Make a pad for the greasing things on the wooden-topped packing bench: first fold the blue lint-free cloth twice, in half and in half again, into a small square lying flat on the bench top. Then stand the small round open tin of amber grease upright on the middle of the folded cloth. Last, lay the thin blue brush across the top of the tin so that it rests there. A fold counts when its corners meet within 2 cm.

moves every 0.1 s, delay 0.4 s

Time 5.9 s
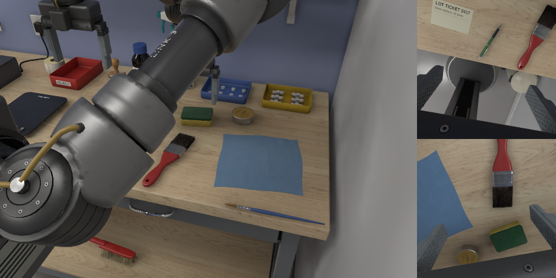C538 R489613433500600500404500527110e514530378 L432584423500600500596500473110e370497392

hold
R500498500 L500498500
R500493500e500493500 L500493500e500493500
R500486500e500486500 L500486500e500486500
R499479500e500480500 L499480499e500480500
R499474499e499477499 L499475499e499477499
R499472500e499475499 L499472500e499476498
R500475500e499476500 L500475500e500477499
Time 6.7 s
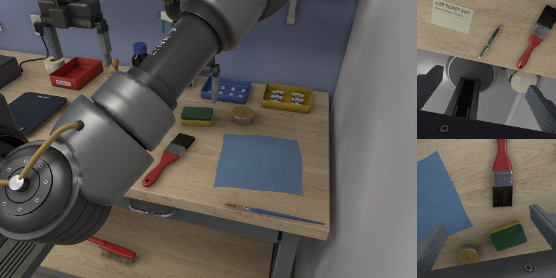C538 R489610433500600500404500527110e514528377 L432581424500600500596500473110e370495392

R500478500e500478500 L500478500e500478500
R500479500e500478500 L500479500e500478500
R500478500e500478500 L500478500e500478500
R500478500e500478500 L500478500e500478500
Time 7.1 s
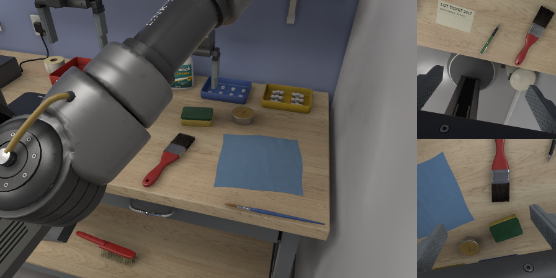C538 R489599433500600500404500527110e514518377 L431571423500600500596500473110e369485391

R500478500e500479500 L500478500e500478501
R500478500e500478500 L500478500e500478500
R500478500e500478500 L500478500e500478500
R500477500e500478500 L500478500e500477500
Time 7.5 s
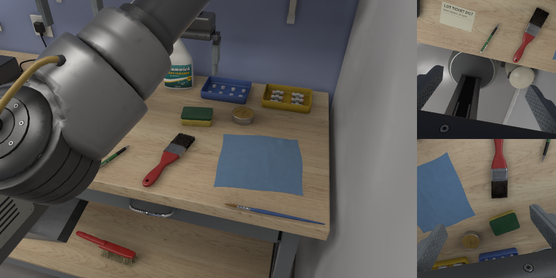C538 R489590433500600500404500527110e514509377 L432562423500600500596500473110e370477391

R499478499e500478500 L500478500e500477500
R499481499e501479500 L499480499e500478501
R500485500e501482501 L499485499e501480503
R500491500 L500492500e501488502
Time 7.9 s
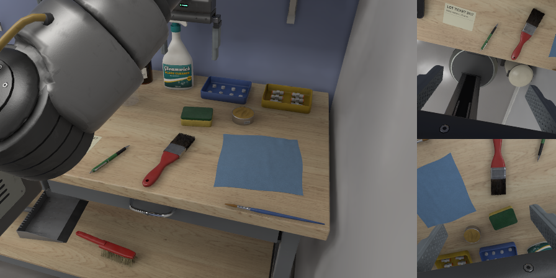C538 R489581433500600500404500527110e514500377 L432553424500600500596500473110e370467391

hold
hold
hold
hold
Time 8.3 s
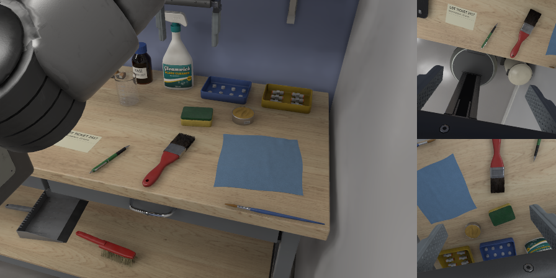C538 R489575433500600500404500527110e514493378 L432547423500600500596500473110e370460392

R501501499500500500460
R510509495500499500460
R522519489500499500460
R535531482500498500460
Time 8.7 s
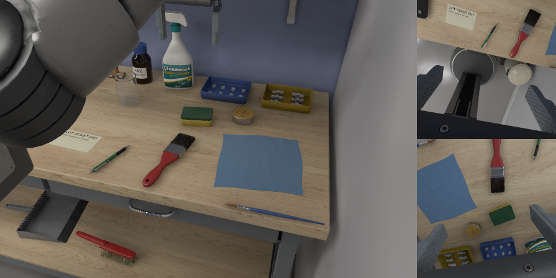C538 R489575433500600500404500527110e514493378 L432547424500600500596500473110e370460392

R544539478500498500460
R548544475500498500461e533525476 L501499499
R549544475500498500500e531525474
R548544475500497500500e529527474
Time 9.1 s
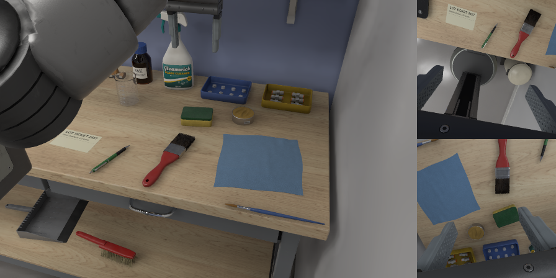C538 R497582429500600500403500526067e521498374 L431547424500600500596500473110e370460392

R546542476501497500500e528532473
R548543475501498500500e526535473
R548543476500498500500e523537473
R549545475500497500500e519536475
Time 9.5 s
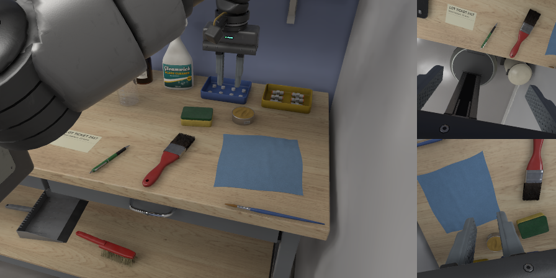C538 R516600419500600500403500522028e533508364 L432547423500600500596500473110e370460392

R548544476500497500500e516534475
R547542476500498500500e512532479
R544540477500498500500
R535531482
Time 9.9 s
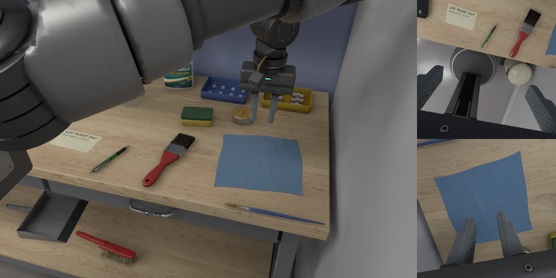C538 R536618409499600500402499519028e543523353 L432547423500600500596500473110e370460392

R525521487501499499500
R512511494
R504504498
hold
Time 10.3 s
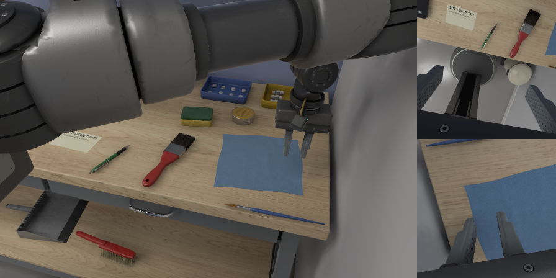C538 R553634399498600500401498516028e546534347 L432547423500600500596500473110e370460392

hold
hold
hold
R499509498
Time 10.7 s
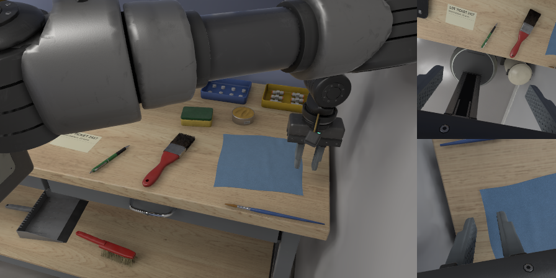C538 R557637398499600500401499515028e547536346 L432547423500600500596500473110e370460392

R499520497
R499528495
R499530496
R499527496
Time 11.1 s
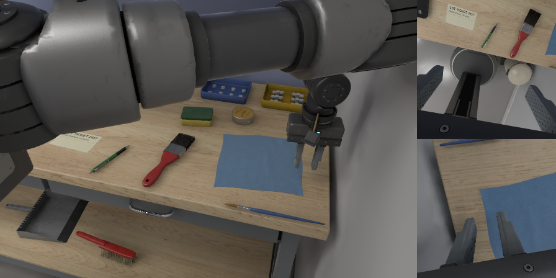C538 R557638397499600501401499515028e547536346 L432547423500600500596500473110e370460392

R499523498
R499517499
R499513499
R500507500
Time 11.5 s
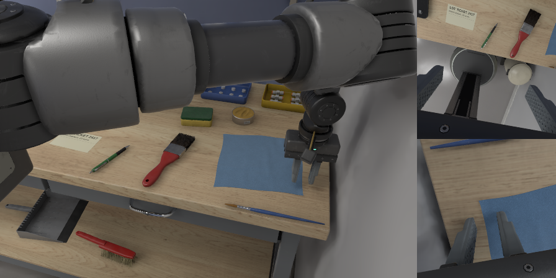C538 R556650396499600500401499515028e546543347 L432547423500600500596500473110e370460392

hold
hold
hold
R494503501500500500472
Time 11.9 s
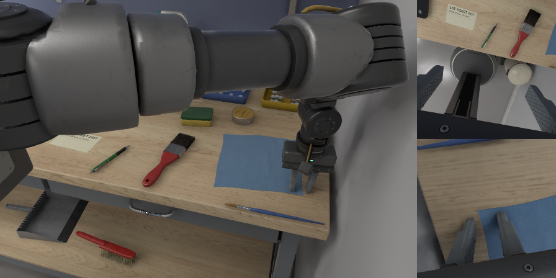C538 R556655395499600501401499516028e545546348 L431547423500600500596500473110e370460392

R488502502
R489502501
hold
hold
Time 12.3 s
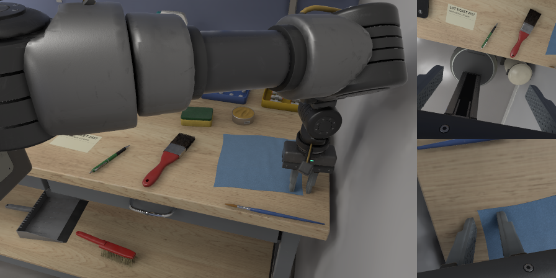C538 R555655395499600501401499516023e545546348 L431547423500600500596500473110e370460392

R500502500
hold
R499500501499499500500
R495492504498498500500
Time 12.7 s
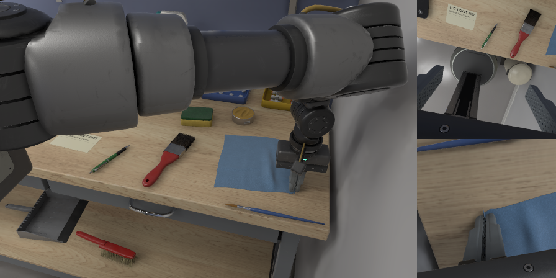C538 R553654396499600501401499516002e545546348 L431547423500600500596500473110e370460392

R491483508497496500500
R489478511496495500500
R489479510496496500500
R493486506498498500500
R497494502499499500500
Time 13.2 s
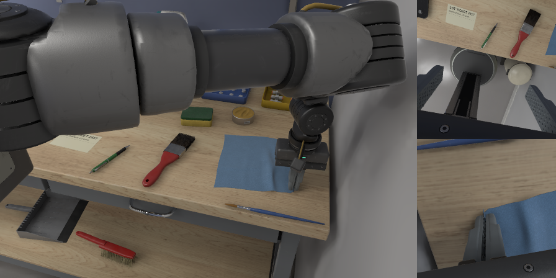C538 R551652397499600499401499513002e545544350 L432547423500600500596500473110e370460392

hold
hold
R500501499
hold
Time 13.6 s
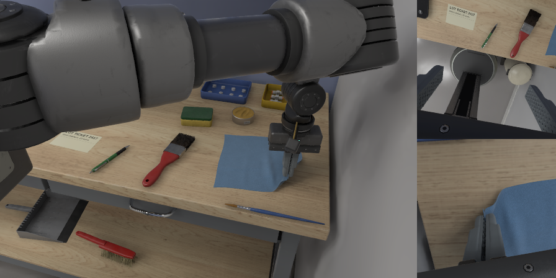C538 R548646400499600495400500509002e544541353 L431547423500600500596500473110e370460392

hold
hold
R499500499
hold
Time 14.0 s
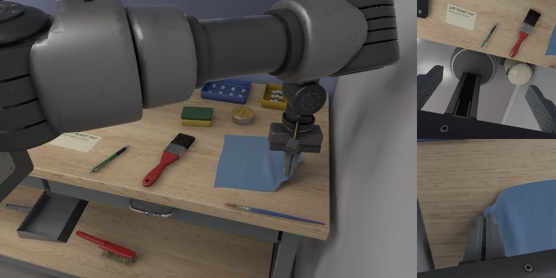C538 R548646400499600495400499509002e544541353 L432547423500600500596500473110e370460392

hold
hold
hold
R494490499498498500500
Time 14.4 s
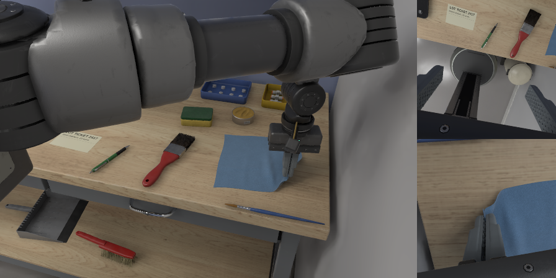C538 R548646400499600495400500509002e544541353 L432547423500600500596500473110e370460392

R487480497496495500500e499486504
R479474495495493500500e499480505
R475474493493491500500
R469480493491489499500
R465489494489487499500
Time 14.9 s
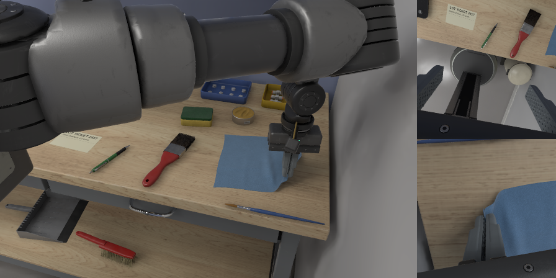C538 R547644400499600493400500507002e544539354 L432547423500600500596500473110e370460392

R463501498489486499500
R464511502489487499500
R466518505491489499500
R469521505493492498500
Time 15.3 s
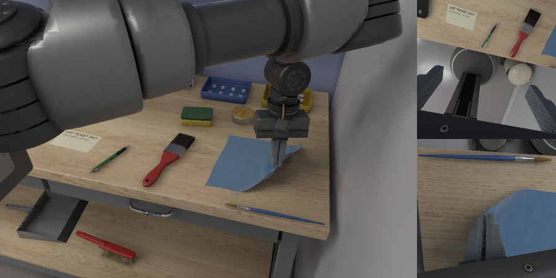C538 R536635397502599484400501494002e541533359 L432547423500600500596500473110e370460392

R475520504495494499500
R481516503497496499500
R489509501
R496503500500499500500
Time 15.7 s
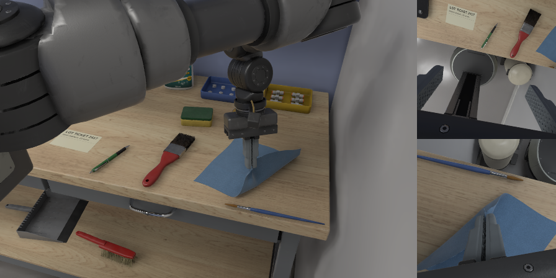C538 R522639398507595471403500477002e532538374 L432547424500600500596500473110e370460392

hold
hold
hold
hold
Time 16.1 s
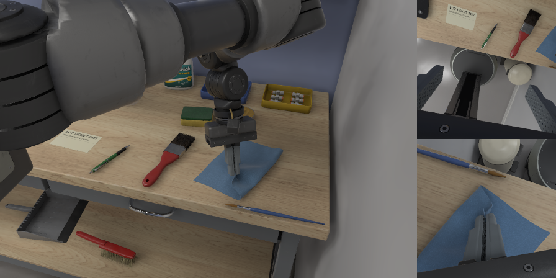C538 R515645399510594467404500472002e528542379 L432547423500600500596500473110e370460392

hold
R500499501
hold
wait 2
R492493500500505500500e499494503
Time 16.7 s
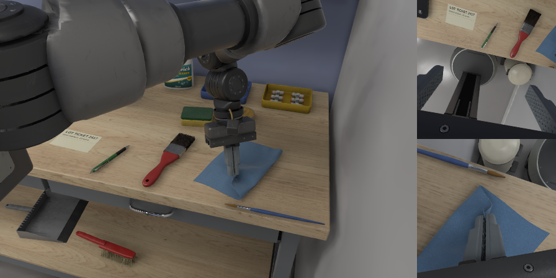C538 R515645399510594467404500472002e528542379 L432547423500600500596500473110e370460392

R483488500500510500500
R475489500500514500500
R472495500500516500500e496498505
R474502501500515500500e493498507
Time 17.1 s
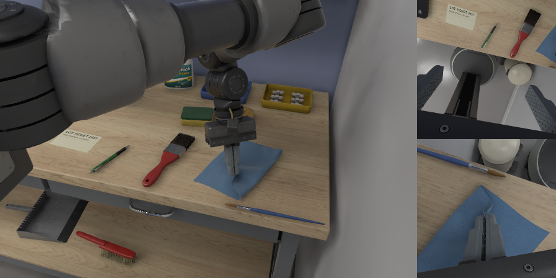C538 R514644399509594467403500475002e528541379 L432547423500600500596500473110e370460392

R479507501500512500500e494503506
R488506500500508500500e497503503
R495503500e499502501
hold
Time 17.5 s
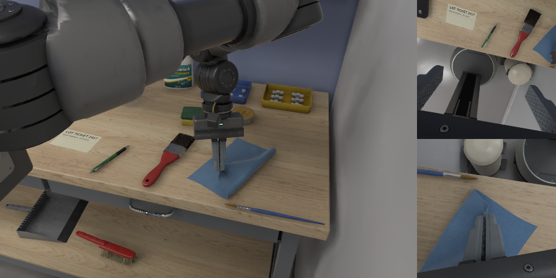C538 R504641400502594466400501494002e526539381 L432547423500600500596500473110e370460392

R500500499
hold
hold
hold
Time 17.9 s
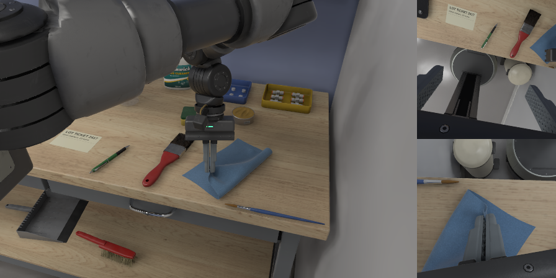C538 R501643400500594466400501502002e525540382 L432547423500600500596500473110e370460392

hold
R503494494500504500500
R506487488500508500500
R505481488500511501500
R501479491500512501500
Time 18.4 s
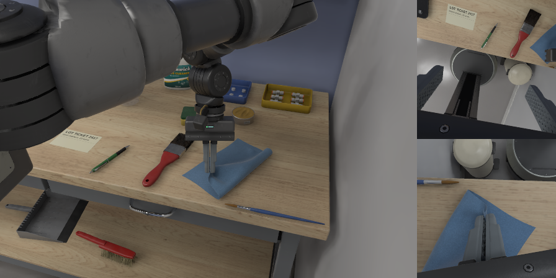C538 R501643400500594466400501501002e525540382 L432547423500600500596500473110e370460392

R496480497499510500500
R492483503499508500500
R493490504499505500500
R496496502
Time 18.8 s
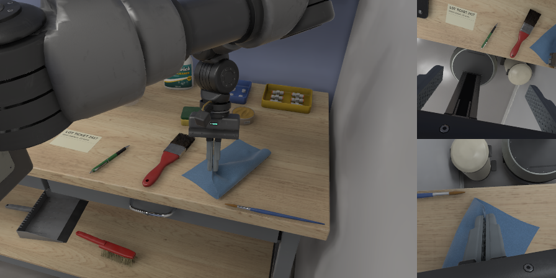C538 R503637396495594467401500515002e531537375 L432547423500600500596500473110e370460392

hold
hold
hold
hold
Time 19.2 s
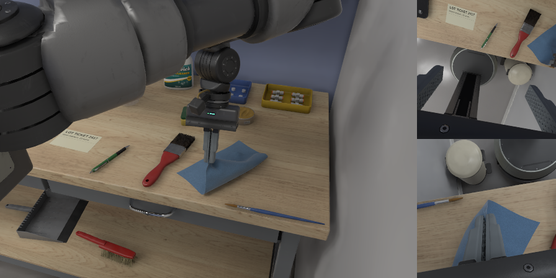C538 R500632397493594466403500522002e531534375 L431547424500600500596500473110e370460392

R493506505500503500500
R486512510500506500500
R481516512500508500500
R481517512501508500500
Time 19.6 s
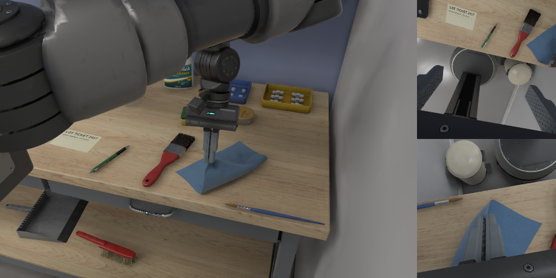C538 R501632396493594466402500522002e531534375 L432547423500600500596500473110e370460392

R482519512501508500500
R483520511501508500500
R485519510500507500500
R488517508500506500500
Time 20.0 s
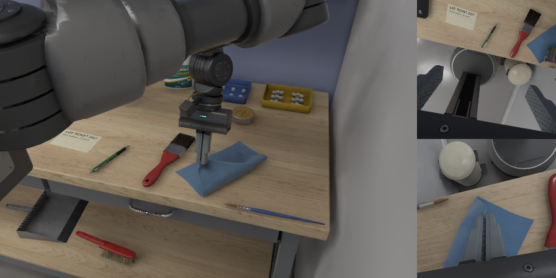C538 R494638401489594467405500531002e528540379 L432547423500600500596500473110e370460392

R492510505
hold
R500500500
R500500499500501500500e500497500
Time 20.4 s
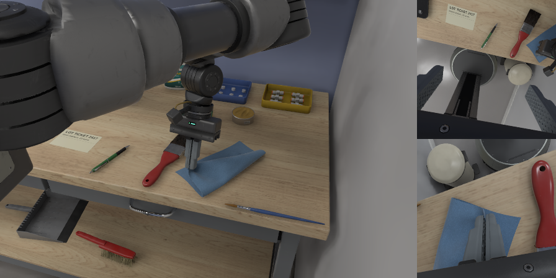C538 R488645405486594468409500541002e523546383 L432547423500600500596500473110e370460392

hold
R500499500
hold
hold
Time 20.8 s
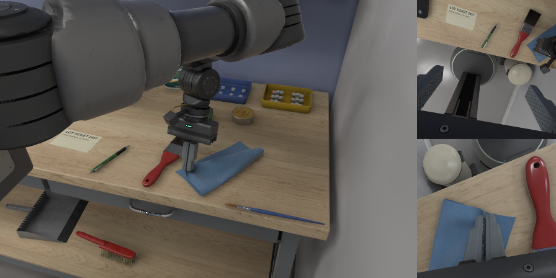C538 R487647405486594469409500542002e523547383 L432547423500600500596500473110e370460392

R500500500
R498503502
R495509504
R494513506
R494514506
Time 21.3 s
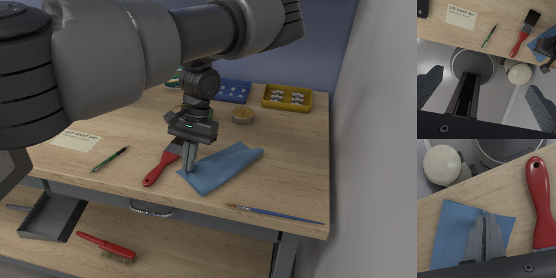C538 R487646405486594469409500542002e523546384 L432547423500600500596500473110e370460392

R495510504
R497505502
hold
hold
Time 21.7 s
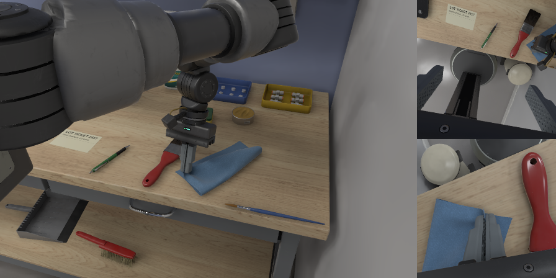C538 R485651407486594469409500542002e520549386 L432547423500600500596500473110e370460392

hold
hold
R499500501500500500514
R498499501
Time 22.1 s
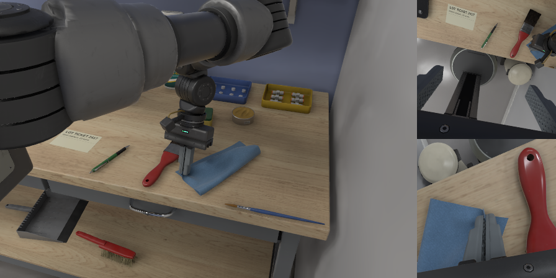C538 R485652408486594469409500542002e519550386 L432547423500600500596500473110e370460392

R497499502
R497500502
R497500503
R497499503
R493495507
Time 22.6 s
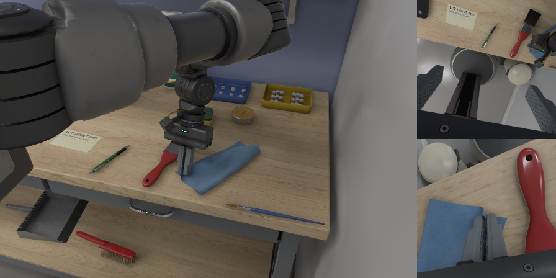C538 R484652408486594469409500542016e519550387 L432547423500600500596500473110e370460392

R490490510500499500500
R493477511501494500500
R500467509502488499500
R510471509503477499500e493470508
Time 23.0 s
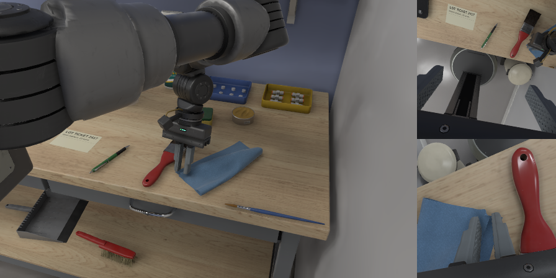C538 R483651410486594469409500542016e517550388 L432547423500600500596500473110e370460392

R518484510504467499500
R524492511505461499500
R524496511506460500500
R524497511506460501500
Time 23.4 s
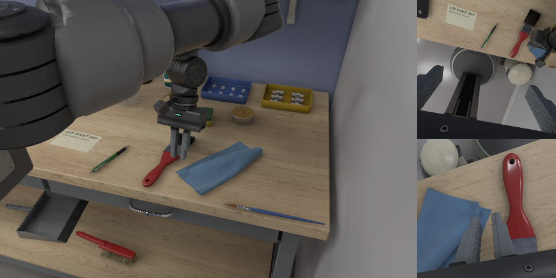C538 R482641414492595470404500526016e515542391 L432547423500600500596500473110e370460392

R524498511505460502500e502485498
R524497511505460502500e509492493
R523497510505460503500
R524498510504460504500e519499485
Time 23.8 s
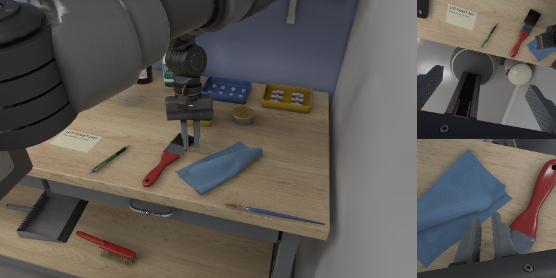C538 R492639419507597477404500471016e513535392 L432547424500600500596500473110e370460392

R525498511504459504500e520499483
R524498511503460505500e520504482
R524498511502460505500e520501482
R524497511502461505500e515499485
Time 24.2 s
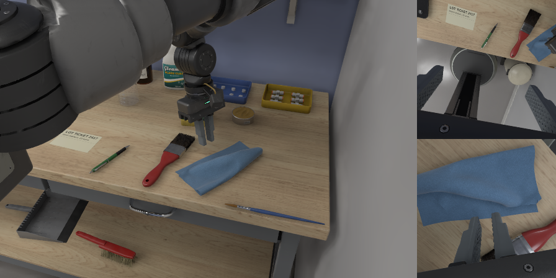C538 R502638423512599489435500424016e518533388 L431547423500600500596500473110e370460392

R523497511501460505500e513500487
R522497510500460506500e509503490
R522498510499463505500e507504494
R517498508499471504500e503503498
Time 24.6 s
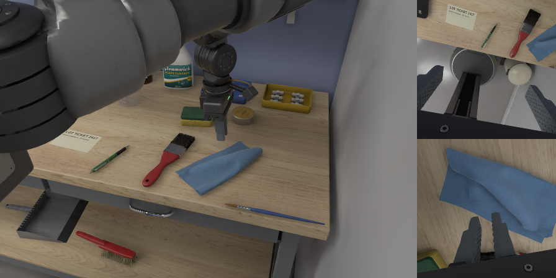C538 R512637427508600499485500401016e525533382 L432547423500600500596500473110e370460392

R512499506500479503500e500503499
R506499503500488501500
hold
hold
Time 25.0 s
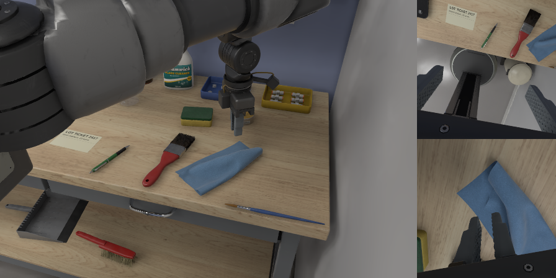C538 R520636431501600500535500406016e528534379 L432547423500600500596500473110e370460392

R500499500
hold
R499502500500506500510
R497505499501515500500
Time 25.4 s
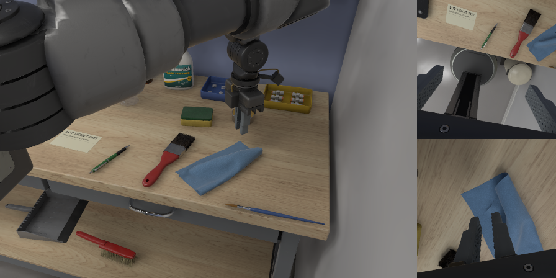C538 R522636432500600500544500410016e527534379 L432547423500600500596500473110e370460392

R494509497501524501500
R493511496501530501500
R492512496502534500500
R492513496502536500500
R493511497502532500500
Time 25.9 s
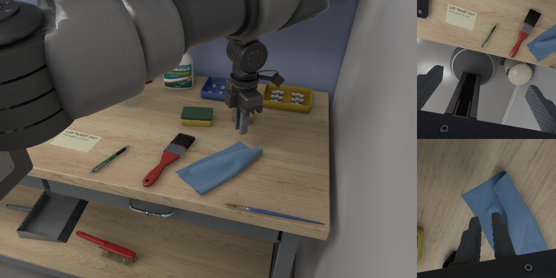C538 R521637432500600501532501405025e528537378 L432547423500600500596500473110e370460392

R494509498501525500500
R496505498500516500500
R498502499
R500501500500502500500
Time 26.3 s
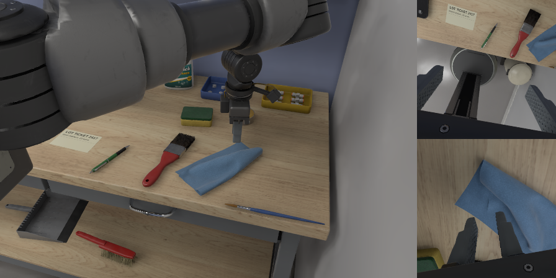C538 R518642430500600503485503401026e530543376 L432547423500600500596500473110e370460392

R500500500
hold
R500501500
R500508500
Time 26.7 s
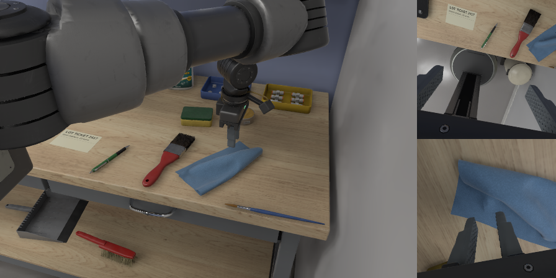C538 R517644430501600503466504406026e530545376 L432547423500600500596500473110e370460392

R500516500
R501519499e496509504
R501518499
R502515498
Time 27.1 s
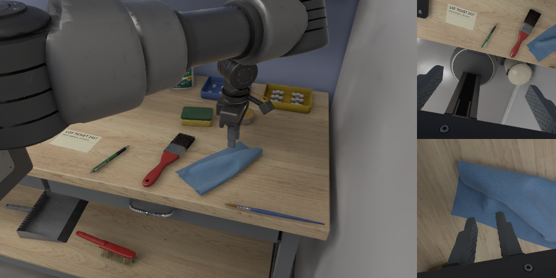C538 R517645430501600504466504406026e530546376 L432547423500600500596500473110e370460392

R502511497
hold
R500502499
hold
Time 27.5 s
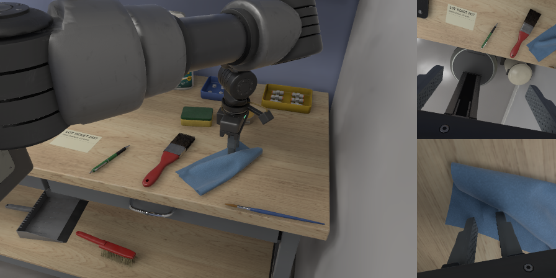C538 R518653429501600503466503406026e528549377 L432547423500600500596500473110e370460392

hold
R500500500
hold
R500500499500500500474
R498500494
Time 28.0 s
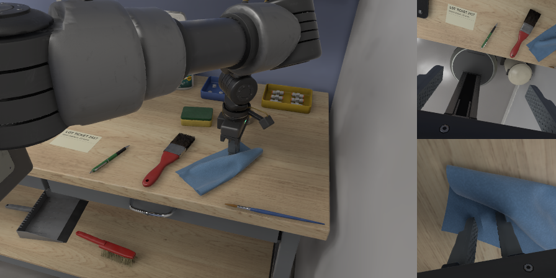C538 R518654429501600504466504406026e528550377 L432547423500600500596500473110e370460392

R496500489
R496500491
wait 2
R500500500
hold
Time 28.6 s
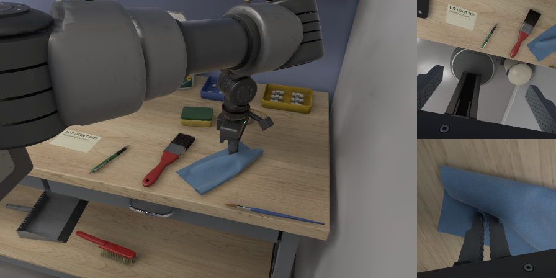C538 R517654426501600504466504406001e530550375 L432547423500600500596500473110e370460392

R500499501500501500500
R501495505499505500500
R503490509498510501500
R503488511498512501500
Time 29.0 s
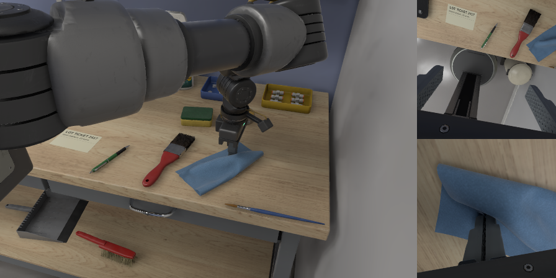C538 R517654426501600503466504406001e530550375 L432547423500600500596500473110e370460392

R503489510498511501500
R501493506498507500500
hold
hold
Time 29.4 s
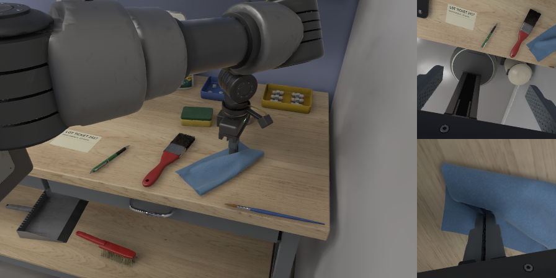C538 R518651429500600502455502410001e528549377 L432547423500600500596500473110e370460392

hold
hold
R504500510500512500500
R508501519500523500500
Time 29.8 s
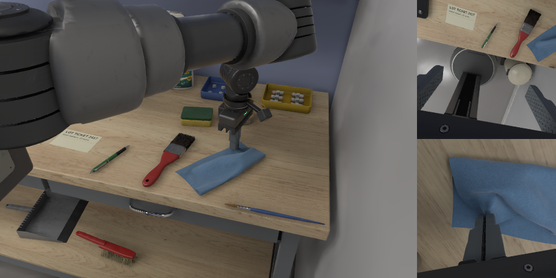C538 R518649430500600500450500413001e527549379 L432547423500600500596500473110e370460392

R508506521500525500500
R505512514500520500500
R502509507501512500500
R501504502
hold
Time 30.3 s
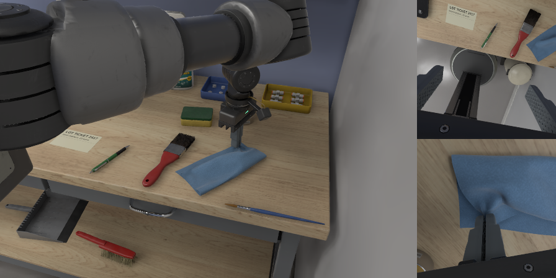C538 R520650435500600500434500425001e523551383 L432547423500600500596500473110e370460392

hold
hold
hold
hold
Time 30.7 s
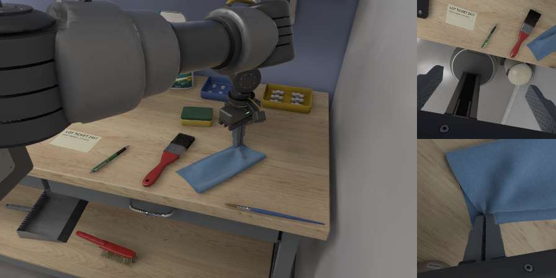C538 R521653438500600500424500435001e521554384 L432547423500600500596500473110e370460392

R501500501500500500515
R501500502
R501500502
R502500503
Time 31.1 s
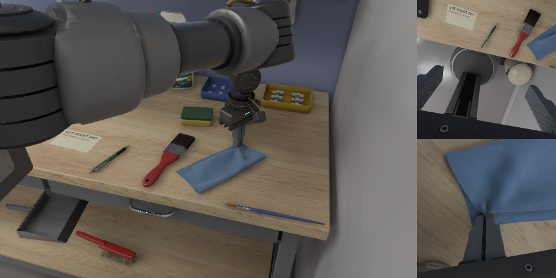C538 R521653438500600500424500435001e521554384 L432547423500600500596500473110e370460392

R502500503
R502499504
R505495508
R506488512
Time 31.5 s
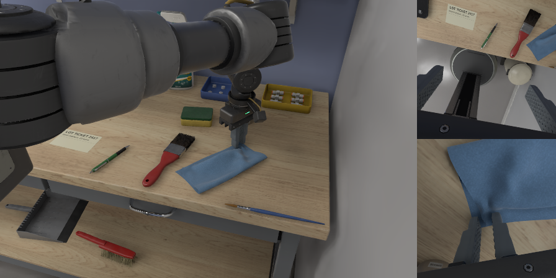C538 R522653438500600500424500435016e520554385 L432547423500600500596500473110e370460392

R501474507500501500500
R490465497e514474492
R472473481500502500500e523478484
R455488468499503500500
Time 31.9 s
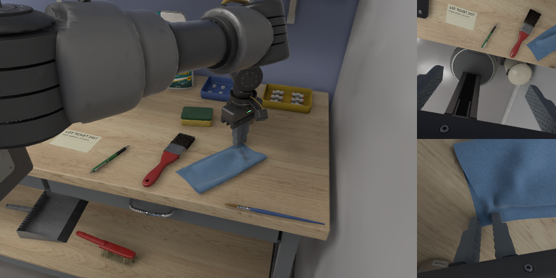C538 R523652441500600500424500435016e517553387 L432547423500600500596500473110e370460392

R446498461499504500500
R445501462500503500500
R446502462500503500500
R447501464500503501500e500506499
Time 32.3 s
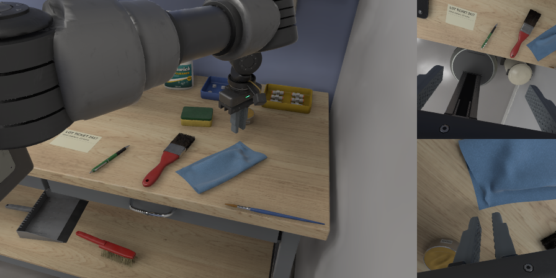C538 R516641438500600500422500437016e525546382 L432547424500600500596500473110e370460392

R458501471499503501500e496498505
R470501479499502501500e494493508
R484501488
hold
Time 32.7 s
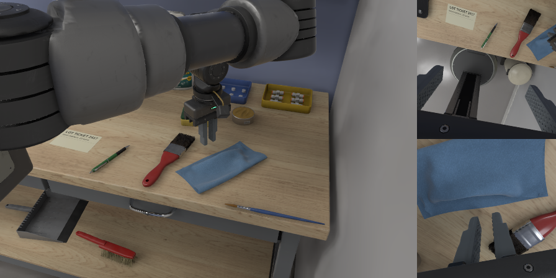C538 R495641423501600501420501441016e528548378 L432547423500600500596500473110e370460392

R499501499
hold
hold
R499510496499500501510
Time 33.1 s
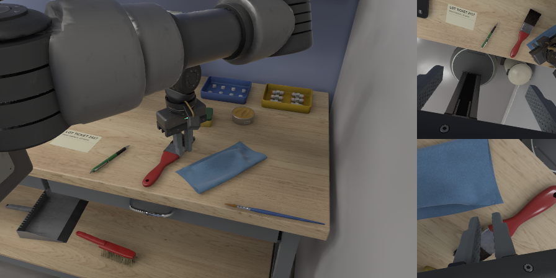C538 R484641415500600501418501443016e526547380 L431547423500600500596500473110e370460392

R500520493499500502500
R501525491498500502500
R502524492499500502500
R502520495
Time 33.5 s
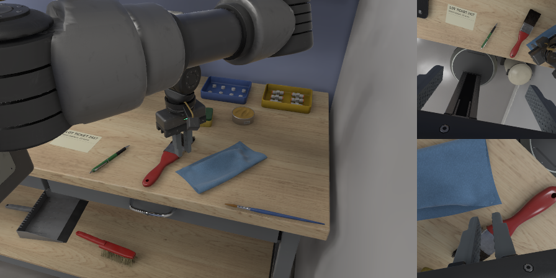C538 R484642415500600500418500442016e526548380 L432547423500600500596500473110e370460392

R502515497
R500507499
hold
hold
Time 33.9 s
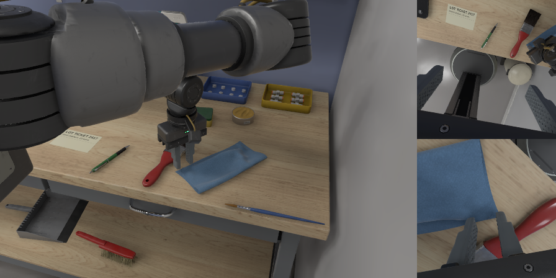C538 R484651412497600498418496442026e527554378 L432547423500600500596500473110e370460392

hold
hold
R505500504500500500474
R509500507
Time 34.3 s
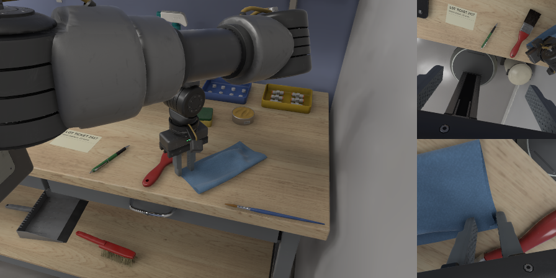C538 R485654412497600498418497442026e527555378 L431547423500600500596500473110e370460392

R508500506
hold
hold
hold
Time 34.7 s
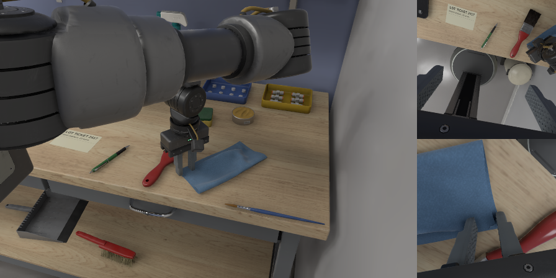C538 R487654413497600498418497442017e527555377 L432547423500600500596500473110e370460392

hold
R500499500
R499491500500500499500
R499482500501500498500
R499478500501500498500e501485502
R499480500501500498500e501485502
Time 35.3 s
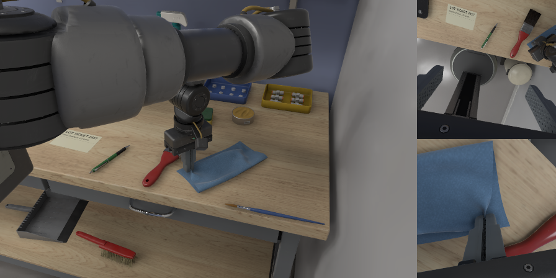C538 R487654414497600498418497442002e527555377 L432547423500600500596500473110e370460392

R499488500e500490502
hold
R499500500500500500500
hold
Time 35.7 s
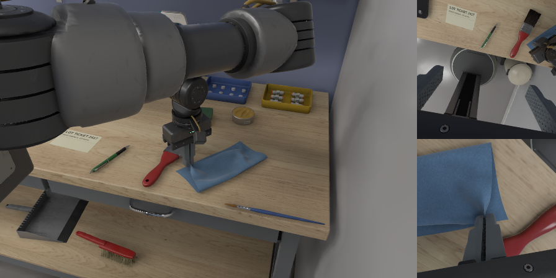C538 R487647414499600500418499443002e528550378 L432547423500600500596500473110e370460392

L500500500
hold
R500499500502500501500
R503495499511500508500
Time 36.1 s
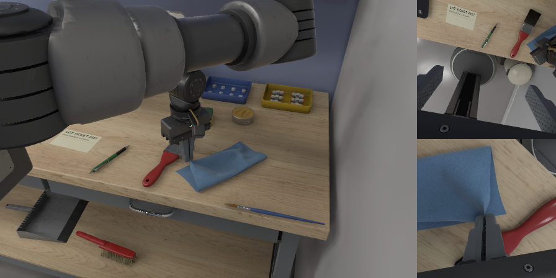C538 R487645414500600500418500443002e527549378 L432547423500600500596500473110e370460392

R505491497520500515500
R508488494524500518500
R508488494523500517500
R505491497516500511500
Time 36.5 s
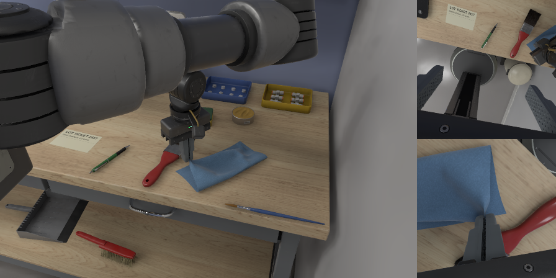C538 R487645414497600505418500442002e531549374 L431547424500600500596500473110e370460392

hold
R498499503
hold
hold
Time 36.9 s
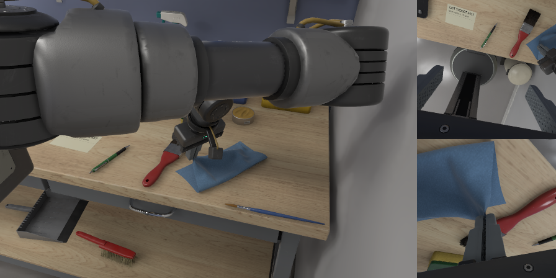C538 R490641412476591533418500443002e545552347 L432547423500600500596500473110e370460392

hold
hold
R501500498
R501500498
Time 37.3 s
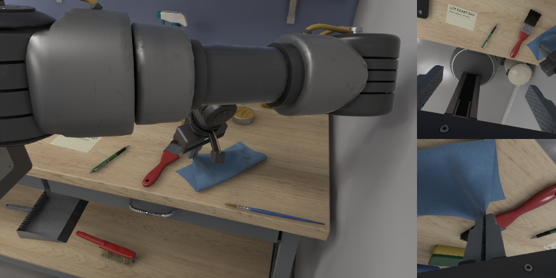C538 R489641413476591534418500442002e545552346 L431547424500600500596500473110e370460392

hold
hold
hold
R499501500499500500500
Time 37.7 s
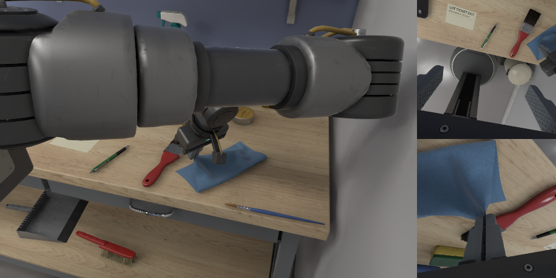C538 R490641412476591535418500443002e545552346 L432547423500600500596500473110e370460392

R493506500495500497500
R487513500490500493500
R486518500486500490500
R489520500485500489500
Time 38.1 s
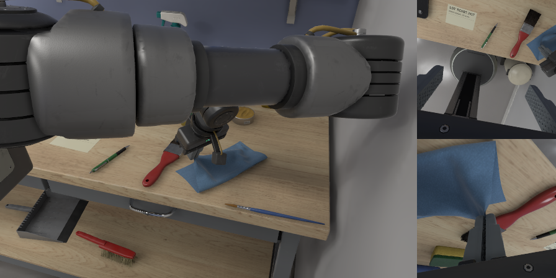C538 R490641412476591534418500443002e545552346 L432547423500600500596500473110e370460392

R493520500485500488500e470501550
R496518499487500489500
R498511499491500493500
hold
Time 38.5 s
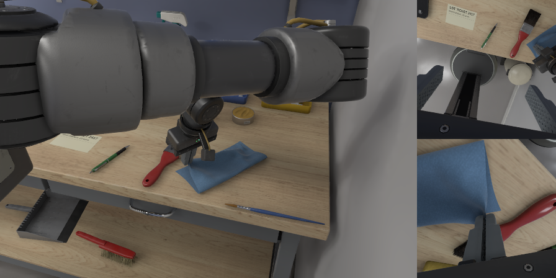C538 R485647412486597519418499443002e537554363 L432547424500600500596500473110e370460392

hold
R500500499
hold
hold
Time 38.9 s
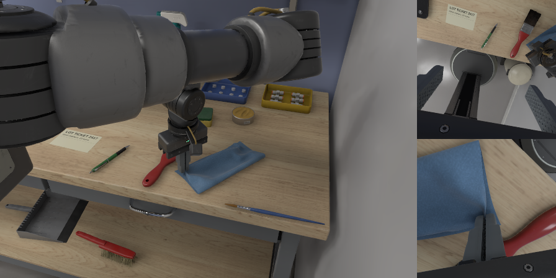C538 R484652411496600505418500443002e529555374 L432547424500600500596500473110e370460392

hold
R498500502
R498500502
hold
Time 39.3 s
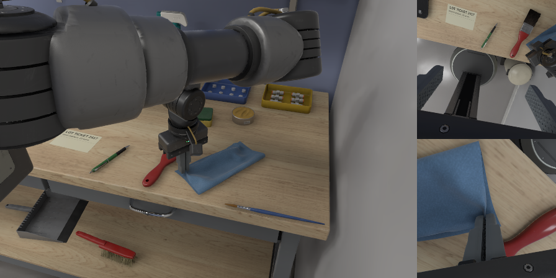C538 R484652411496600506418500443002e529555374 L432547423500600500596500473110e370460392

hold
hold
R498500499500500500518
R497500498
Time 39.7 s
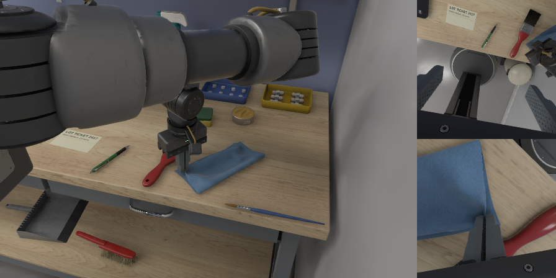C538 R484653412496600506418500443002e529555375 L432547423500600500596500473110e370460392

R496500498
R496500497
R496500497
R497500497
R496500497
R495500496
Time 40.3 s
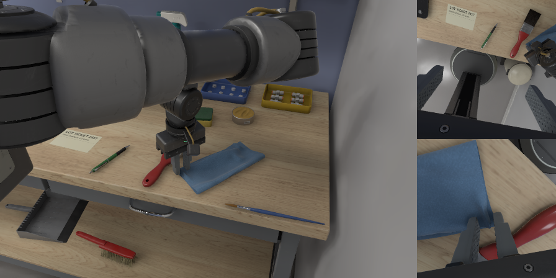C538 R482653411496600506418500443020e529555375 L432547423500600500596500473110e370460392

R494500496
R494501496
R496504497
R498506498
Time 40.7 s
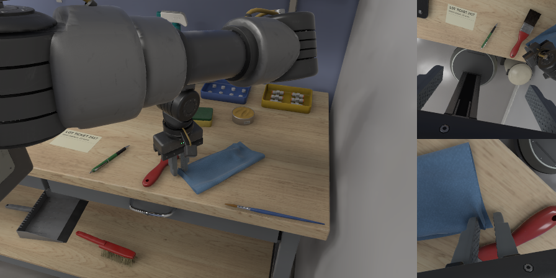C538 R481653410496600506418500443020e528556375 L432547423500600500596500473110e370460392

R500505500
R500500501
R501487502
R503473505498500499500
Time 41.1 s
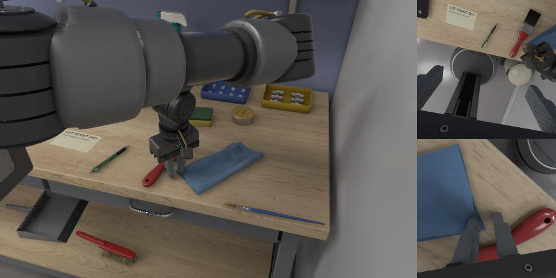C538 R479654409496600506418500443020e528557376 L432547423500600500596500473110e370460392

R506467510496500497500
R508472512495500496500
R505482509
hold
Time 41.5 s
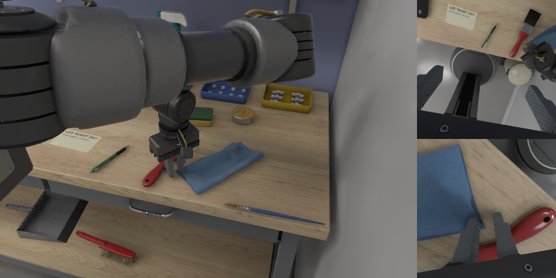C538 R480649409496600505418500443020e528554376 L432547423500600500596500473110e370460392

R501500500
hold
hold
hold
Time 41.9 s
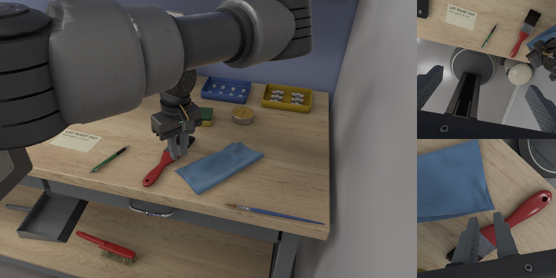C538 R482641413500600500418500443020e526548379 L431547424500600500596500473110e370460392

R509500508500500500508e501494500
R521500517e502493499
R534499527
R542500532
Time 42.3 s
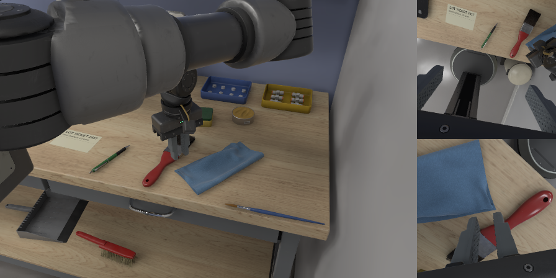C538 R482642413500600500418500443020e526548380 L432547423500600500596500473110e370460392

R548500537
R549500538
R547499537500500499500
R543499535
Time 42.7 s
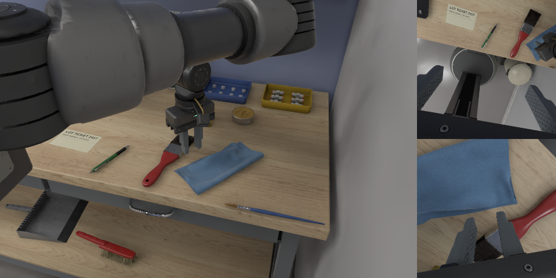C538 R494642422500600500418500443028e527546379 L432547423500600500596500473110e370460392

R534499528
R524499519
R512499510
hold
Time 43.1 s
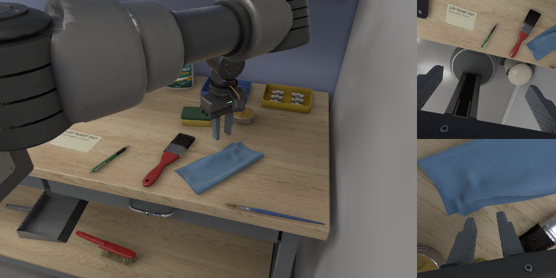C538 R514642437499600500418499443028e523546383 L432547423500600500596500473110e370460392

hold
hold
hold
R499511497501490499496
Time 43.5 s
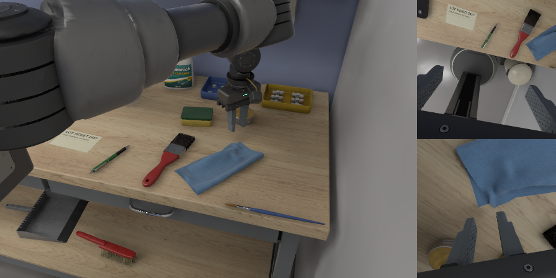C538 R520641442500600500418500443028e519546387 L432547423500600500596500473110e370460392

R499521494502480498500e504505496
R499526492502477498500
R499523494502481499500
R499520496501489499500
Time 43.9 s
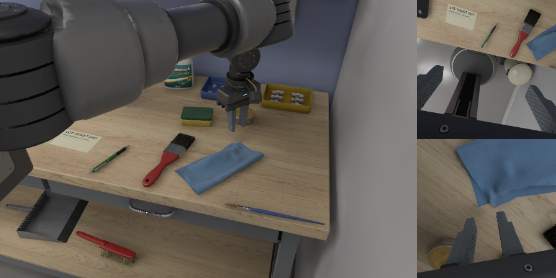C538 R520642442501600500421501439028e520547386 L432547423500600500596500473110e370460392

R500515499
R500508500500499500500
hold
hold
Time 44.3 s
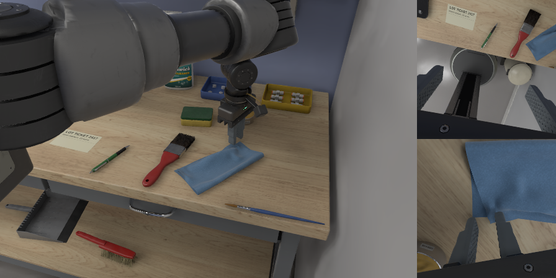C538 R520652439502600503439504421024e521550385 L432547423500600500596500473110e370460392

hold
R496500495500500500476
R493500492
R495500493
R498500497
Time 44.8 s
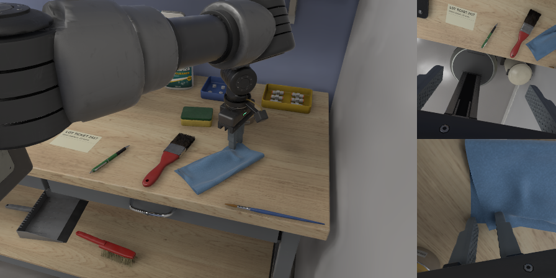C538 R520654439502600503440504420024e520552385 L432547423500600500596500473110e370460392

hold
hold
hold
R500499500501501501500
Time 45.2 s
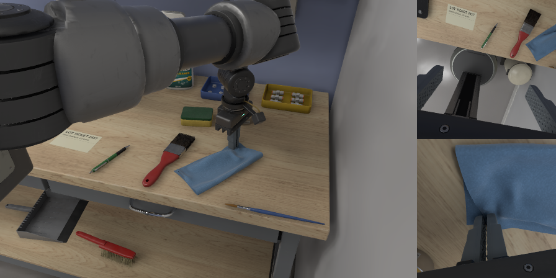C538 R518654437502600503440504420002e522551384 L432547423500600500596500473110e370460392

R500491498502504504500
R500483496503508508500
R500477495506510511500
R500478493508511512500
R501478493509510512500
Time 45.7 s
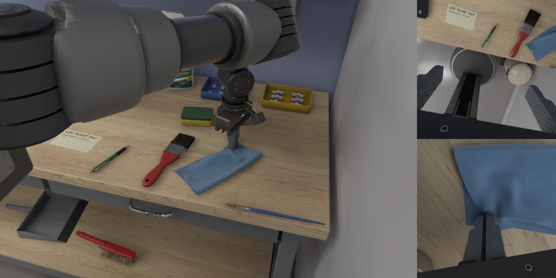C538 R518654437501600504439504421002e523551382 L432547424500600500596500473110e370460392

R501481494509508510500
R500488497506505506500
hold
hold
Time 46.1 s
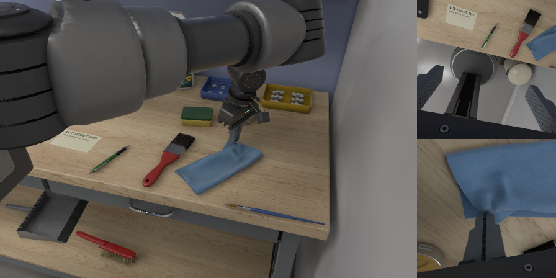C538 R518645435488598513429501430002e534548370 L432547423500600500596500473110e370460392

hold
hold
hold
hold
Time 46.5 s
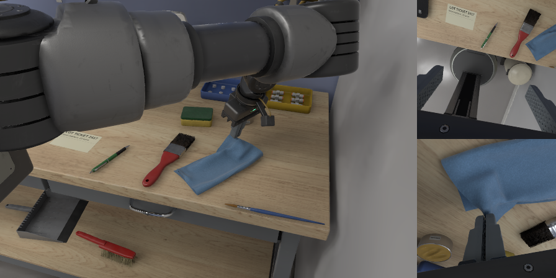C538 R518641433482596521424500434002e538547364 L432547423500600500596500473110e370460392

R501500498
hold
hold
hold
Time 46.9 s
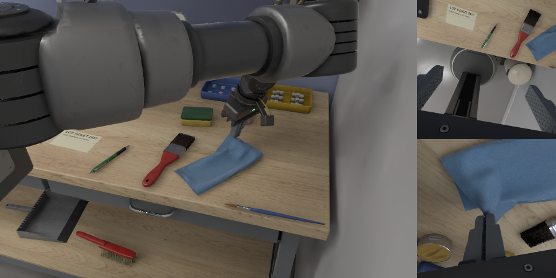C538 R518641434482596521425500434002e538547364 L432547423500600500596500473110e370460392

hold
hold
hold
hold
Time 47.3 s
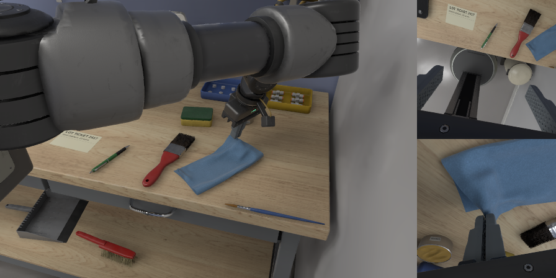C538 R518641433482596521425500434002e538547364 L432547423500600500596500473110e370460392

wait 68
R503507504496502497500
R505514508492503494500
R505519510490504491500
R505520510489504490500
R504519508489503490500
R503516505491502492500
R501510502495501495500
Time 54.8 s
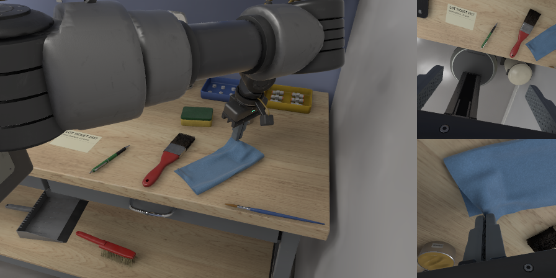C538 R520646436489599513422499437002e532549372 L432547423500600500596500473110e370460392

R500504500498501498500
hold
hold
hold
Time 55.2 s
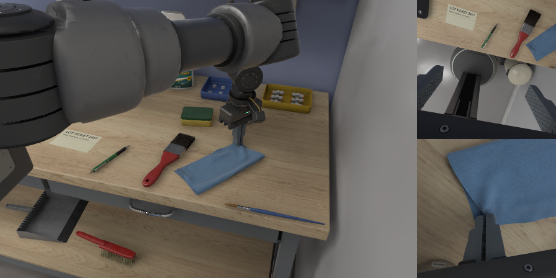C538 R521653438500600500420500439001e521553384 L431547424500600500596500473110e370460392

hold
hold
R499499501
hold
hold
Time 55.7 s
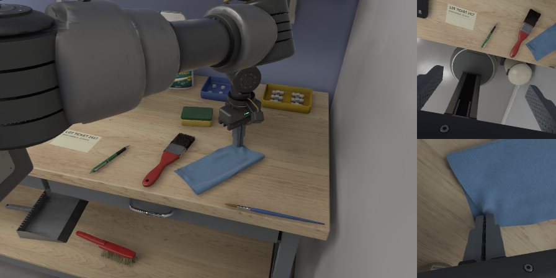C538 R521653438500600500420500440001e520553385 L432547423500600500596500473110e370460392

hold
hold
hold
R500500501500500500514
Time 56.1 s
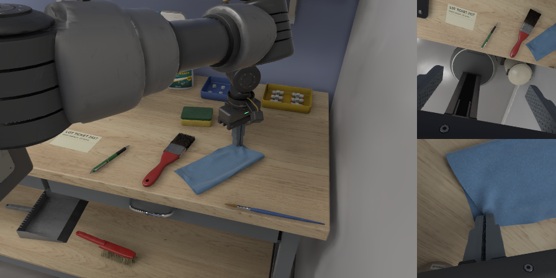C538 R521653438500600500420500440001e520553385 L432547423500600500596500473110e370460392

R501501502
R502501503
R502500503
R501500503
R502499504
R504497508
R507493511
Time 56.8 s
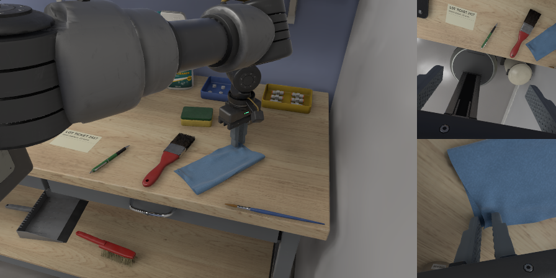C538 R522653439500600500420500440015e519553386 L432547423500600500596500473110e370460392

R506483510
R504473506e502480502
R501472502
R501478500
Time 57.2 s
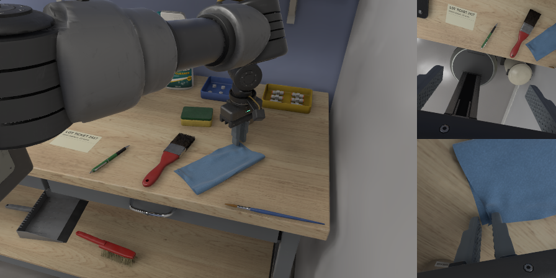C538 R523652442500600500420500440015e516553388 L432547423500600500596500473110e370460392

R500488500
hold
hold
hold
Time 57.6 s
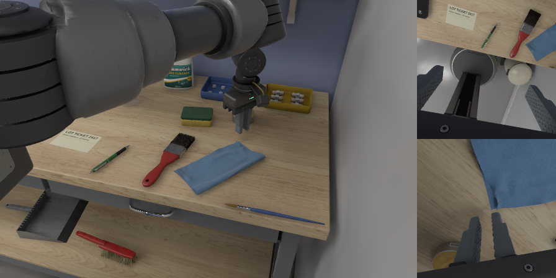C538 R524643444500600500420500440015e518546388 L432547423500600500596500473110e370460392

hold
R500499499
R499500498500500500484
R494505493
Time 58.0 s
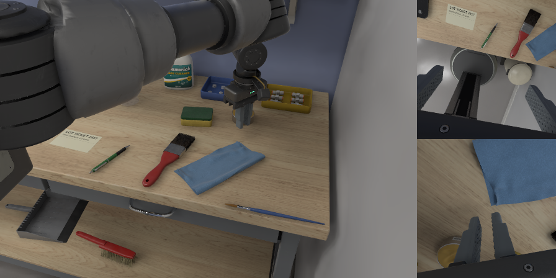C538 R524641444500600500420500440015e518546388 L432547423500600500596500473110e370460392

R489512488
R486519484
R486522484
R490523488
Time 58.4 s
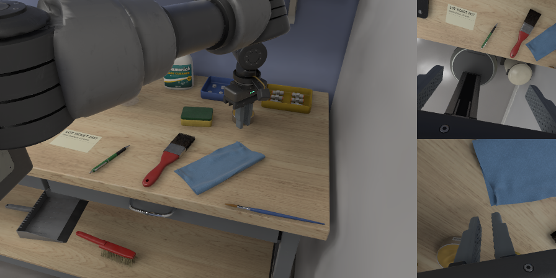C538 R524641444500600500420500440013e519546388 L432547423500600500596500473110e370460392

R496518496
R502512503
R507505507
R510502507
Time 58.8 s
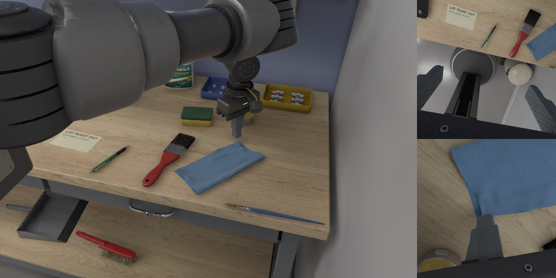C538 R519649437500600500420500440000e522550384 L432547423500600500596500473110e370460392

R509501506
R506503503
R502505501
R500505500
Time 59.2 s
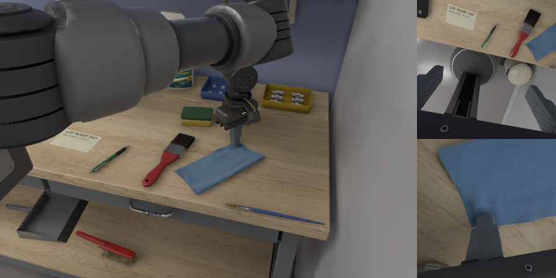C538 R520653439500600500420500440000e519553386 L432547424500600500596500473110e370460392

R500500500
R499490499500499500500
R498479498500496500500
R491471491500485500500e516473491
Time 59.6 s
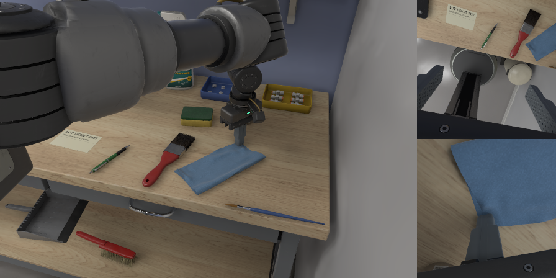C538 R522654440500600500420500440000e518554387 L432547423500600500596500473110e370460392

R484470483500475500500
R483475481500474500500
R486482485500479500500
R492492491500488500500
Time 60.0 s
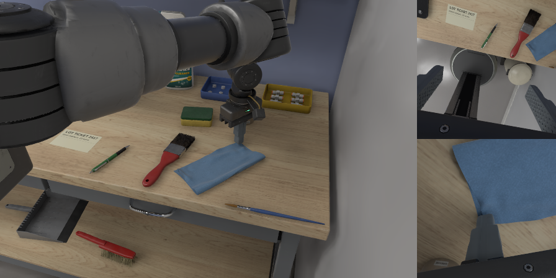C538 R522649439500600500423500437000e521548384 L432547424500600500596500473110e370460392

hold
R500500500
hold
hold
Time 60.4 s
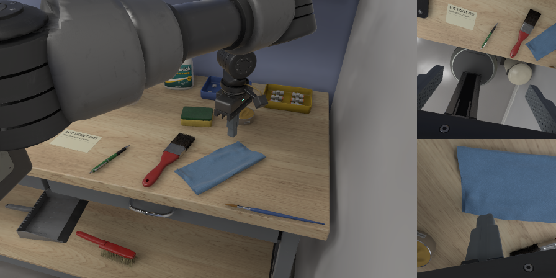C538 R515640433500600501447501415000e527541380 L431547423500600500596500473110e370460392

hold
R496500497500490500500
R492501495499478500500
R488502493499467500500
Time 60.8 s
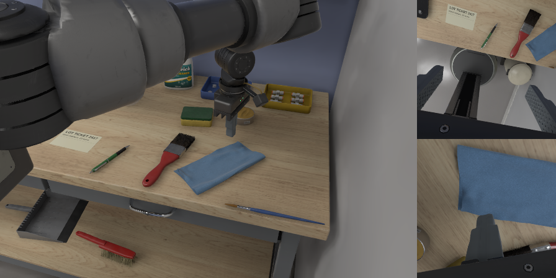C538 R515640432500600501449501414000e527541380 L432547424500600500596500473110e370460392

R485502492500461500500
R483502490500458500500e499491502
R484502489500458500500e499490503
R484502490500458500500e498491503
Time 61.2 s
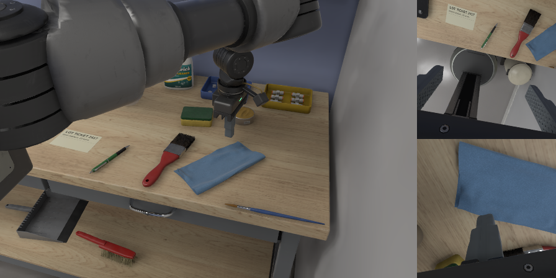C538 R513640431500600500466500406000e527540380 L432547423500600500596500473110e370460392

R484502490500458500500e499494502
R484502490500458500500e499496502
R484502490500458501500e501500500
R484503490500457500500e500501501
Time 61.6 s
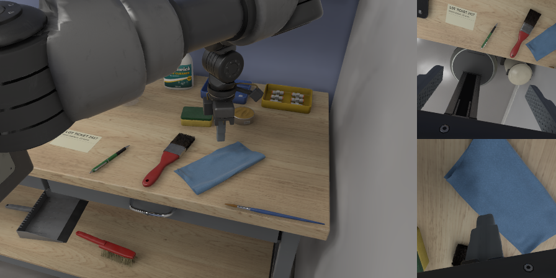C538 R507641427500600500524500403000e526537381 L432547423500600500596500473110e370460392

R484503490500458500500e500504501
R484502491500457500500e499504501
R484502490499458500500e499503501 Le500500499
R484503489500457500500e500508501
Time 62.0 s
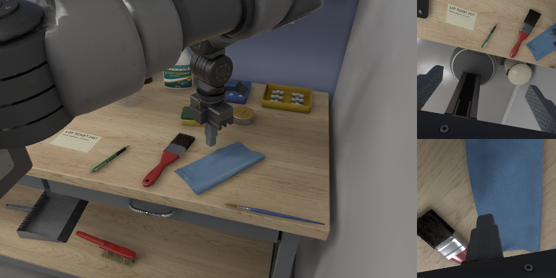C538 R500642423500600500574500433000e526536381 L432547423500600500596500473110e370460392

R484503490500458500500
R485510490500458500500
R486516491500460500500
R488521493500467500500e495516504
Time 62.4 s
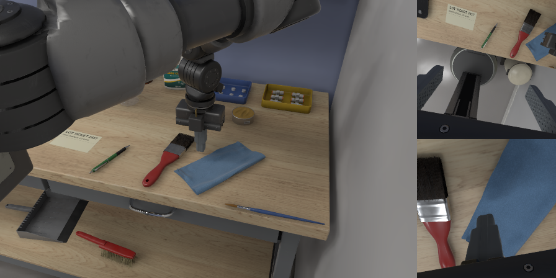C538 R494643419500600500599500487000e525538382 L432547423500600500596500473110e370460392

R491521494500476500500e497522501
R492515494500487500500e498517500
R491507493e498508501
R490502492e498501502
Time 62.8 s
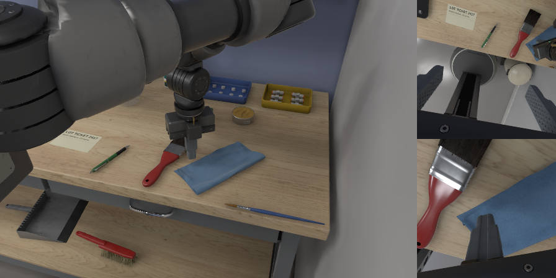C538 R488648416500600500590500543000e523541384 L432547423500600500596500473110e370460392

R490501492e498501502
R494503496
R497505499
R500505500
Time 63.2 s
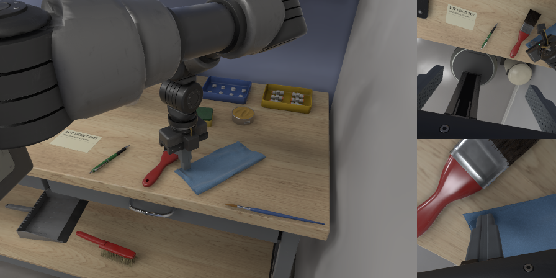C538 R484653413500600500582500557000e522546384 L432547423500600500596500473110e370460392

R500500500
R501490499500500501500
R502478497502500502500
R509470488508500505500
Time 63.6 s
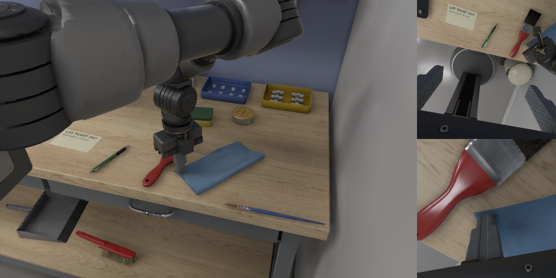C538 R482654412500600500582500557000e522547384 L431547423500600500596500473110e370460392

R515471477514501508500
R517477473516501509500
R514483477514500507500
R508491487508500504500
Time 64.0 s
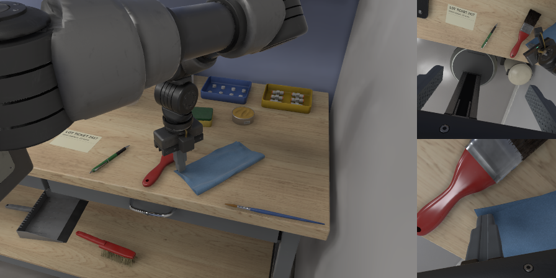C538 R483649411498600502582500557000e527542379 L432547424500600500596500473110e370460392

hold
hold
hold
hold
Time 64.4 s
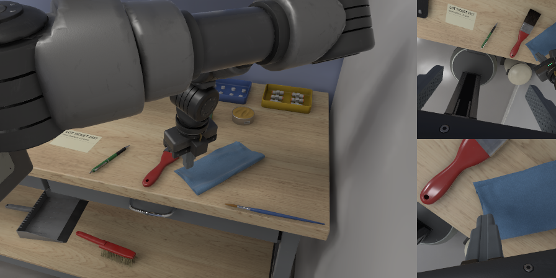C538 R489640401489597522583497556000e542541357 L432547423500600500596500473110e370460392

hold
hold
R501500498
R501500498
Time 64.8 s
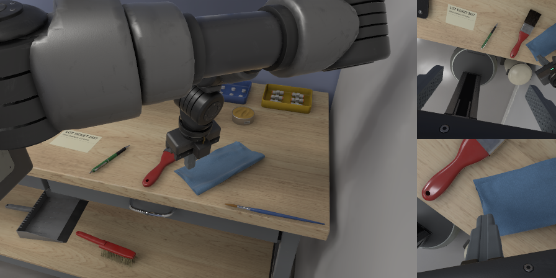C538 R489640402488597523583497556000e542541356 L431547424500600500596500473110e370460392

hold
hold
hold
R499511504500500500532
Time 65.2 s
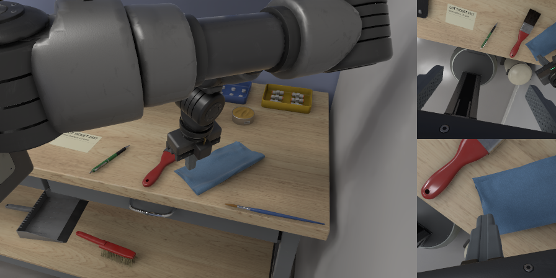C538 R489640401488597523583497556000e543541356 L432547423500600500596500473110e370460392

R497523508
R496529510
R496528509
R498523505e495513507
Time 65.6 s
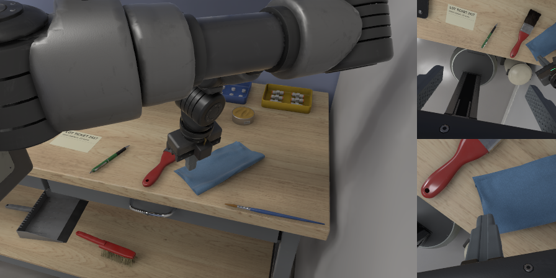C538 R489640401488597523583497556000e542542356 L432547423500600500596500473110e370460392

R499517501e497509504
R500509500e498505502
hold
hold
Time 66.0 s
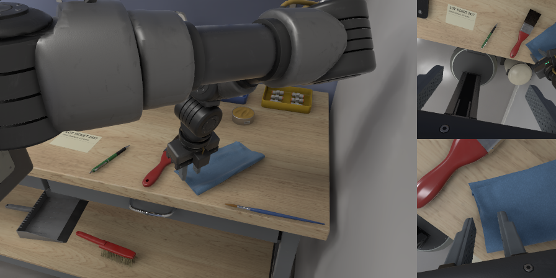C538 R488651404488597522583497556032e540549360 L432547424500600500596500473110e370460392

hold
hold
R506503505500500501468
R511503508
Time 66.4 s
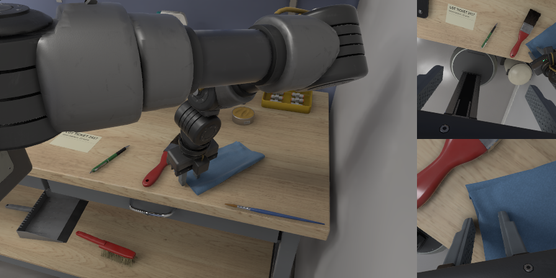C538 R488654404488597523583497556032e539550361 L431547423500600500596500473110e370460392

R511503507
hold
hold
hold
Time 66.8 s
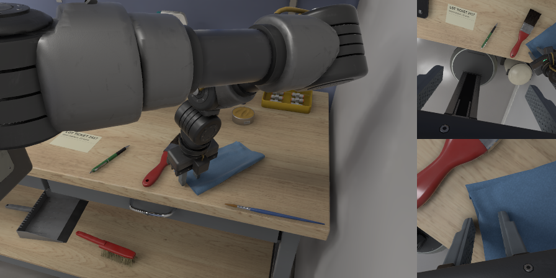C538 R489654405488597523583497556032e540550360 L431547423500600500596500473110e370460392

hold
R500502499
R503496502
R507488505
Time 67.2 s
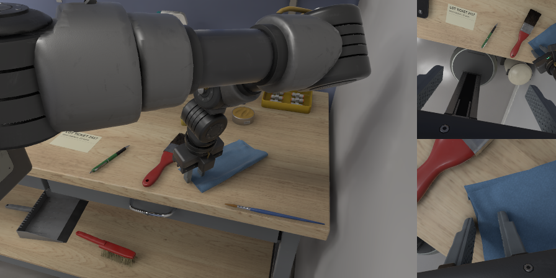C538 R491654407488596523583497556017e540550360 L431547423500600500596500473110e370460392

R510480508
R511478507
R510479506499500501500
R508483505
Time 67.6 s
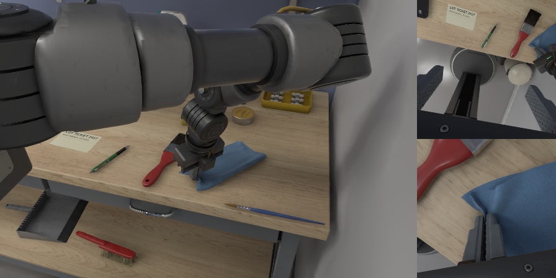C538 R492653407488597523583497556002e540548359 L431547423500600500596500473110e370460392

R504490503
hold
R500500501
hold
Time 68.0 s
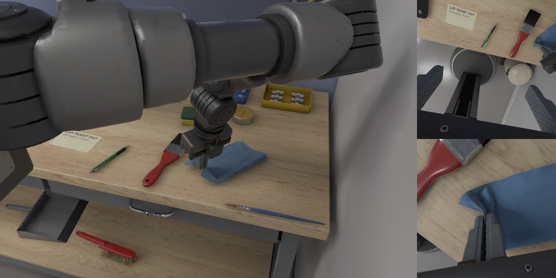C538 R496645410487597522583498556002e542543357 L432547423500600500596500473110e370460392

hold
hold
hold
R499500501
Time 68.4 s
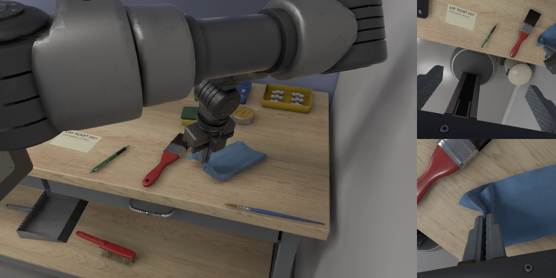C538 R497643411486597522583499556002e542542357 L432547423500600500596500473110e370460392

R498500502
hold
hold
hold
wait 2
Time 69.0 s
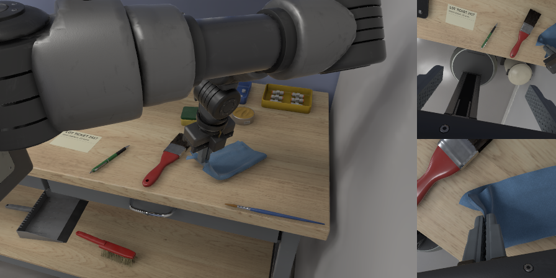C538 R497643411486597522583499556002e542542358 L432547423500600500596500473110e370460392

R507491504
R515483509
R523478515499499501500e503482496
R526481518
R529490521
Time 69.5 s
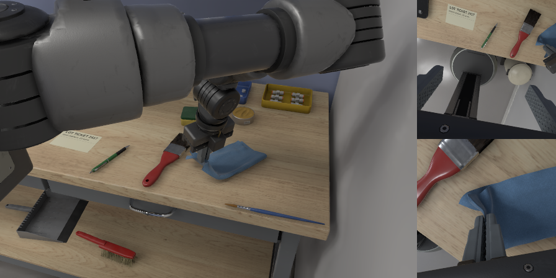C538 R497642412487597522583499556002e542542357 L432547423500600500596500473110e370460392

R531501521
R530513521
R528520519
R522521515
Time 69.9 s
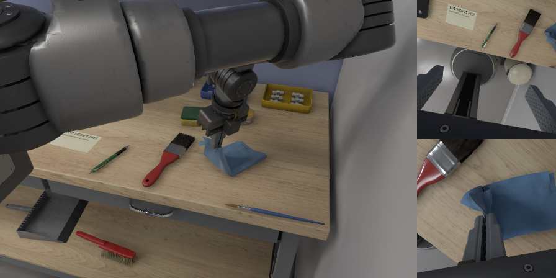C538 R508635418485597521582500557002e542536357 L432547423500600500596500473110e370460391

R516517511
R508509506
R503503502
hold
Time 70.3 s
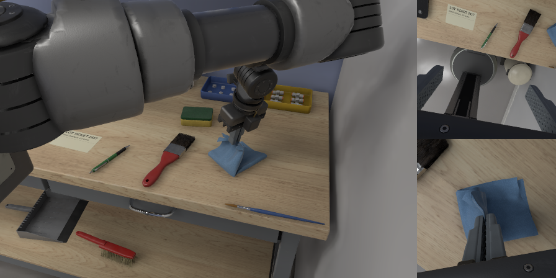C538 R519642426485597521582501557002e540540360 L432547424500600500596500473110e370460391

hold
hold
hold
R501508503
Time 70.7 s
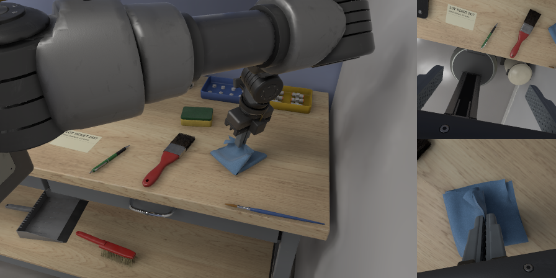C538 R521644428485597521582500557002e540542362 L432547423500600500596500473110e370460391

R503517505
R504521506
R504518506
R503511504
hold
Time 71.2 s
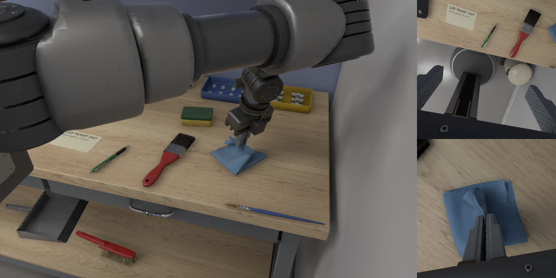C538 R522646428485597521582500557002e539544363 L432547423500600500596500473110e370460391

hold
hold
R500500500500500500513
R502500501
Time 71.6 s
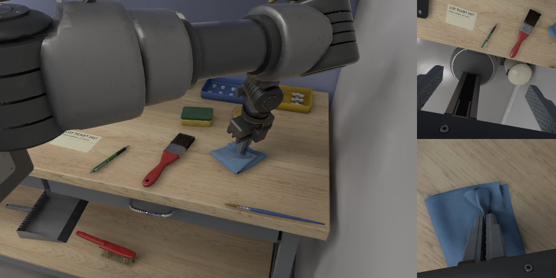C538 R523652430485597521582500557002e537548365 L432547424500600500596500473110e370460391

R503500502
R503500502
R502500502
R502499502
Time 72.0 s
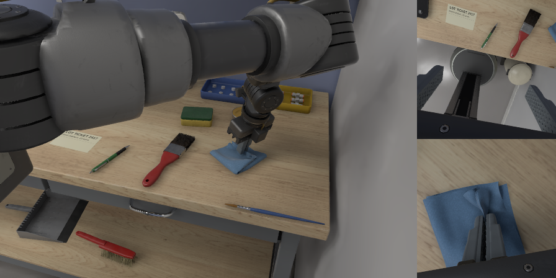C538 R523652430485597521582500557007e537548365 L432547423500600500596500473110e370460391

R505499504
R508498506
R511499507
R512499508
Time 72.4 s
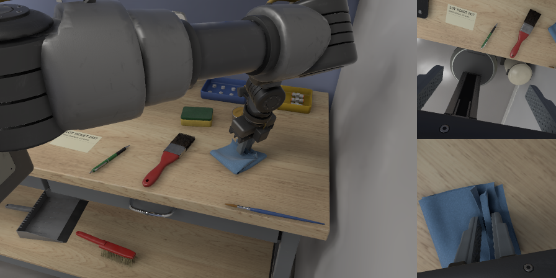C538 R525652431485597521582500557015e537548366 L432547423500600500596500473110e370460391

R508503505
R503506503
R500506500
R500500500
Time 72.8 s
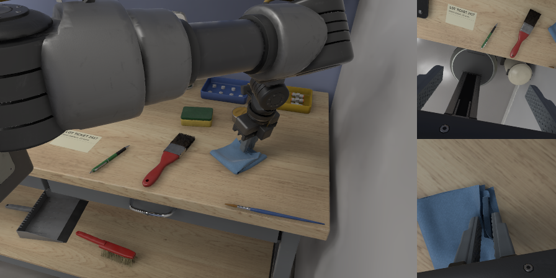C538 R528652434485597521582500557015e535548368 L432547423500600500596500473110e370460391

R500490500
R500479500
R498468500
R494461498
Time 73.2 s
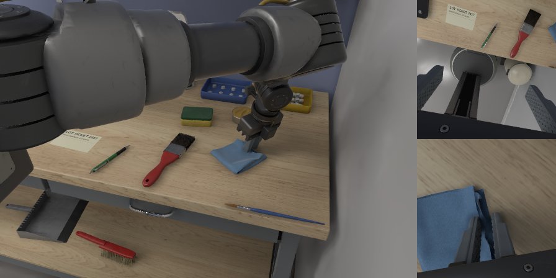C538 R529653435485597521582500557015e535549369 L432547423500600500596500473110e370460391

R487459495e507471490
R482461492
R483470492
R487480495
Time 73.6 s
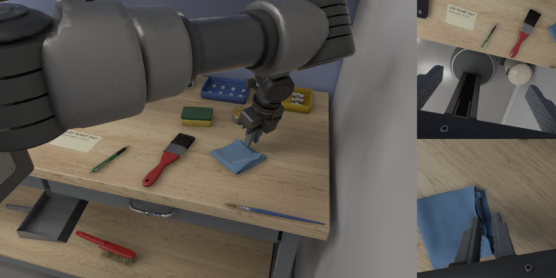C538 R529644435485597522582500557015e537542366 L432547424500600500596500473110e370460392

R494490498
R498497499
hold
hold
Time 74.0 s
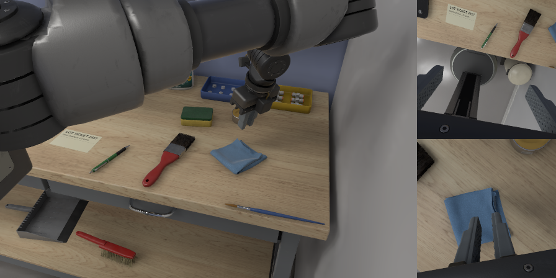C538 R523630432486597522582499557015e540533362 L431547423500600500596500473110e370460392

hold
R500507502497509499484
R500515504494519497500
R499522506492527496500
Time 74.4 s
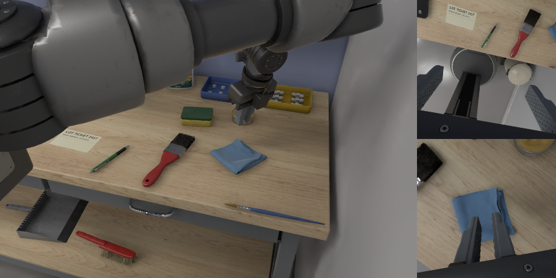C538 R522629431485597521582500557015e540533362 L432547423500600500596500473110e370460392

R499525507490532496500
R500526508489534497500
R500525507489533498500
R500521505491528499500
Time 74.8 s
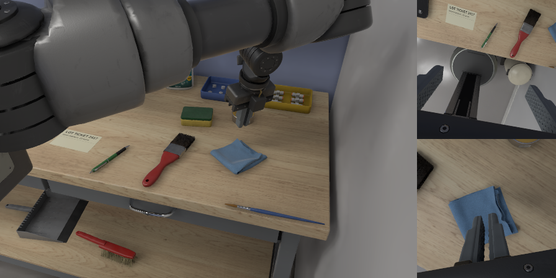C538 R522634433492598517593501537000e536536367 L432547423500600500596500473110e370460392

R499516504493521500500
R500508502496511500500
R500503501
hold
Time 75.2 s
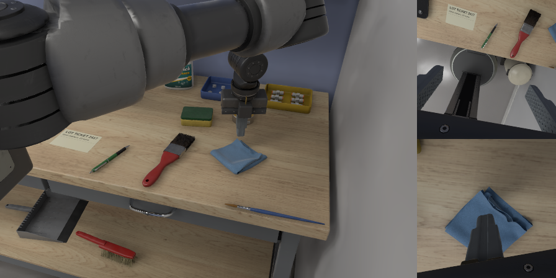C538 R522644436500600504600501493000e527544380 L432547424500600500596500473110e370460392

R500500500500500500500
hold
hold
R504500501500490499500
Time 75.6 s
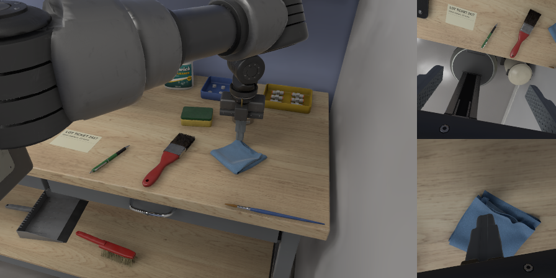C538 R522646436500600500599500483000e524546383 L432547423500600500596500473110e370460392

R508500502500479500500
R512501502500470500500
R513502503500466500500
R513506503500465500500
R511511503500467500500
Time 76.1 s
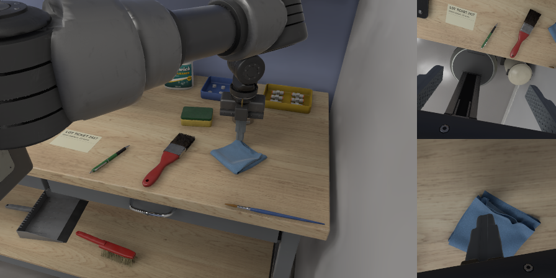C538 R523646436500600500600500492000e523546383 L432547423500600500596500473110e370460392

R506515502500474500500e494513503
R501517502500482500500e494519502
R497512502500491500500e495515501
R495505504e494504503
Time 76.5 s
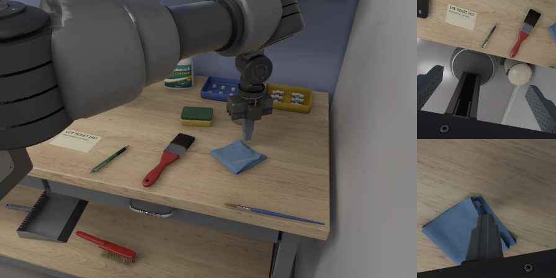C538 R528648438500600500593500537000e521546386 L432547423500600500596500473110e370460392

R494500505e495501503
R494500506e494502504
R494499506e494501503
R495499506e493498504
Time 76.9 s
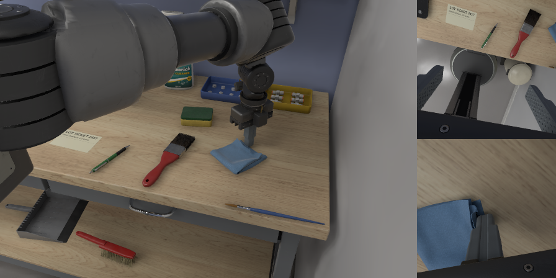C538 R529653439500600499582501557000e518551387 L432547423500600500596500473110e370460392

R496499504e496499502
R498497501e499499501
R500489499500501500500
R501482497500504500500
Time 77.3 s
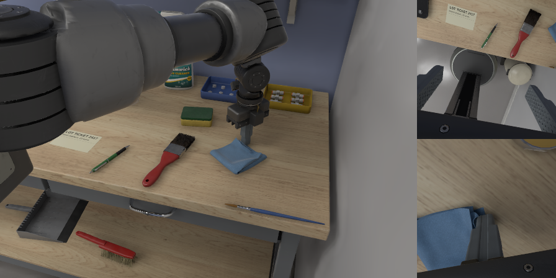C538 R526653441500600500582500557000e516551389 L432547423500600500596500473110e370460392

R501481493501511500500
R501484489500516500500
R501491491500512500500
hold
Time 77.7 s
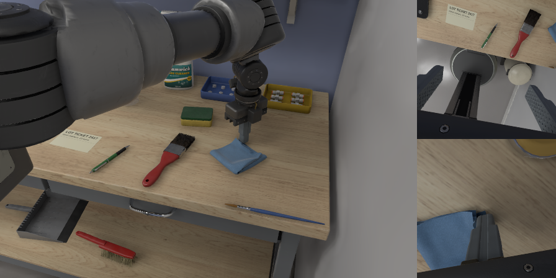C538 R526651441500600499583500556000e517549388 L432547424500600500596500473110e370460392

hold
hold
hold
R484503499500492500500
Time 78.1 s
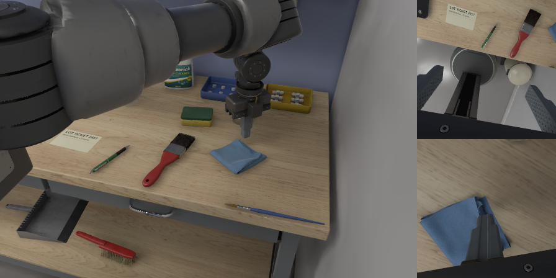C538 R526645438500600500591500542000e522546384 L432547423500600500596500473110e370460392

R471507499500485500500
R472514499500486500500
R483520500500492500500
R497516503
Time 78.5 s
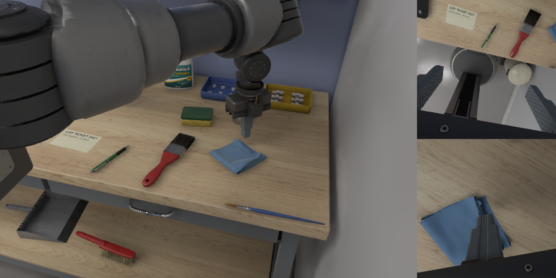C538 R526646438500600500591500542000e522546384 L432547424500600500596500473110e370460392

R508507506500499500500
R512501506
R511500505
R508500504
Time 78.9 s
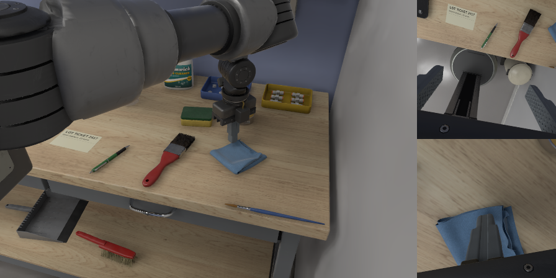C538 R516652438500600500583500556000e519549387 L431547423500600500596500473110e370460392

R507501503
R504504502
R502506500
R500505500
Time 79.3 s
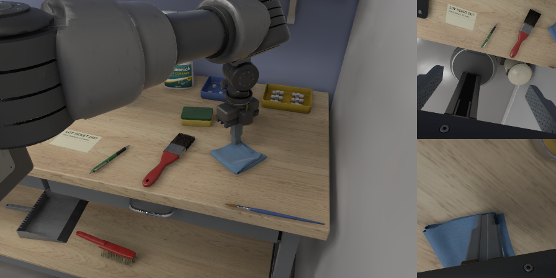C538 R521653440500600500582500557000e517550388 L432547423500600500596500473110e370460392

R500500499
R501491499500501500500
R502480498500505500500
R505473495500517500500
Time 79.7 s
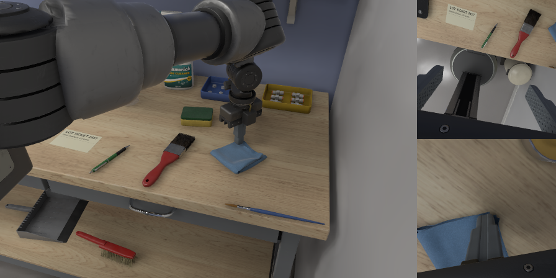C538 R522654441500600500582500557000e516552389 L432547423500600500596500473110e370460392

R507474491500528500500
R508480490500529500500
R506486493500524500500
R503493496500514500500
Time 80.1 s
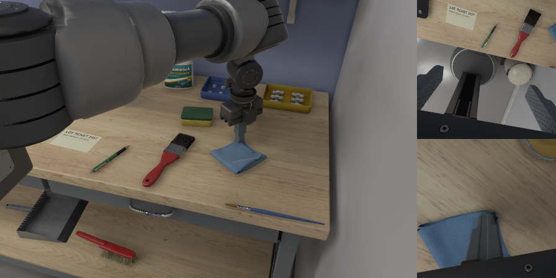C538 R523649441500600500585500552000e520547386 L432547424500600500596500473110e370460392

hold
hold
hold
R500499500
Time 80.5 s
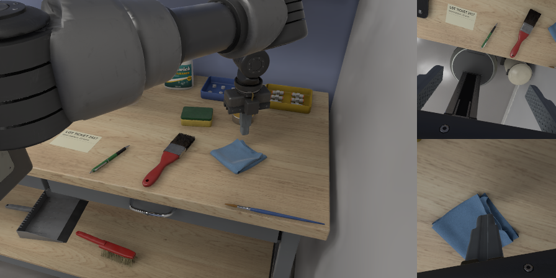C538 R526642437500600500598500518000e524545382 L432547423500600500596500473110e370460392

R500498506503504501540
R500496517508510501540
R499494530515517501540
R499492543521524500540
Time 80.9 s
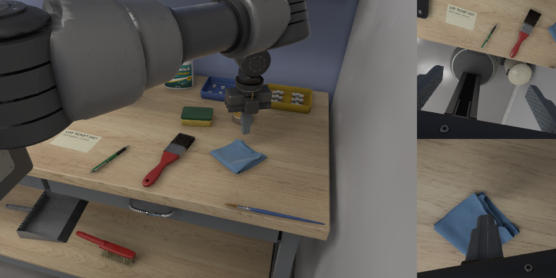C538 R526642437500600500599500517000e524545382 L432547424500600500596500473110e370460392

R499490549524528498540
R499489551526529496540
R499489545523525495540
R499492534517519495500
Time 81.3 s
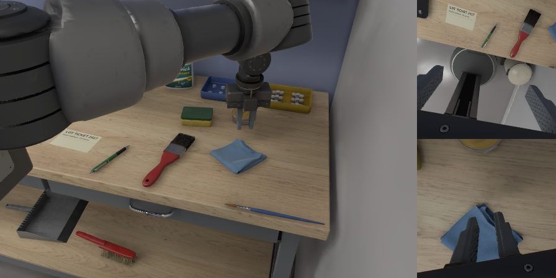C538 R526640446501599514600499500036e527546379 L432547423500600500596500473110e370460392

R499495522510512496500
R499498509505505498500
hold
hold
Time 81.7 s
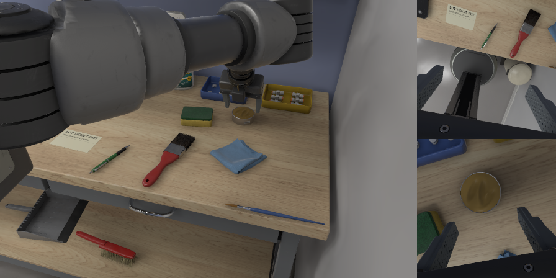C538 R526636465516589542593500463094e525550380 L432547423500600500596500473110e370460392

hold
R503512505
R505525510
R506532512
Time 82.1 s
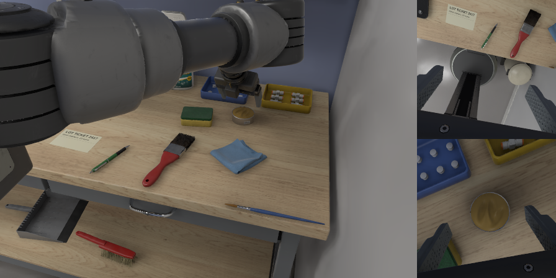C538 R525635468522586546590500456098e525551381 L432547424500600500596500473110e370460392

R505529511
R504525507
R502519504
R501511501
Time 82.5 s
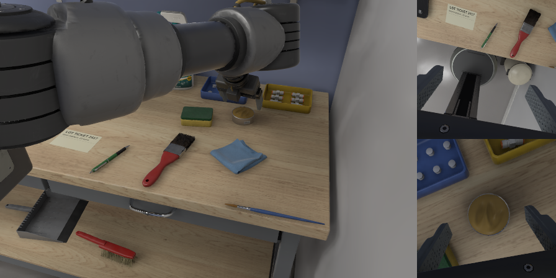C538 R527641471522586546590500457098e521556383 L432547423500600500596500473110e370460392

hold
hold
hold
R500500500500500500460
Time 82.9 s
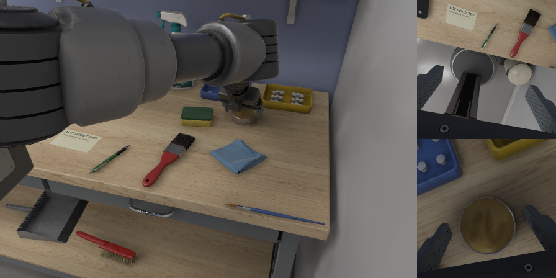C538 R529651473522586546590500457098e515562386 L432547423500600500596500473110e370460392

R500499500500500500460
R500499500500500500460
R500499500500500500460
R500500500500500500460
R499500500500500500490
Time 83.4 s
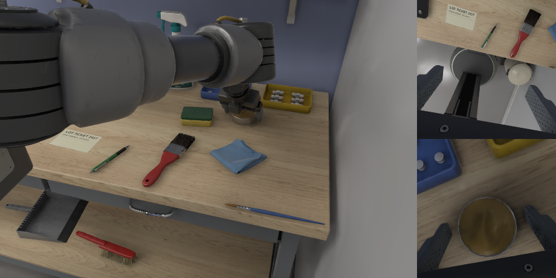C538 R529651473522586546590500457088e515562386 L432547423500600500596500473110e370460392

R499500500500500500490
R499500499500500500490
hold
R500500500
R500493500
R500480500
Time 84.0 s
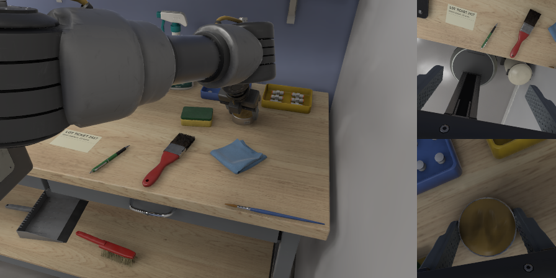C538 R528651474522586546590500457069e515562386 L432547423500600500596500473110e370460392

R500467495500501500500e516475494
R497462485500502500500
R495469469500503500500
R492482453500505500500
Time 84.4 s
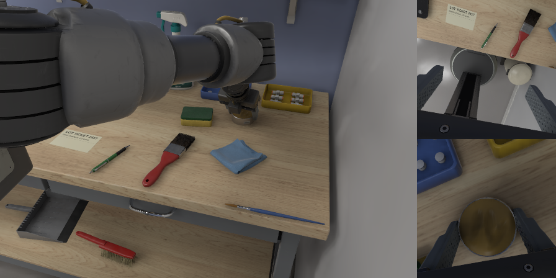C538 R528650473522586546590500457069e517560386 L432547424500600500596500473110e370460392

R490494440500506500500
R489500435499507500500
R490502436499507500500
R489504439500507500500e518500471
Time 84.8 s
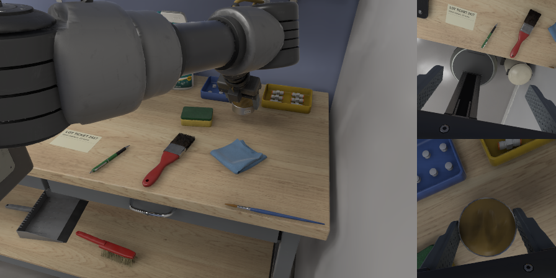C538 R527637465524586546589500454069e528551377 L431547424500600500596500473110e370460392

R491512450500506501500e512503478
R493522466
R497527482499502500500
R499525493
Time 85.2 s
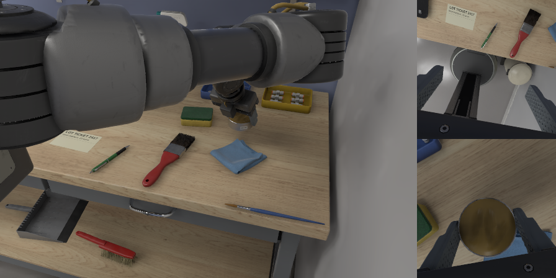C538 R523636440528586543584500446069e538551363 L432547423500600500596500473110e370460392

R500520498
R499515500
R499509500
hold
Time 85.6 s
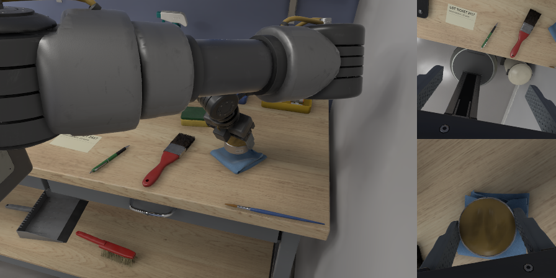C538 R520645428530586542581500442069e539556359 L432547423500600500596500473110e370460392

hold
hold
hold
hold
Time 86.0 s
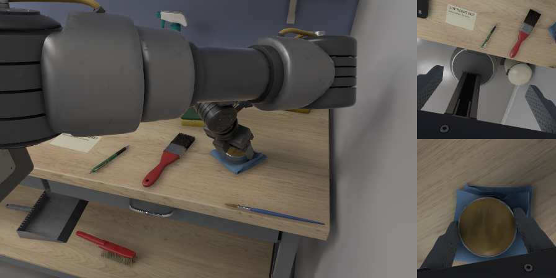C538 R520650428530586542581500442069e538558359 L432547423500600500596500473110e370460392

R500499500500500500517
hold
hold
hold
hold
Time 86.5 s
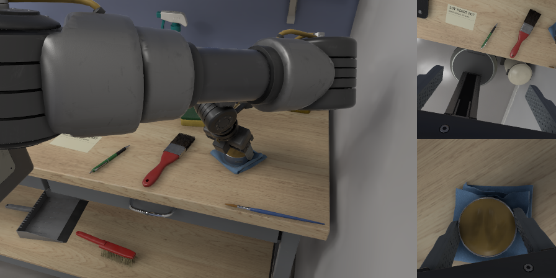C538 R520650428530586542581500442069e538558359 L432547423500600500596500473110e370460392

hold
R499499499
R496490495
R492478490
R490467487
R491463484500502500500
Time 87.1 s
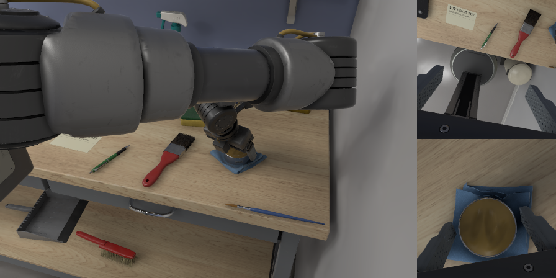C538 R520650427530586542581500442086e539558359 L432547423500600500596500473110e370460392

R498469474499513500500e500478509
R506480462499526500500e493475521
R513494455499535500500e487472530
R517504452499540500500e483471534
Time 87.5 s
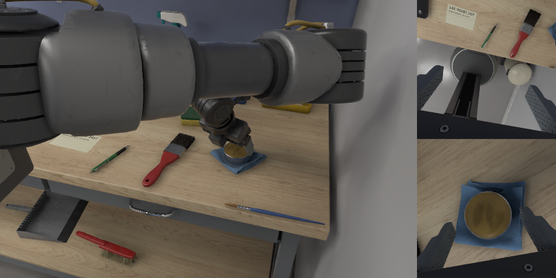C538 R517639423530586542581500441086e540553358 L432547423500600500596500473110e370460392

R519508450499542499500e479474534
R520509449499543499500e481477528
R520509449499542499500e490488515
R519508451499540499500e498495504
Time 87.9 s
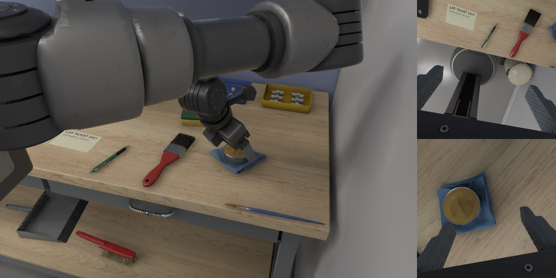C538 R521635406543586526549501413086e537542367 L432547423500600500596500473110e370460392

R514507460499532500500e501496500
R510505473499523500500
R505503486499512500500
hold
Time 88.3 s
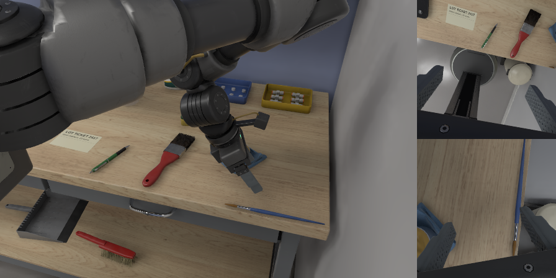C538 R528638386551586498494501400086e533537373 L431547423500600500596500473110e370460392

hold
hold
hold
R506510497500499500460
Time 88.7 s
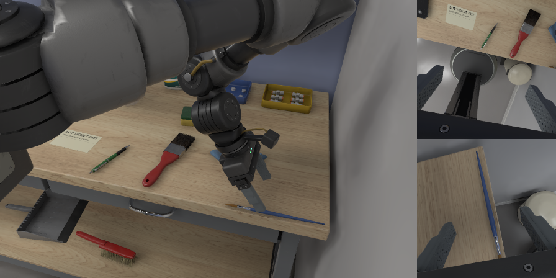C538 R531640379549586487473500404086e533536372 L432547423500600500596500473110e370460392

R512520495500499500460
R513525495500499500460
R511523496500498500500
R507520498500499500460
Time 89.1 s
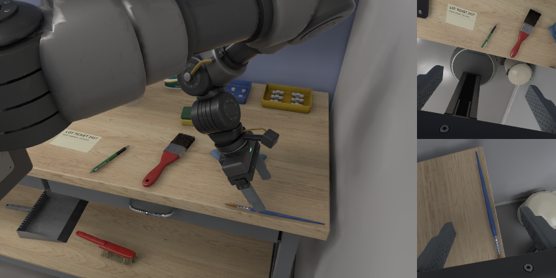C538 R531641378549586487474500403086e534537371 L432547423500600500596500473110e370460392

R504516499501499500473e502517493
R501509500e502514493
R500503499500500500500
hold
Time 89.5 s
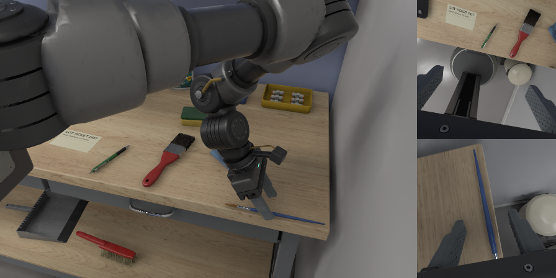C538 R536650377549586487475500403046e535543369 L432547423500600500596500473110e370460392

R500500500
hold
hold
hold
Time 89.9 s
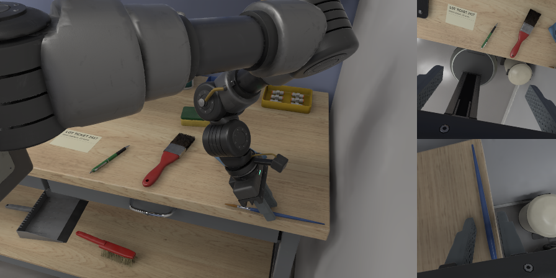C538 R536653376550586487475500403029e536547367 L432547423500600500596500473110e370460392

R500500500500500500470
hold
hold
R499500500
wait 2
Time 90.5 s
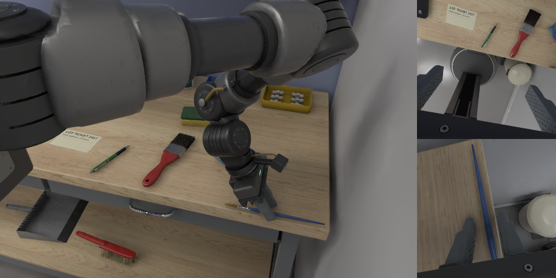C538 R536653377550586487476500403017e536547367 L432547423500600500596500473110e370460392

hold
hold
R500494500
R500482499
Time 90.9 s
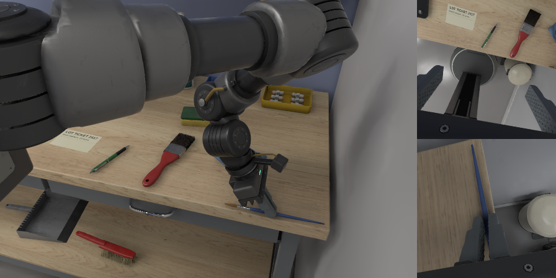C538 R536653377550586487476500403007e536547367 L432547423500600500596500473110e370460392

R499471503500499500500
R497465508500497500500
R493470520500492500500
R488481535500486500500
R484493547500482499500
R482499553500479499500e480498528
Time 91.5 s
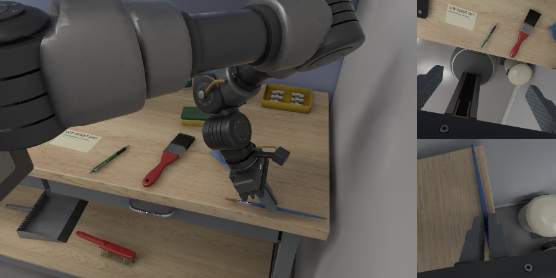C538 R536645377549586488477500403008e537540366 L432547423500600500596500473110e370460392

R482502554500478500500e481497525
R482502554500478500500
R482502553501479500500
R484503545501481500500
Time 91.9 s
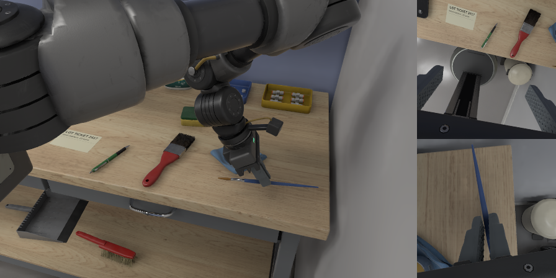C538 R531638392551586498497500400009e532537374 L432547423500600500596500473110e370460392

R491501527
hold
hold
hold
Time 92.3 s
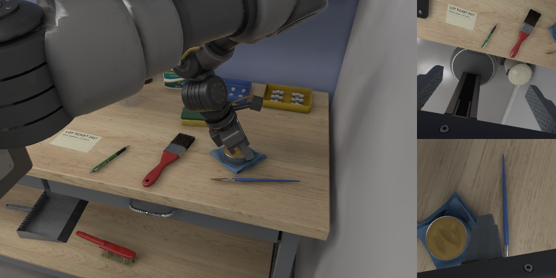C538 R524639414550586513526499403000e525537382 L432547423500600500596500473110e370460392

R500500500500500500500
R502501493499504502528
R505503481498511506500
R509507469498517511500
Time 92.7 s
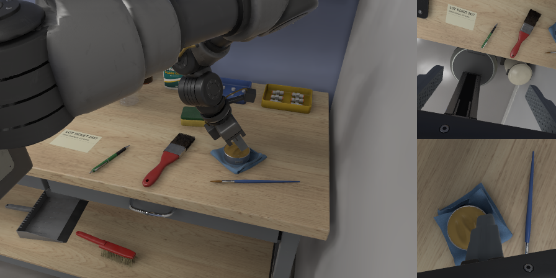C538 R523640418549586516532500405000e525537382 L432547423500600500596500473110e370460392

R513511461498521513500
R513518465499518512500
R510525480499511507500e515521478
R506527493
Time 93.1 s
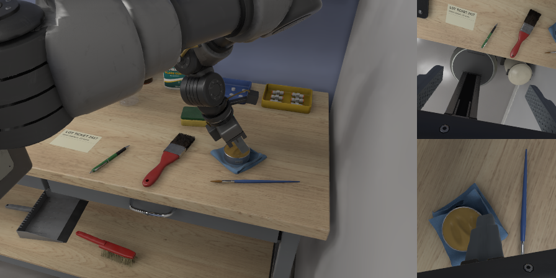C538 R524640413545589510523500403012e529537377 L431547424500600500596500473110e370460392

R503523500
R500515501500500500500
R500507500
hold
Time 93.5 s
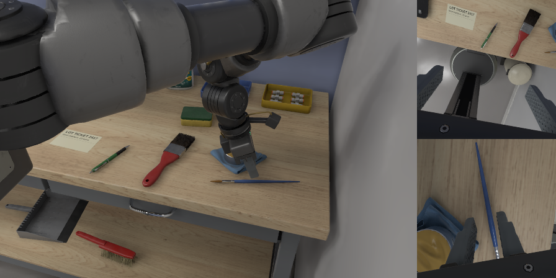C538 R529648402534594501502500400028e535544368 L432547423500600500596500473110e370459392

hold
hold
R499500500500500500472
hold
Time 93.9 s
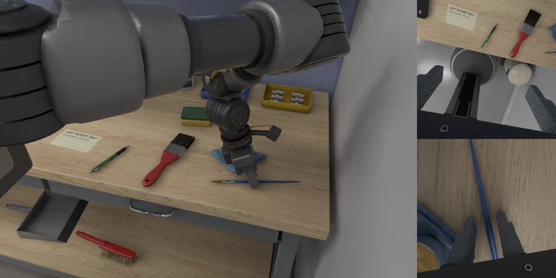C538 R529654402534594500502500400028e535547369 L431547424500600500596500473110e370459392

hold
hold
hold
hold
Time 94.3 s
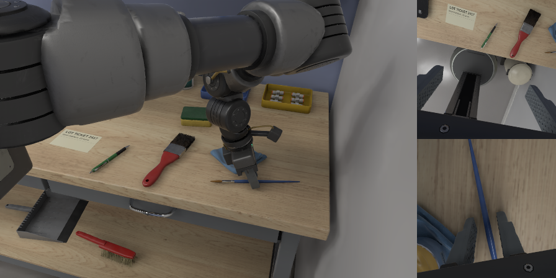C538 R529654402534594501502500400017e535547369 L432547423500600500596500473110e370459392

hold
hold
hold
R500499500
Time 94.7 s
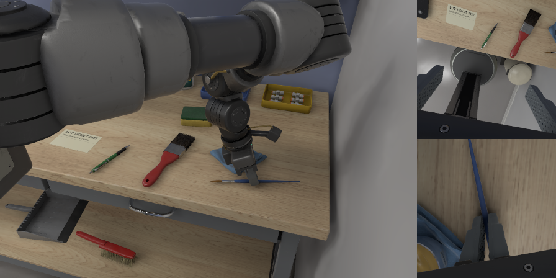C538 R529654402534594500502500400007e535547369 L432547423500600500596500473110e370459392

R500497500
R500488500
R500478501
R499470504500498500500
R496469508500496500500
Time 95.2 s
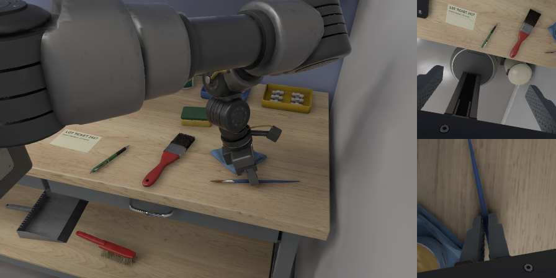C538 R529654402534594500502500400007e535547368 L432547423500600500596500473110e370459392

R491476520500489500500
R487487533500483500500
R483497543500478500500
R483503545500478500500e484498523
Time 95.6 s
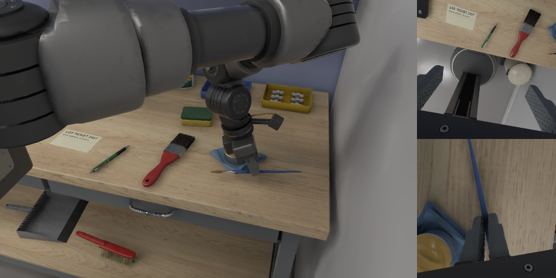C538 R529643404534594502505500400007e537540367 L432547423500600500596500473110e370459392

R485505537500481500500
R489503527501485500500
R494501514501492500500
hold
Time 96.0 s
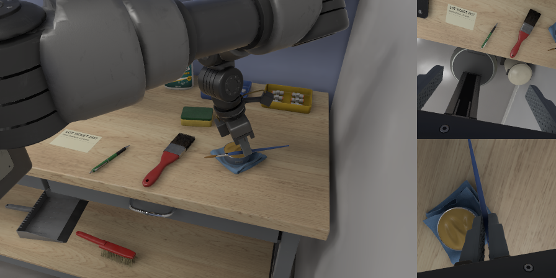C538 R523641419532594510531500405007e531538374 L432547423500600500596500473110e370459392

hold
hold
R500500500
R500503500
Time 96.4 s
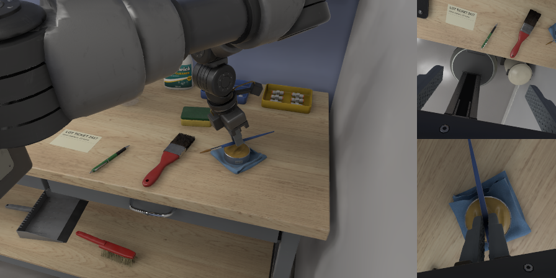C538 R520641426531594515544500410007e529539378 L432547423500600500596500473110e370459392

R500510500
R500513499
R500512499
R500508500
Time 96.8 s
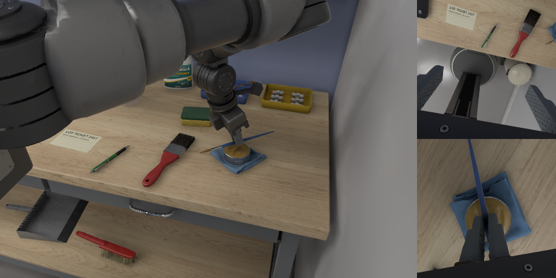C538 R520642426530594515544500410007e529539378 L432547424500600500596500473110e370459392

hold
hold
hold
R500499500500500500519
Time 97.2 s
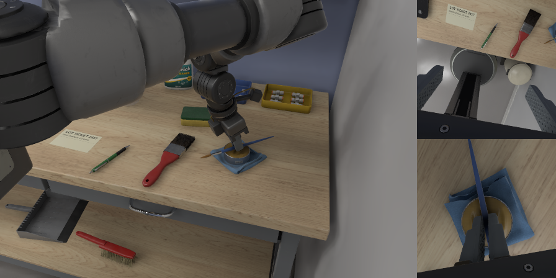C538 R520646426531594515544500410007e528542378 L432547423500600500596500473110e370459392

R500500500
hold
hold
hold
hold
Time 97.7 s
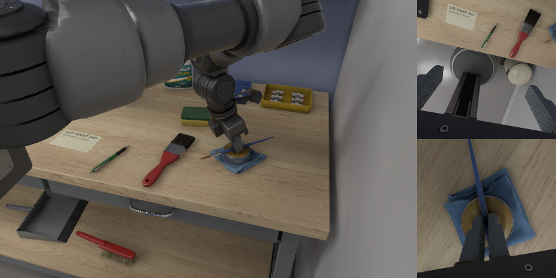C538 R520646426531594515544500410018e528542378 L432547423500600500596500473110e370459392

R498494499
R495484497
R492473496
R489467496
R488461496
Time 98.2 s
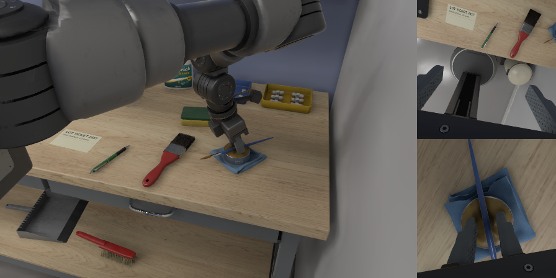C538 R520646426531594515544500410026e528542378 L432547423500600500596500473110e370459392

R487454497e498467500
R488455498e497467500
R490463499
R493476499
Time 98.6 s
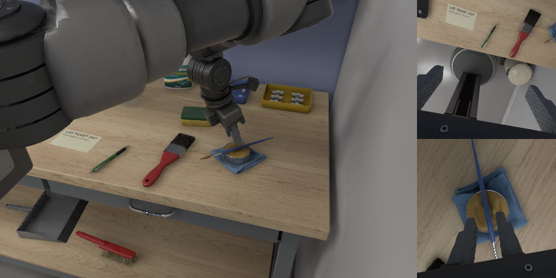C538 R516633425530594516544501410026e529534377 L432547423500600500596500473110e370459392

hold
R500498500
hold
hold
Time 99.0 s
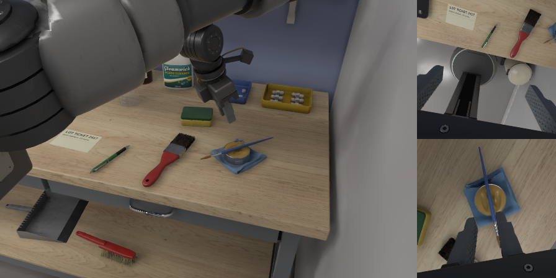C538 R512618424531594516544501410026e528524377 L431547423500600500596500473110e370460392

hold
hold
hold
hold
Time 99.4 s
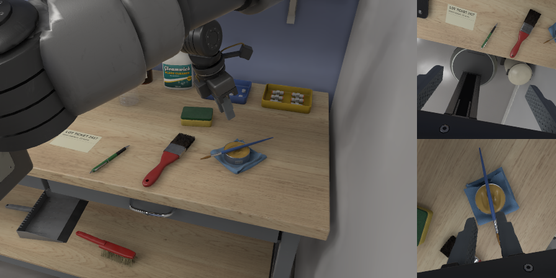C538 R512618424531594515544500410026e528523377 L432547423500600500596500473110e370460392

hold
hold
hold
hold
hold
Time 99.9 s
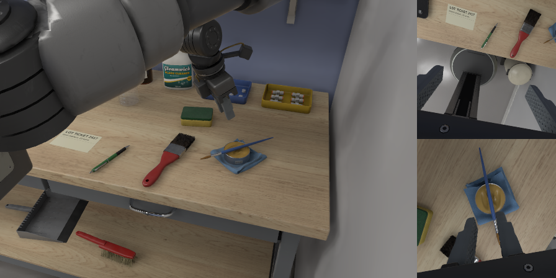C538 R512618424531594515544500410026e528523377 L432547423500600500596500473110e370460392

hold
hold
hold
hold
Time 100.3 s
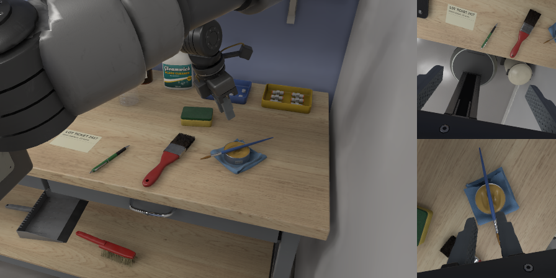C538 R512618424531594515544500410026e528523377 L432547423500600500596500473110e370460392

done
